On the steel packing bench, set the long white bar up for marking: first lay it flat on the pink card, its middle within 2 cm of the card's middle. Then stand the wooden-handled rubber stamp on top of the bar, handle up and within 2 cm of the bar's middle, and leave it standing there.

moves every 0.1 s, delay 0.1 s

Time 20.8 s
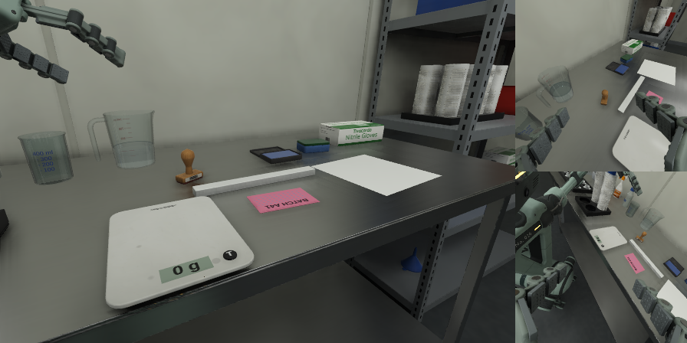C519 R557496294427564524522489597116e633520231 L434497358538552577593481467116e365524269

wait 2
L499501501500500501500
L499502502499501502500
L498504504498501503500
L497505506497501504500e502486497
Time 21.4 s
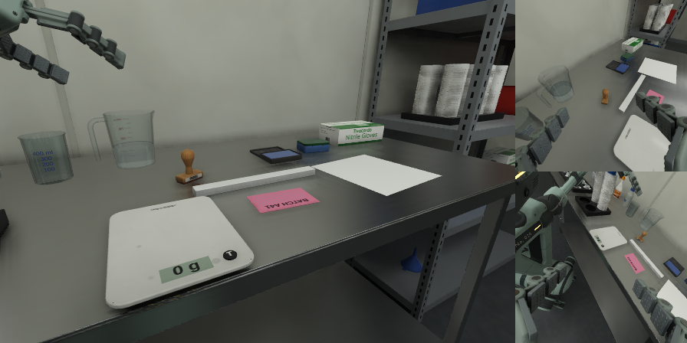C519 R557496294427564524522489597116e633520231 L433498359537553576593483467116e365523269

L498506507496502506500e502483496
L499506508496503507500e504479498
L500506510495504507500e506476499
L502508511495505508500e508474500
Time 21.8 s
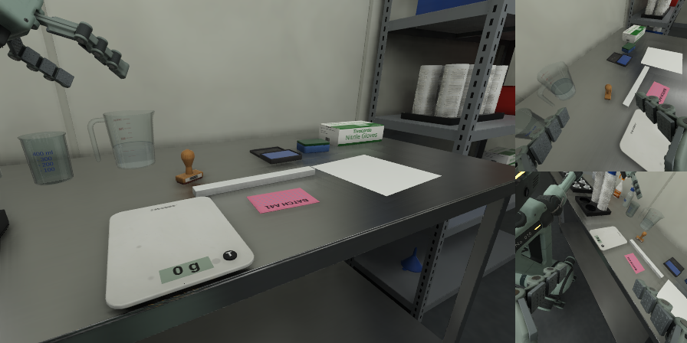C519 R557496294427564524522489597116e633520231 L432500362535561571593489464116e366515268

L506508513495506509500e511472504
L511507514495507509500e514470508
L515509516495508509500e518468511
L520511517495509509500e521470515
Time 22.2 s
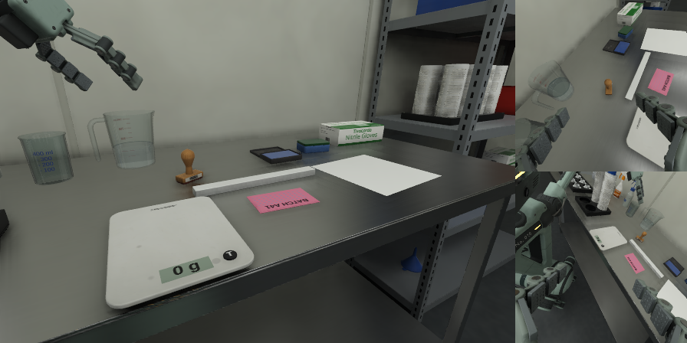C519 R557496294427564524522489597116e633520232 L436504368532572562590498455116e371502269

L525512518495510509500e524472520
L530515519495511509500e527475524
L535518519495513508500
L539521519495513506500
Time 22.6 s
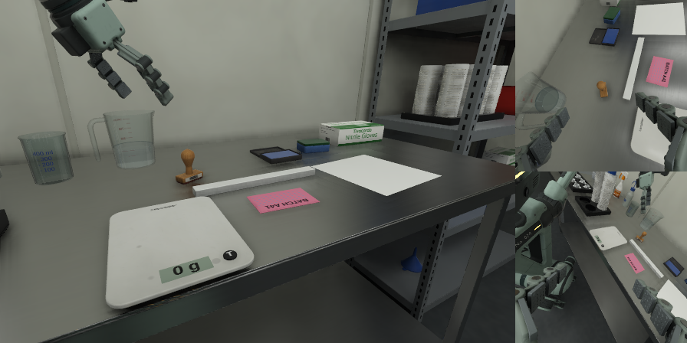C519 R557496294427564524522488597116e633520232 L448510376530581550581506441116e382489278

L542523518495513505500
L544525515496514504500
L544527513496513503500
L543528510496512502500
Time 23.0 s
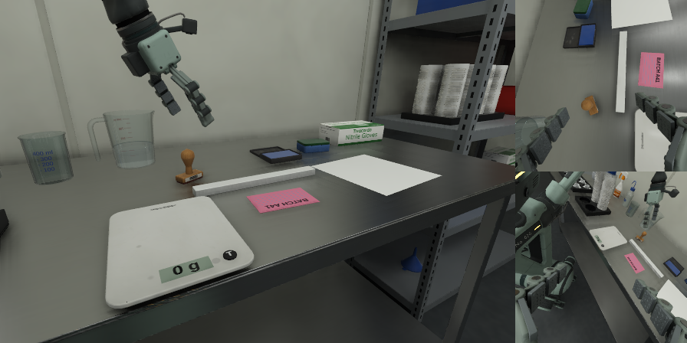C519 R557496294427564524522488597116e633520232 L467520383532587536566507425116e397482291

L541527508496512501500
L537526505497511500500
L532524503497509500500
L526520502498507500500
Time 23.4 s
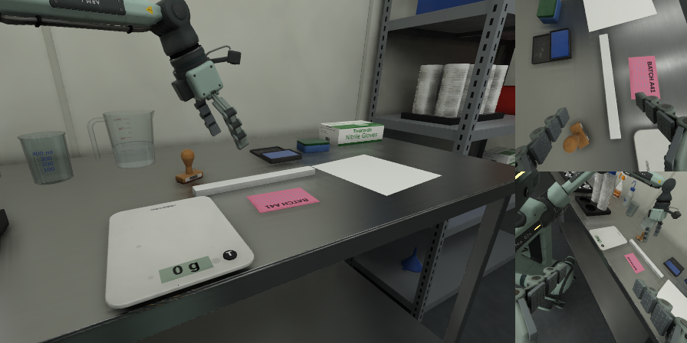C519 R557496294427564524522489597116e633520231 L484533386536590524552503414116e410483303

L521515501498506499500
L514511500499504499500
L507506500
hold
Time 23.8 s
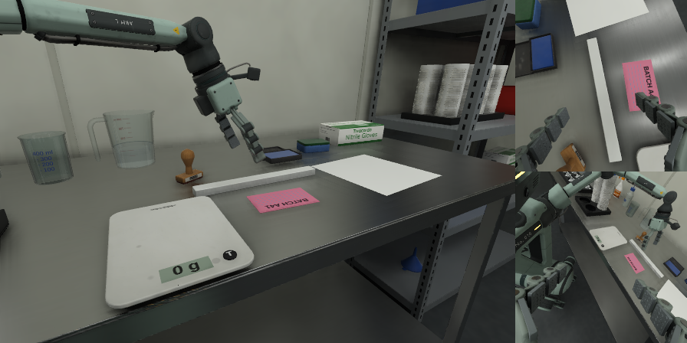C519 R557496294427564524522489597116e633520231 L492539387538591519545500411116e416486309

L501500500500500500500
hold
hold
L501503501500500500460
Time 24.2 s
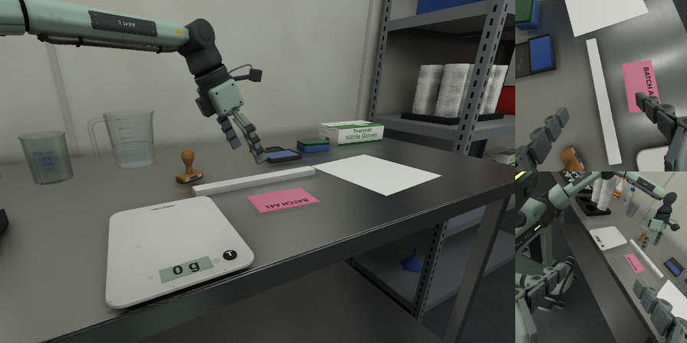C519 R557496294427564524522489597116e633520231 L493539387538591519545500411116e417486309

L503509502e500506505
L507517504e501512509
L509522505
L509521504
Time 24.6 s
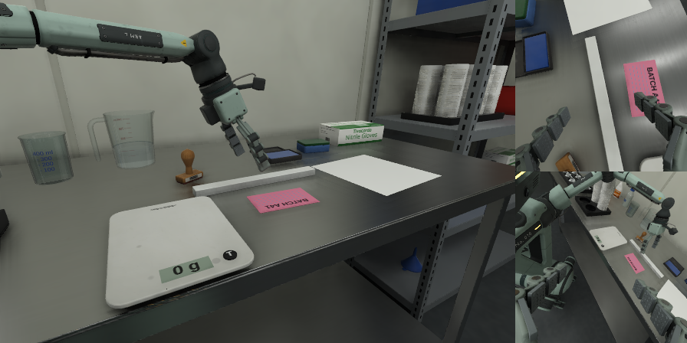C519 R557496294427564524522489597116e633520231 L495544388538591519545500411109e417488311

L507517503500501500460
L505511502500501500460
L502505502500500500460
L500501501500500499460
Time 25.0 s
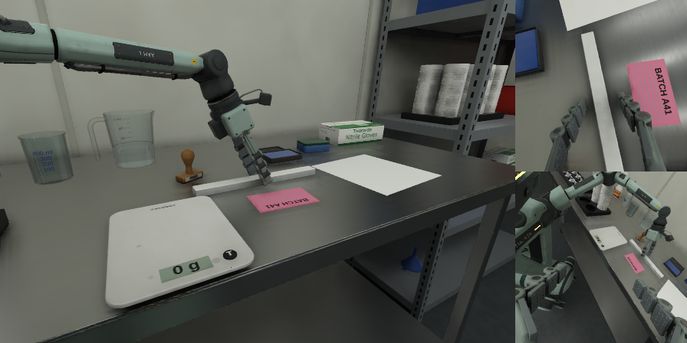C519 R557496294427564524522489597116e633520232 L498551389538591518544500410061e419491314

L500500500500500499466
hold
hold
L500495500
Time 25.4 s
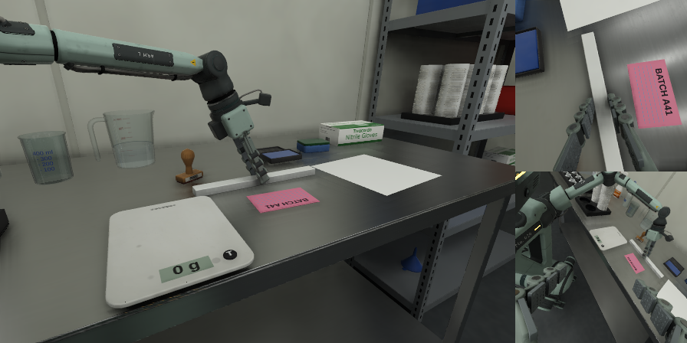C519 R557496294427564524522489597116e633520232 L498551390538591518544500410027e419491314

L500488500
L500476500
L501470498500499500500
L502475496500495500500
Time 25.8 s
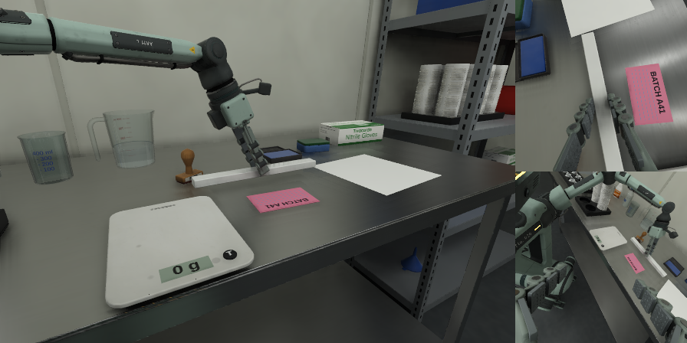C519 R557496294427564524522489597116e633520232 L498544390538590519544500410027e420490313

L505486492500490501500e498493494
L507495486500484501500e493496495
L510499482500480500500e493495493
L511499479500478499500e496494493
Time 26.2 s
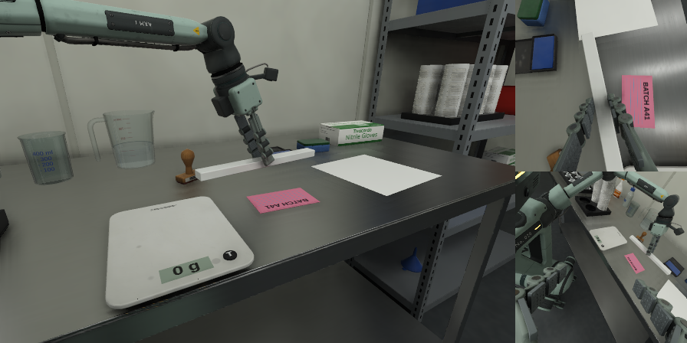C519 R557496294427564524522489597116e633520231 L500539385533591526561500421027e419486310

L512499478500477500500e500494495
L512499479499476500500e504495498
L512500479499476500500e508495500
L511501479499477500500e510499503
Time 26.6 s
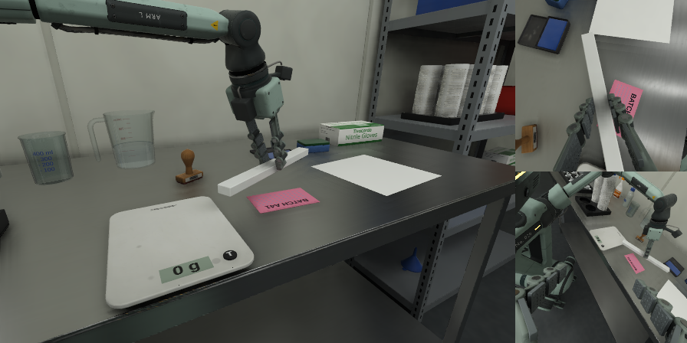C519 R557496294427564524522489597116e633520232 L505538377524591535582500443027e419483308

L511501479499478500500e509508510
L508505484500482500500e507515514
L506509489500487500500e505516514
L503509494499493499500e503512509
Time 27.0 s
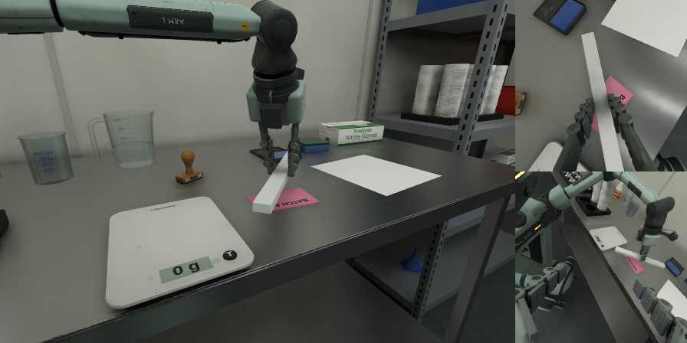C519 R557496294427564524522489597116e633520231 L510540368510591541597500474027e423486312

L501506498e501505503
L500503500500500500500e500502501
L500501500
hold
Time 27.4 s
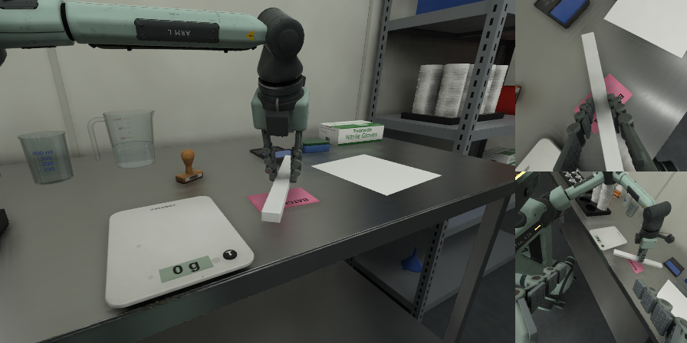C519 R557496294427564524522489597116e633520232 L510542367509591541598500478027e424489314

hold
L500506500
L500512500
L499516500
L499516500
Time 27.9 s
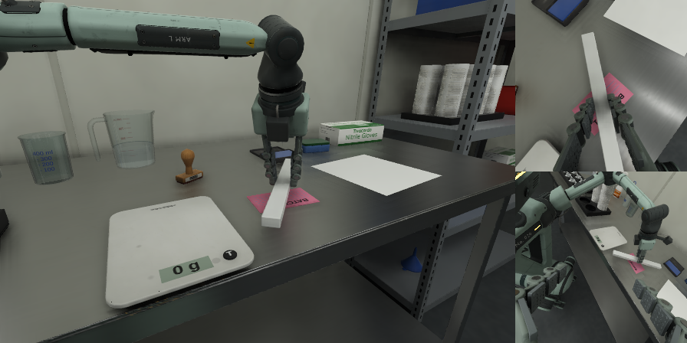C519 R557496294427564524522489597116e633520232 L510544367509591541598500478027e424490315

L500511500
L500506500500500500529
L500503500
hold
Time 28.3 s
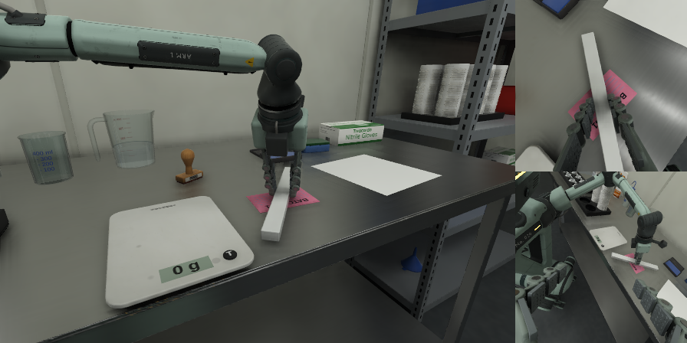C519 R557496294427564524522489597116e633520232 L510550367509591541598500478027e424491315

hold
hold
hold
hold
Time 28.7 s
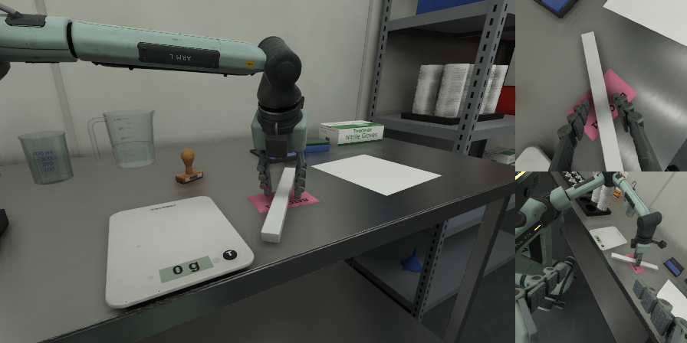C519 R557496294427564524522489597116e633520232 L510550367509591541598500478047e424491315

hold
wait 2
L500496500
L499489500500500500520
L498476500e499495497
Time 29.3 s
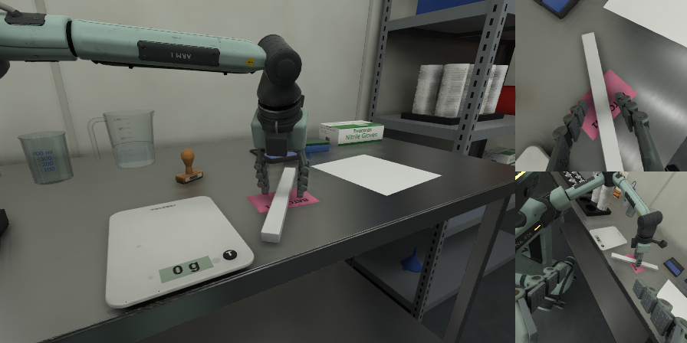C519 R557496294427564524522489597116e633520231 L510549367509591541598500478056e424491315

L497465501e500492495
L496459501e501490493
L497461501e502494496
L498473501e502499500
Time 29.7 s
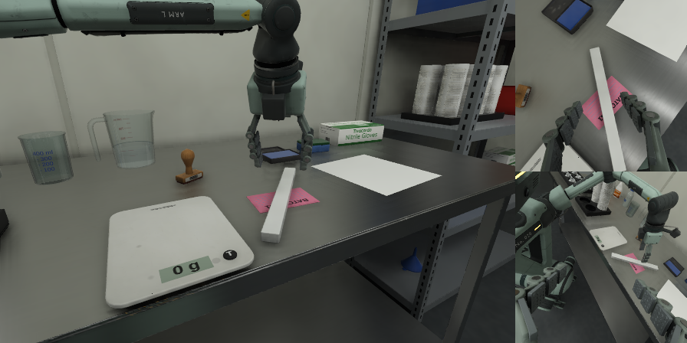C519 R557496294427564524522489597116e633520232 L509534367510591541598500478076e423487313

L499486501e502501502
L500495501e501501502
L500499500e500501501
hold
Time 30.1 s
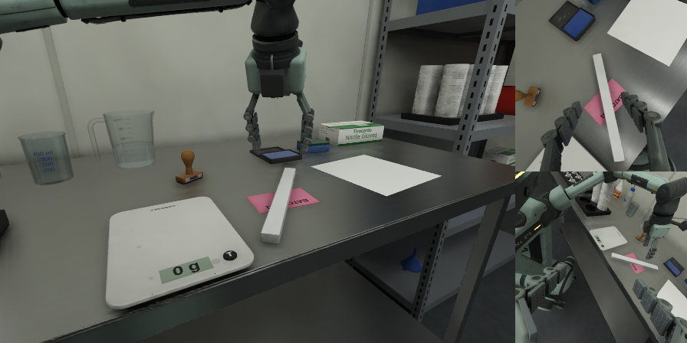C519 R557496294427564524522489597116e633520231 L508528367509591541598500478076e424488313

L500500500
hold
L499500501
L495502503499501501500e499497497
L490505506498502502500e497493494
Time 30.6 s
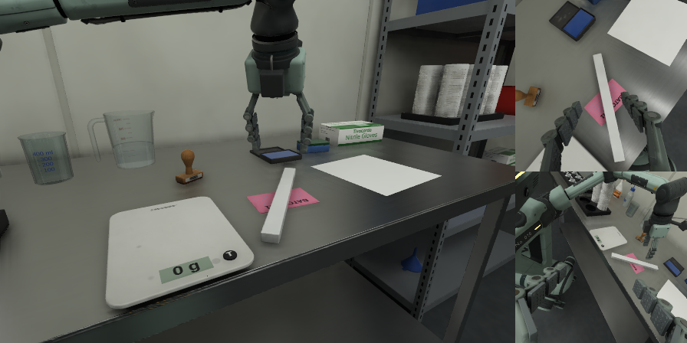C519 R557496294427564524522489597116e633520231 L508528367509591541598500478076e424488313

L485506508498503503500e495491492
L479507511498503503500e493489489
L473507514497504503500e492487486
L467505517497504502500e490486484
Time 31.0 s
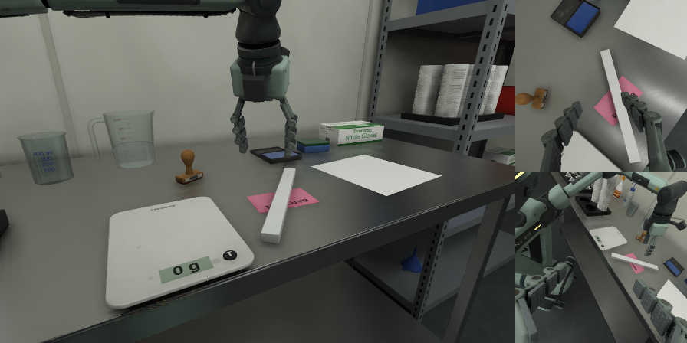C519 R557496294427564524522489597116e633520231 L502531371507592538597503474076e422484310

L462503518497503501500e489486483
L458501519498502500500e489486481
L456498519500502499500e489487480
L455496519501501499500e488488481
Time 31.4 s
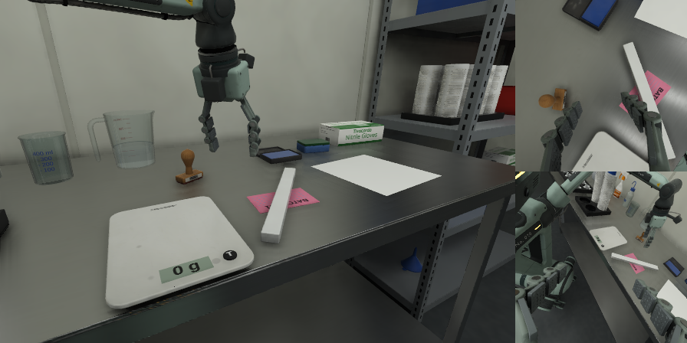C519 R557496294427564524522489597116e633520231 L483532380508594533595503469076e417478302

L455494518502500498500e489489482
L457493515503500498500e490491482
L462493512503500498500e492493484
L469493510503499498500e494494488
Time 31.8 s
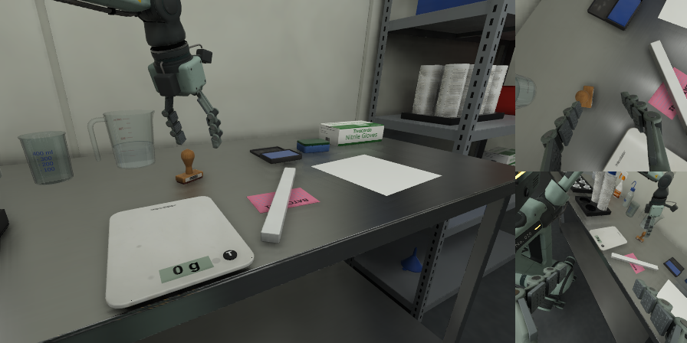C519 R557496294427564524522489597116e633520231 L466530386511593536595501468076e412474294

L478495507e496495492
L488498504e499497496
L496499502501500501500
L499500500
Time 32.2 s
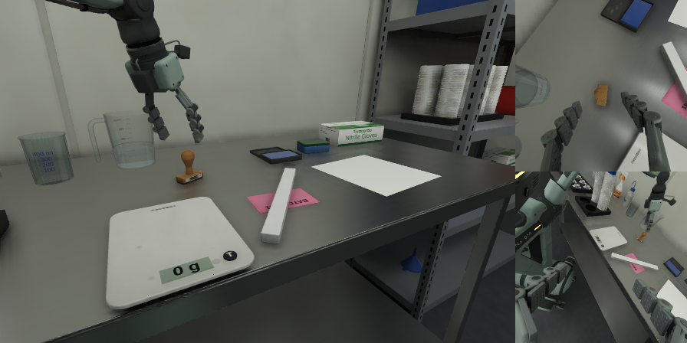C519 R557496294427564524522489597116e633520231 L456528390513592538595499468076e409472290

hold
hold
L501505502
L502510504e497508507
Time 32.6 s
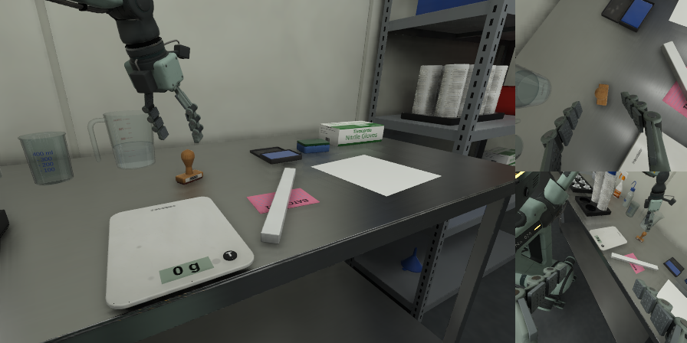C519 R557496294427564524522489597116e633520231 L455528390513591539595500468076e409472290

L502519507e492516513
L502525510500499499500e490520516
L503524510e492519515
L503519507500500500460e494516512
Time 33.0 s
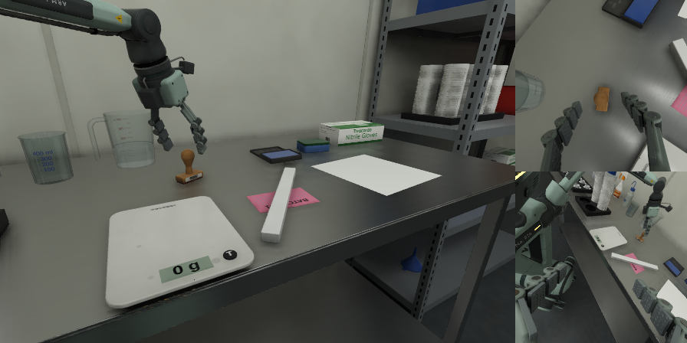C519 R557496294427564524522489597116e633520231 L456535393513591539595500469076e407477295

L502511504500500500460
L500505502500500500460
L500501501
hold
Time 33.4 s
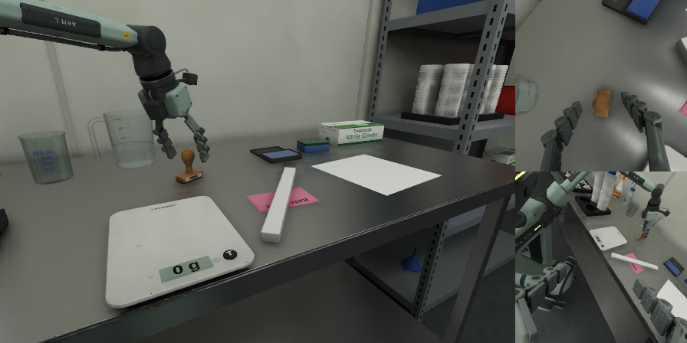C519 R557496294427564524522489597116e633520232 L457541395513591539595500469076e406482298

L500501500500500500460
L500500500500500500460
L500500500500500500463
hold
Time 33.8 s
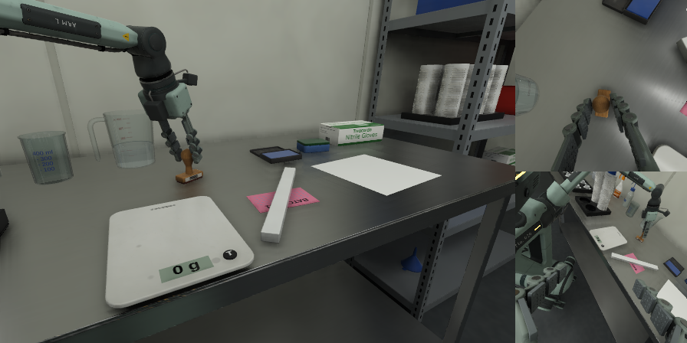C519 R557496294427564524522489597116e633520232 L457541395512591539595500469035e406482299

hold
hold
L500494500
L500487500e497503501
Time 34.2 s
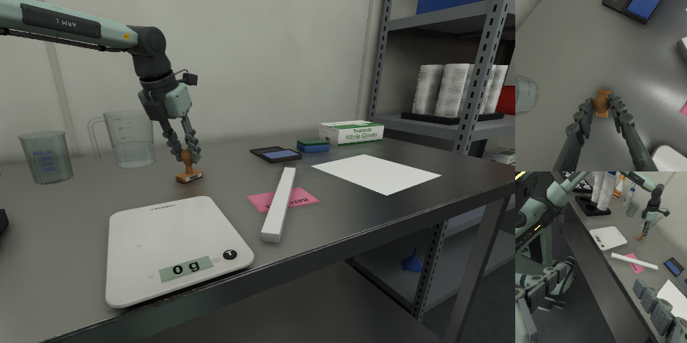C519 R557496294427564524522489597116e633520232 L457541395512591539595500469029e406482299

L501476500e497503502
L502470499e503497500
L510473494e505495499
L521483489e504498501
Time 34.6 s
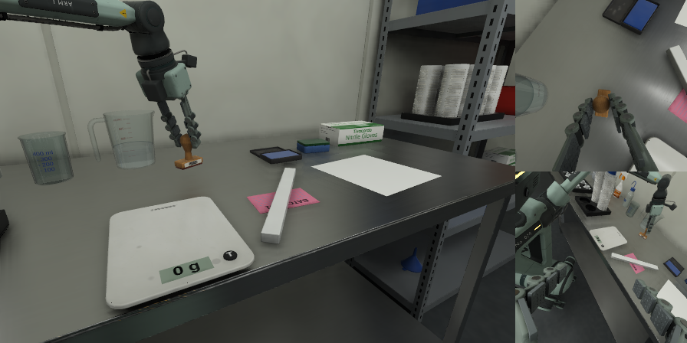C519 R557496294427564524522489597116e633520231 L458530395513591539595500469031e406482299

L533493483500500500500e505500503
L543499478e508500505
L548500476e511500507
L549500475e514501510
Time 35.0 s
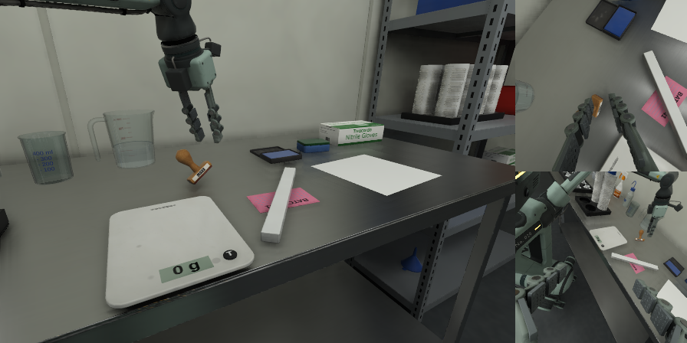C519 R557496294427564524522489597116e633520232 L474527386512591539595500469032e408481300

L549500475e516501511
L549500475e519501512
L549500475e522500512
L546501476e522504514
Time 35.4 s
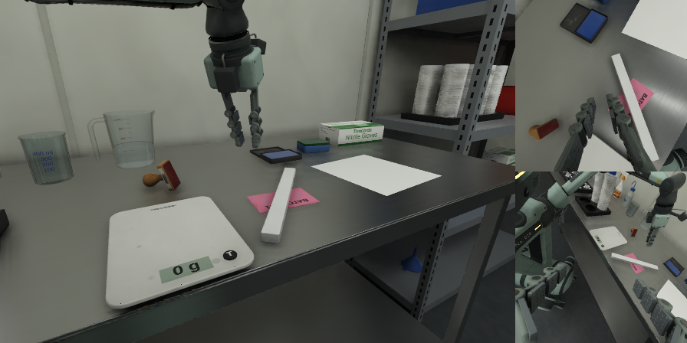C519 R557496294427564524522489597116e633520232 L495527375512591539595500469017e416481304

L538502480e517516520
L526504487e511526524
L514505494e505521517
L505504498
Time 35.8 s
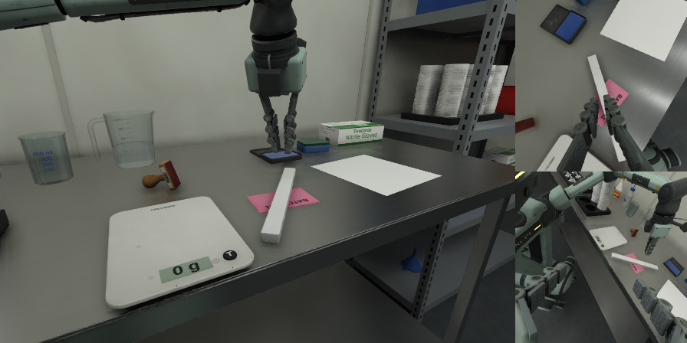C519 R557496294427564524522489597116e633520231 L509528368512591539595500469012e424487313

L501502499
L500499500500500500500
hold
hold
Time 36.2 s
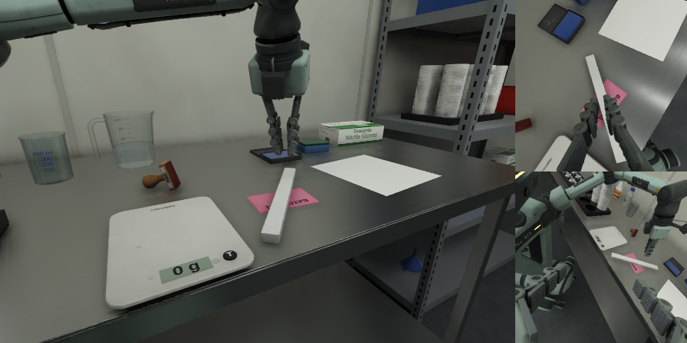C519 R557496294427564524522489597116e633520231 L511529367512591539595500469012e425489314

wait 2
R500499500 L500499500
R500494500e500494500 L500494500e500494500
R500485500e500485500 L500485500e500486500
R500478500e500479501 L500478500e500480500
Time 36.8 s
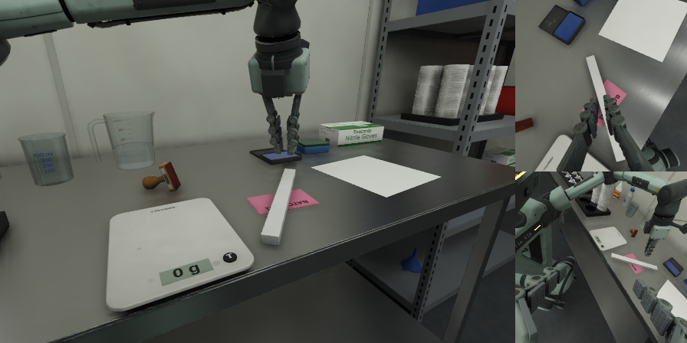C519 R557496294427564524522489597116e633521231 L511528367512591539595500469012e425490314

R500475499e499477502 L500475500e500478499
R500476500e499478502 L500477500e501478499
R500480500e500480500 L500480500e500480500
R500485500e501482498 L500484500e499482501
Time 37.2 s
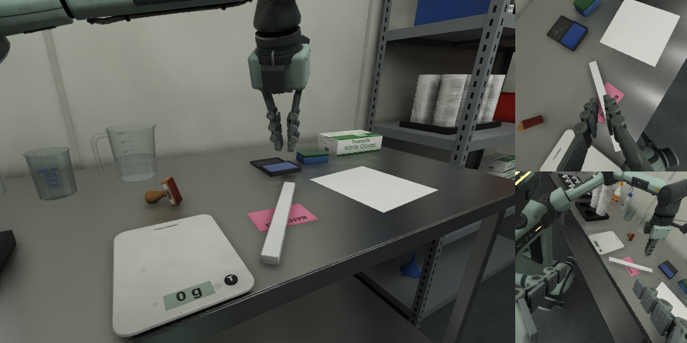C519 R557495294427564524522489597116e633519232 L511527367512591539595500469012e425488314

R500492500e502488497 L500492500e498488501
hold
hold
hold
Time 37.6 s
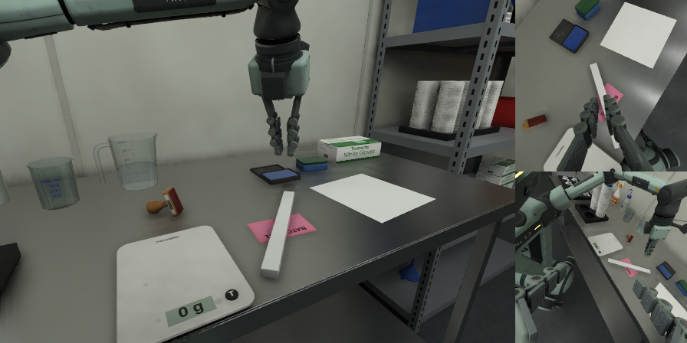C519 R557497294427564524522489597116e633520231 L511529367513591539595500469012e425489314

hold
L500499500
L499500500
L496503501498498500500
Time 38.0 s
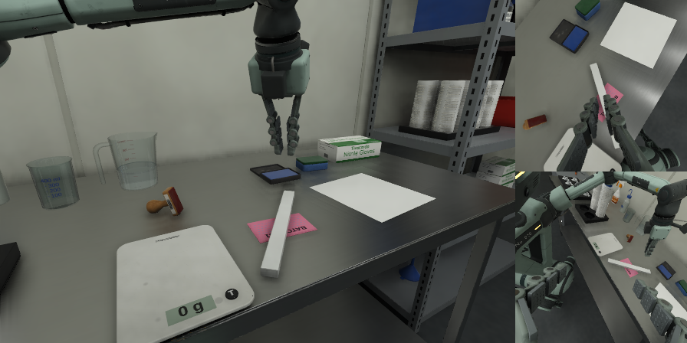C519 R557496294427564524522489597116e633520231 L511529368512591539595500469012e425489314

L492507502496495500500e499498498
L487512503494492500500e498496497
L483515503492489500500e497495496
L477518504490486500500e496495495
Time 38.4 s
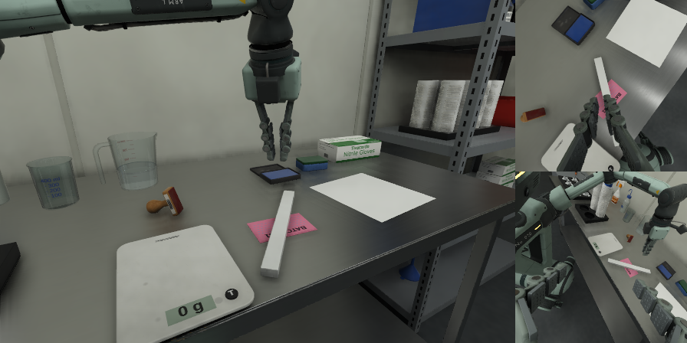C519 R557496294427564524522489597116e633520231 L506533368509594533598498478012e424488314

L472520505488483499500e496494494
L468520505487480498500e495494494
L464519505486477498500e494493493
L460517505486474497500e494492492
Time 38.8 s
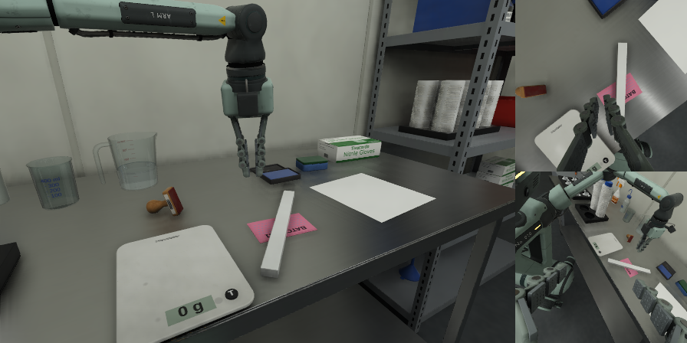C519 R557496294427564524522489597116e633520231 L493542370504598517600495506012e422486311

L458515505486471497500e493492490
L456512505487469496500e493492490
L455508506488468495500e492492489
L454504507489467494500e491492489
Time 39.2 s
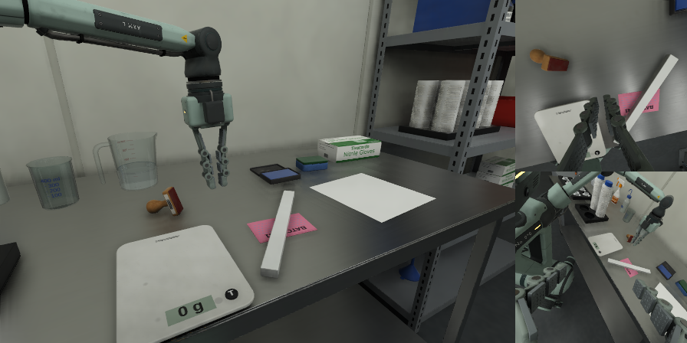C519 R557496294427564524522489597116e633520231 L474548373508600498586494551012e418483307

L455501508490467494500e492493489
L455498509492467493500e492493489
L455495509494468493500e492493488
L456493509495470493500e492493489
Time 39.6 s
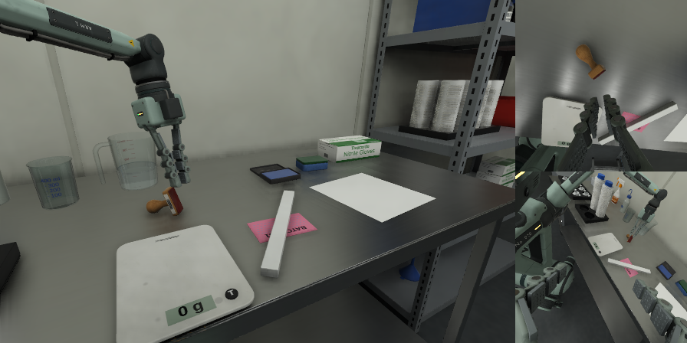C519 R557496294427564524522489597116e633520231 L457548376520598491555496583012e414480302

L458491509496472493500e493494490
L460490509497474494500e493495491
L464490508498477494500e494496491
L468491506499480495500e495496492
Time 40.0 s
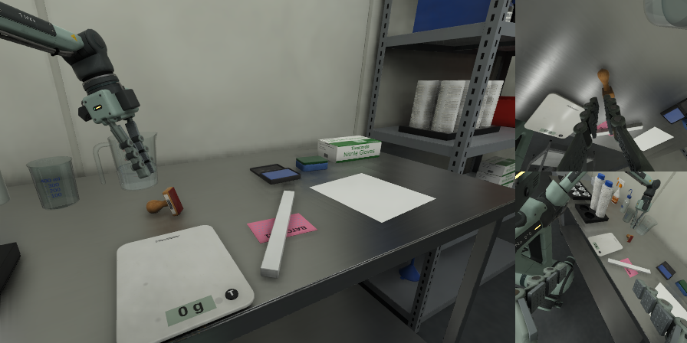C519 R557496294427564524522489597116e633520231 L436544380535593498509499600012e410478297

L473491505499483496500e496497493
L479493504499487497500e497498495
L485495503500491498500e498498497
L491497501500495499500e499499498
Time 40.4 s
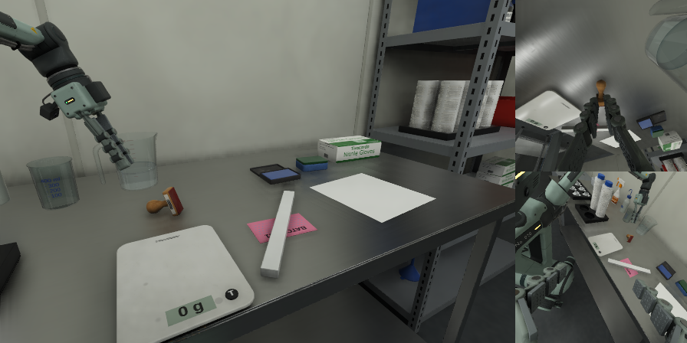C519 R557496294427564524522489597116e633520231 L425540382541591506486500599012e408476295

Le500500499
hold
hold
L502504501500501500540
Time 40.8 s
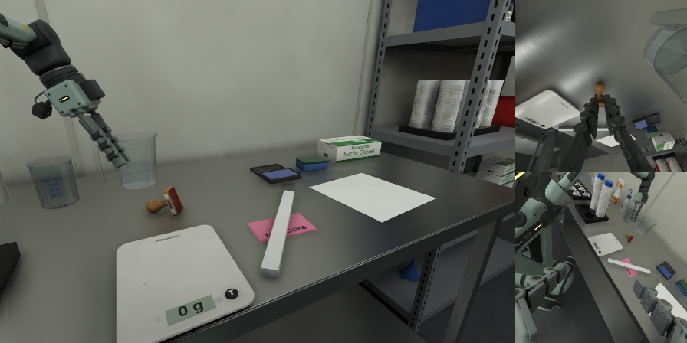C519 R557496294427564524522489597116e633520231 L424540382542591507483500599012e408476294

L504509501500502500540e496505503
L507516501500504500540e492509504
L510522502500506500540e490513507
L512524503500507500540e491515509
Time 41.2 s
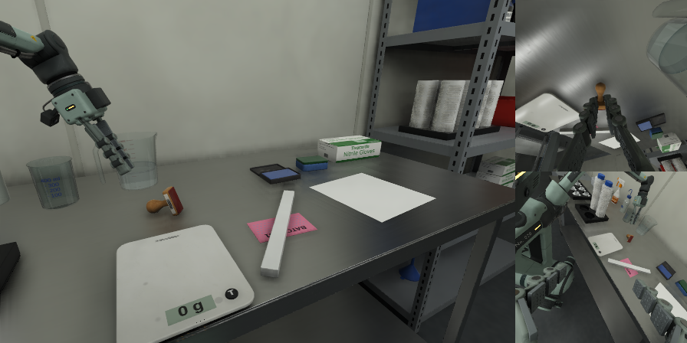C519 R557496294427564524522489597116e633520231 L426545383542591505487500599018e406478295

L512524503500507500538e492515509
L512524502500505500500e492514507
L511524501501503500500
L511524501
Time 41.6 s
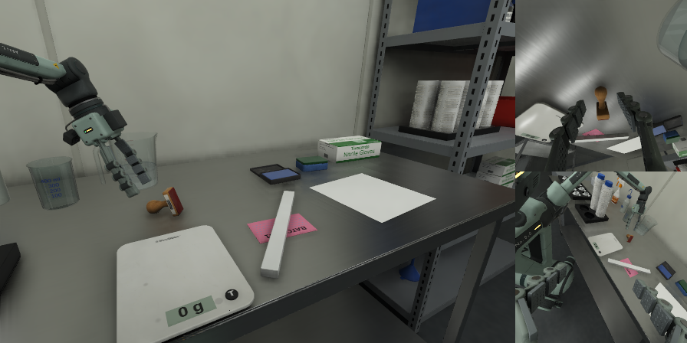C519 R557497294427564524522489597116e633520231 L432556384542591501496500600062e403485299

L511522501
L510520500
L508516500500500500460
L504509500500500500460
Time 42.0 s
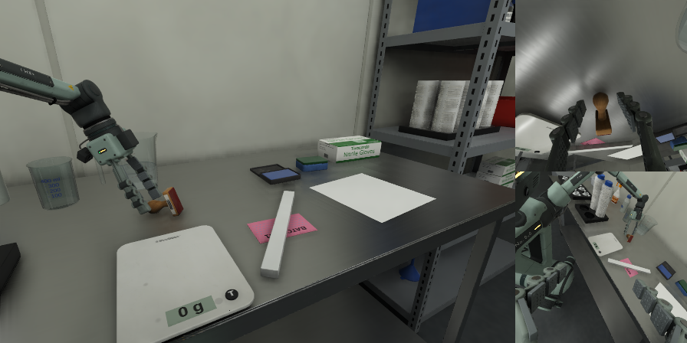C519 R557497294427564524522489597116e633520231 L436565384542591502497500600062e403487301

L502504500500500500460
hold
hold
L500500500500500500460
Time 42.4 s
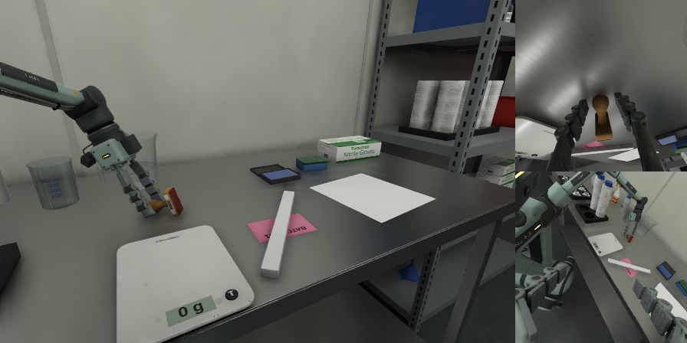C519 R557497294427564524522489597116e633520231 L437567384542591501497500600046e403488302

hold
hold
hold
L500496500
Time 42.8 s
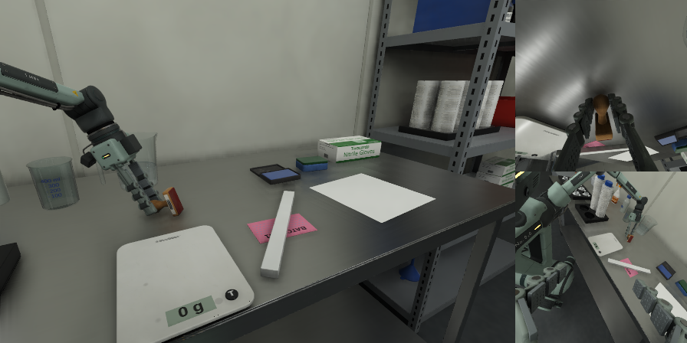C519 R557497294427564524522489597116e633520231 L437567384542591502497500600029e403488302

L500490500
L502478500e496499495
L504469498e495498494
L509467496e499493493
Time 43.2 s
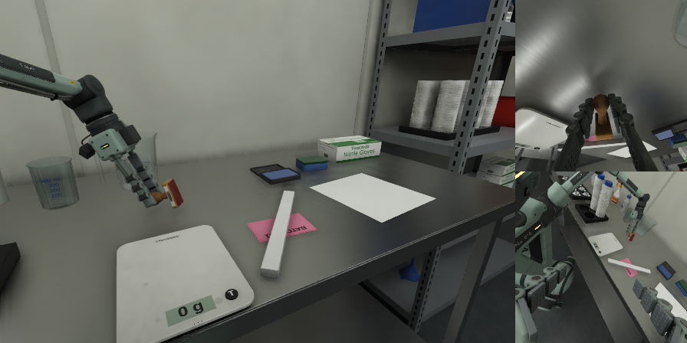C519 R557497294427564524522489597116e633520231 L437562384542591502497500600029e402487301

L514470496e499495495
L513481496
L507492498
L504498499
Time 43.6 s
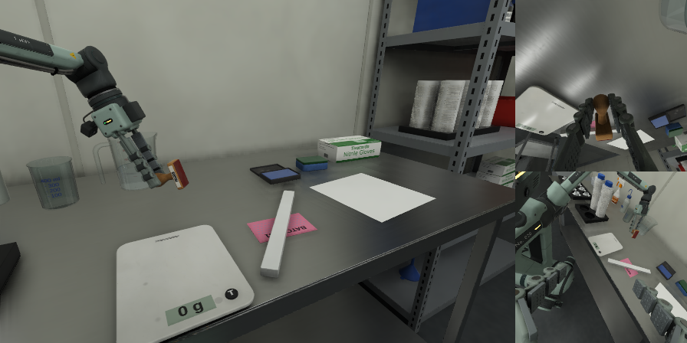C519 R557496294427564524522489597116e633520231 L442550382541591502497500600029e402484298

hold
hold
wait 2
L501500499500501500500
L503500499500503500500
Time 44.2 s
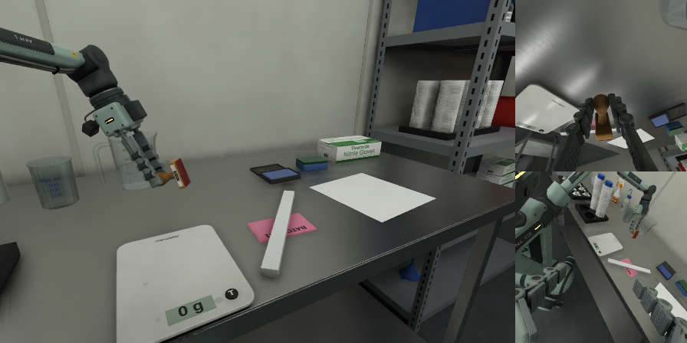C519 R557496294427564524522489597116e633520231 L443549382542591501497500600029e402484298

L506500498500505501500
L509500497500506501500e510495503
L511500496500508502500e513493503
L513500496501510503500e515493504
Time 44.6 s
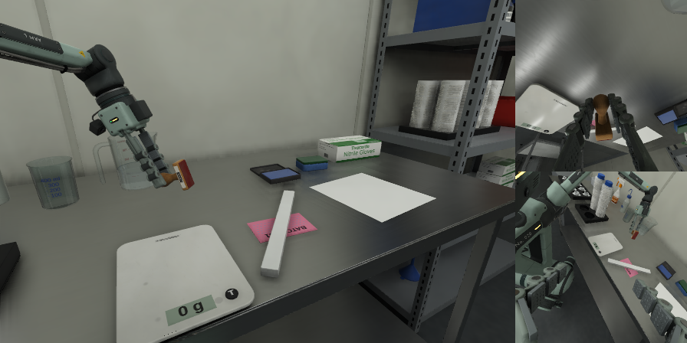C519 R557496294427564524522489597116e633520231 L446550381540591498505500600029e405483299

L515499495501511503500e517491504
L517499494501513503500e520490504
R500500500 L519499493502515503500e522490504
L522499492502516504500e518494504
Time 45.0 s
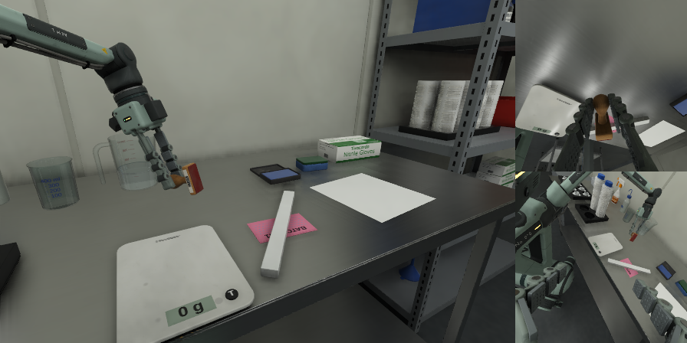C519 R557496294427564524522489597116e633520231 L452549379536593493521499598029e412480301

L524497492503518505500e511499505
L524497491503519506500e506502505
L524496491504520506500e503503505
L525495491505521505500e502504505
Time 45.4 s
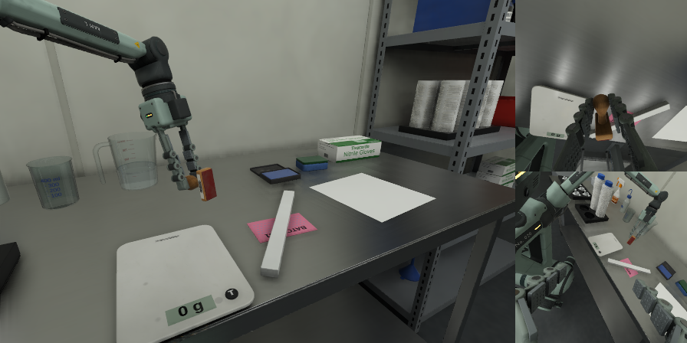C519 R557496294427564524522489597116e633520231 L463548375524596489550498587029e418478303

L526494490507523505500e503503504
L528493490509526506500e503502503
L531491489512531507500e503501503
L536489488518539507500e501498499
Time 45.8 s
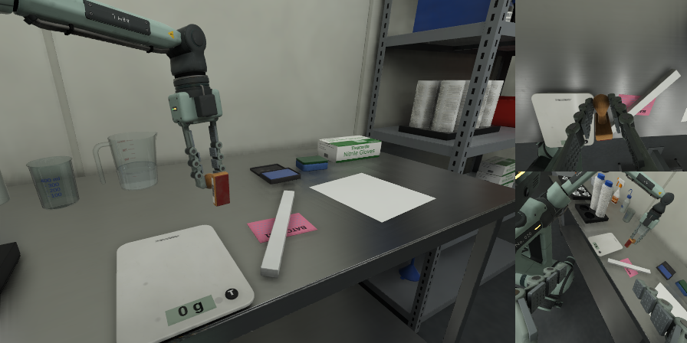C519 R557496294427564524522489597116e633520231 L475545371511599494579495561029e420479305

L538486489523546504500e497491490
L534484491525547501500e493484481
L527487493523542497500e489482475
L522490496520537493500e488483472
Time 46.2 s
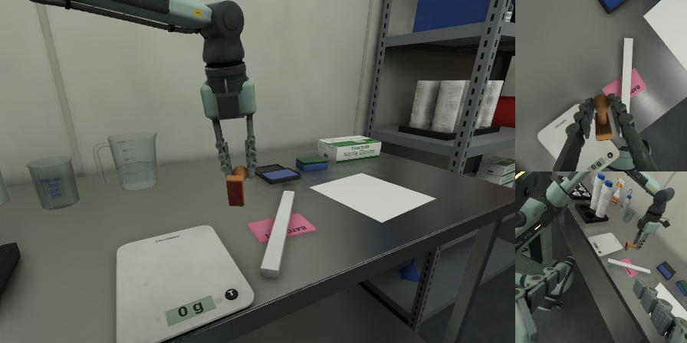C519 R557496294427564524522489597116e633520231 L489540367508598519600491503029e419475300

L518492497517532491500e488485473
L515492498515528490500e486490478
L512493499514525490500e485496483
L510495500512521489500e488499487
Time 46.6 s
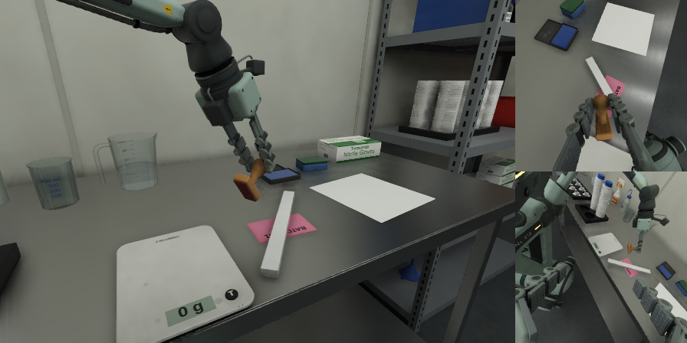C519 R557497294427564524522489597116e633520231 L499536365537586536583487446029e414469289

L509496500509517490500e492499490
L508496500508514491500e496498493
L506497500507511492500e499497494
L505498500506509492500e501497496
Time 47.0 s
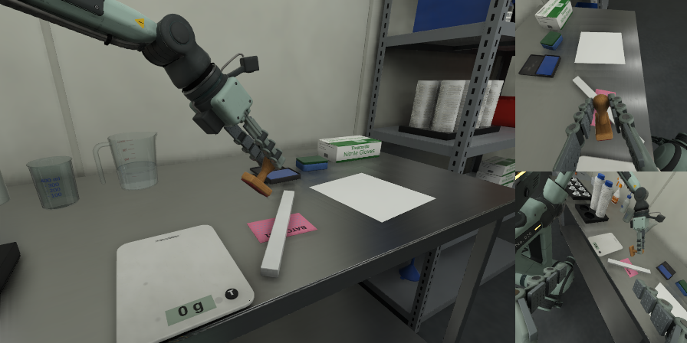C519 R557496294427564524522489597116e633520231 L503535365556575536567485427029e410468285

L504499500505508493500e502497498
L504499501504507494500e502498499
L504499501504507494500e502499500
L504499501505506493500e502500501
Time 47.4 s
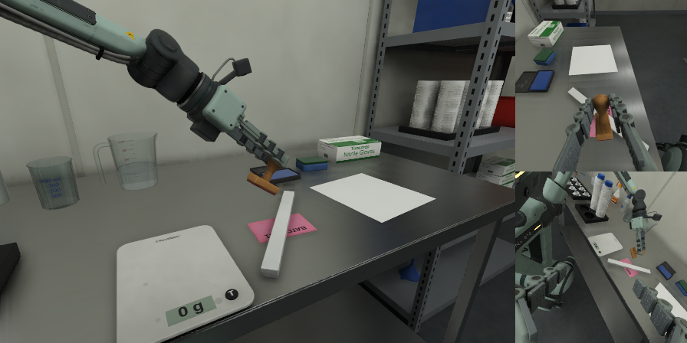C519 R557496294427564524522489597116e633520231 L505534365568565533556484418029e410467283

L504499501504505493500e501501502
L504500500504505493500e501501503
L504501500504504493500e501501504
L503501501504503493500e501502504
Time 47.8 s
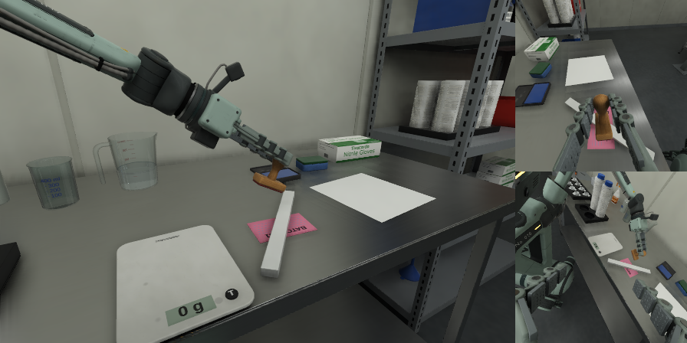C519 R557496294427564524522489597116e633520231 L507534365578554531546484413029e411467284

L503501501504503492500e501503505
L503502502504503492500e502503506
L503503502504502492500e502503506
L502504501503500493500e502503506
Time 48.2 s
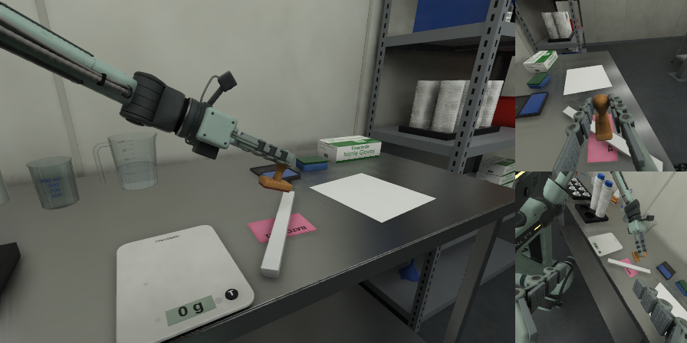C519 R557496294427564524522489597116e633520231 L508535366585543531540484410029e411468286

L502504501503499493500e501503506
L501505501503499493500e502503507
L501506501503499493500e502504507
L501506501503498494500e502504507
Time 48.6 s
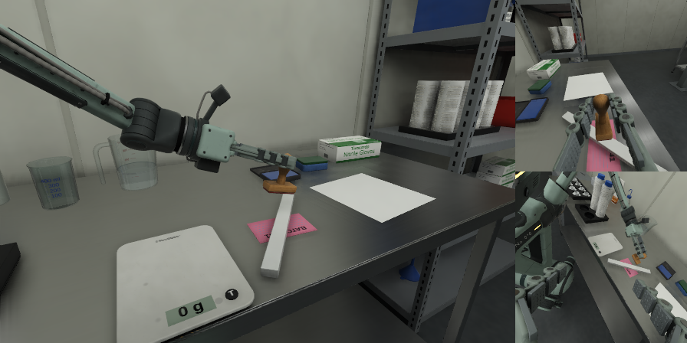C519 R557496294427564524522489597116e633520231 L509536366589533533540484410029e412470289

L500507501503497494500e502504507
L499508501503497494500e502505508
L499509501503497495500e501506508
L499509500503497496500e498507508
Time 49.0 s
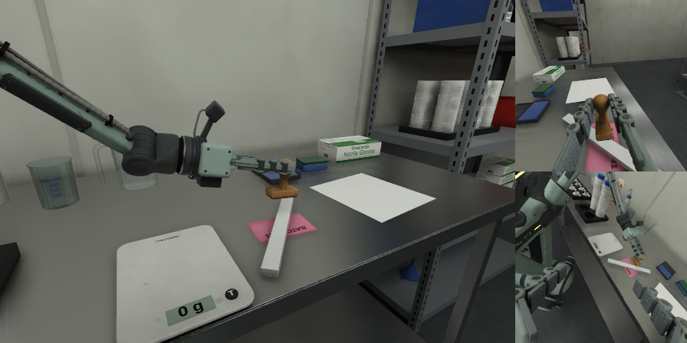C519 R557496294427564524522489597116e633520231 L509540367590521538542484411029e413471292

L499509499502497496500e495509508
L499508499502497496500
L499508499502498497500
L499507499502498497500
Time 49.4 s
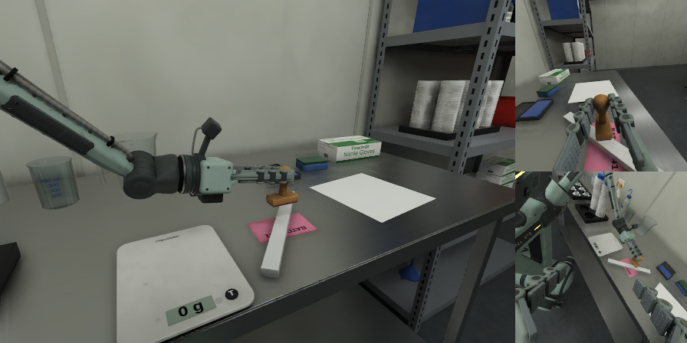C519 R557496294427564524522489597116e633520231 L508543367589515543545485412029e411475296

L499507499501498498500
L499505499501498498500e495507504
L499504499e494507503
hold
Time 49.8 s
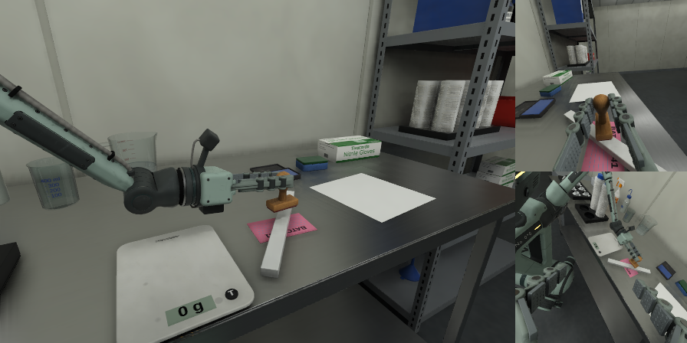C519 R557496294427564524522489597116e633520231 L508546366588511546547485413029e410479298

L500501500
L500500500
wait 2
L500505500e497506504
L500510500e493512507
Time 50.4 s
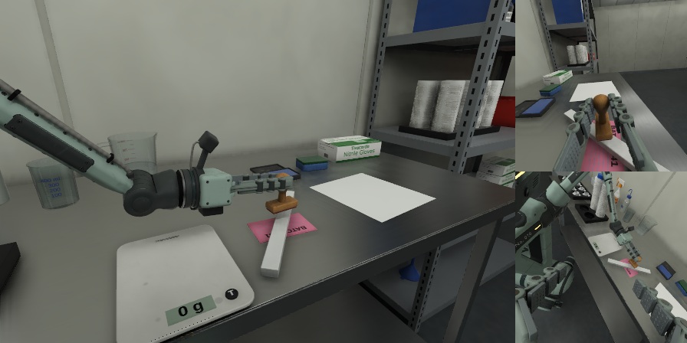C519 R557496294427564524522489597116e633520231 L508547366588511546547485413029e409480299

L500513500500499499500e489518509
L500513500e487520508
L500510499e489517505
L500505500500500500540e492512503
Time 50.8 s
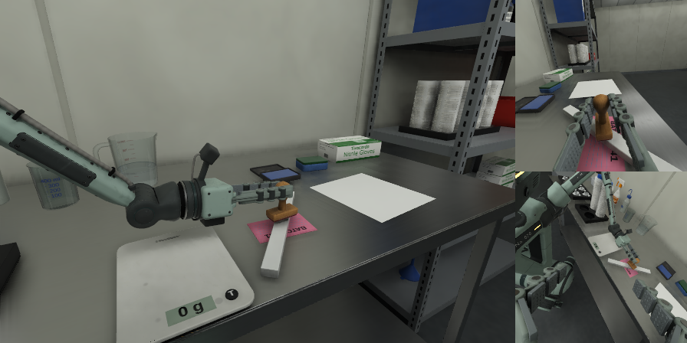C519 R557497294427564524522489597116e633520231 L508552366588510547548485414029e405486302

L500502500501501500540
L500501500500501500540
L500501500500500500540
L500500500500500500540
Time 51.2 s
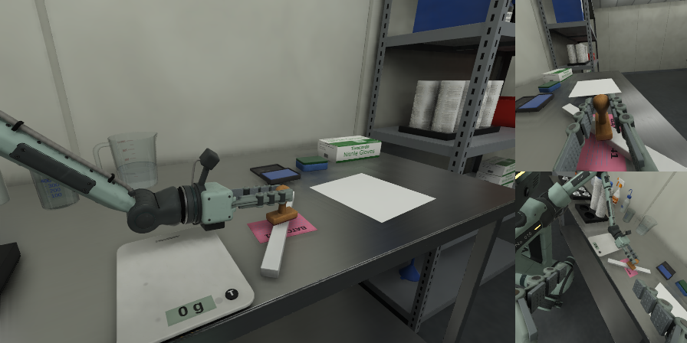C519 R557496294427564524522489597116e633520231 L508553366588510546547485413029e402490303

hold
L500500500
hold
hold
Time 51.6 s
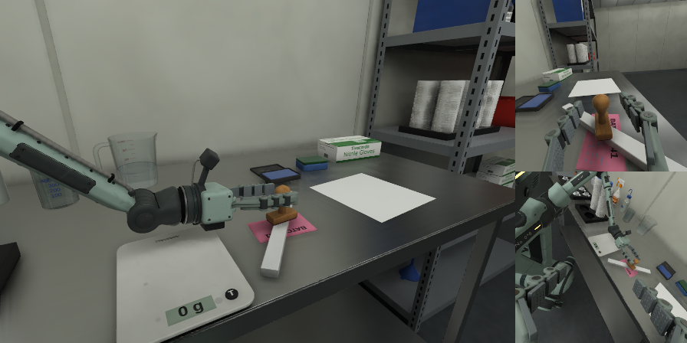C519 R557496294427564524522489597116e633520231 L508554366588510546547485413070e402490303

hold
L500496500
L500490500
L500478500
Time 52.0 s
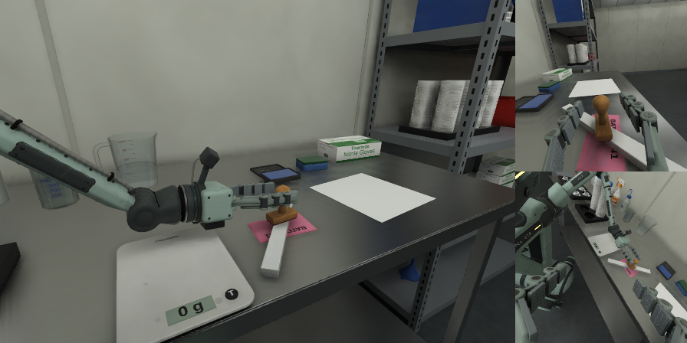C519 R557496294427564524522489597116e633520231 L508552366588510546547485413070e402489303

L500466500
L500458499
L501456499
L505457498
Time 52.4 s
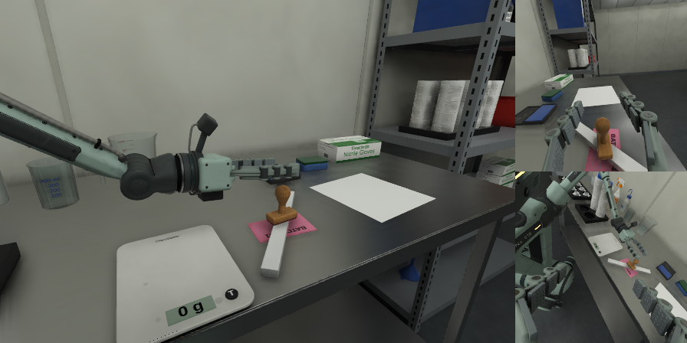C519 R557496294427564524522489597116e633520231 L508537366588510546547485413070e400484295

L509462498e497491486
L508474498e494499493
L505486499e494503498
L502495499e496503500
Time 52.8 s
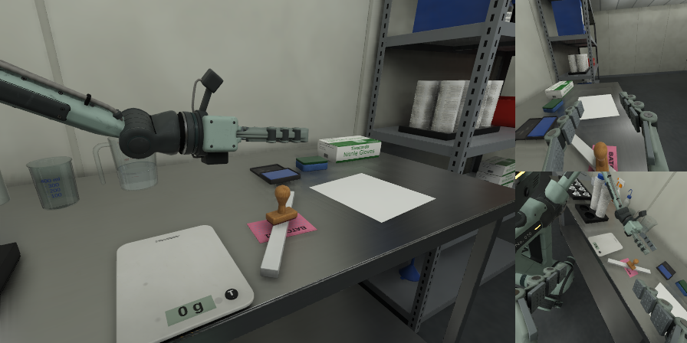C519 R557496294427564524522489597116e633520231 L511524365588510546547485413070e397480289

Le498502500
hold
L500500500
hold
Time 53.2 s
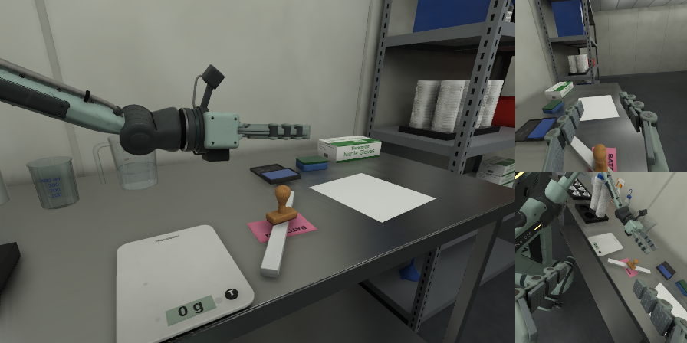C519 R557496294427564524522489597116e633520231 L511522365588510546547485413070e397480289

hold
hold
hold
hold
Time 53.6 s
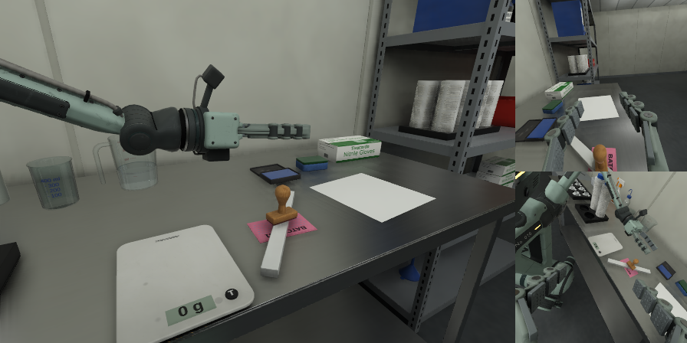C519 R557496294427564524522489597116e633520231 L511522365588510546547485413070e397480289

hold
hold
hold
hold
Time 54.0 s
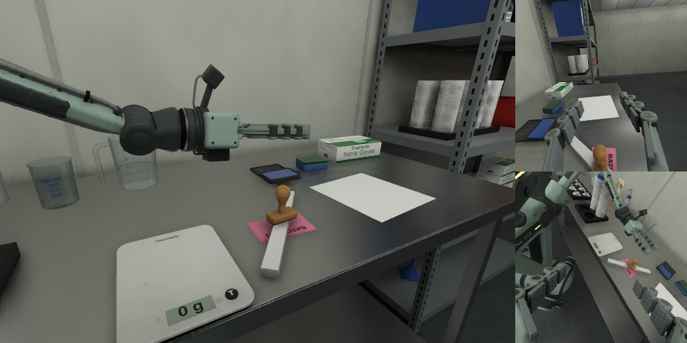C519 R557496294427564524522489597116e633520231 L511522365588510546547485413070e397480289

done
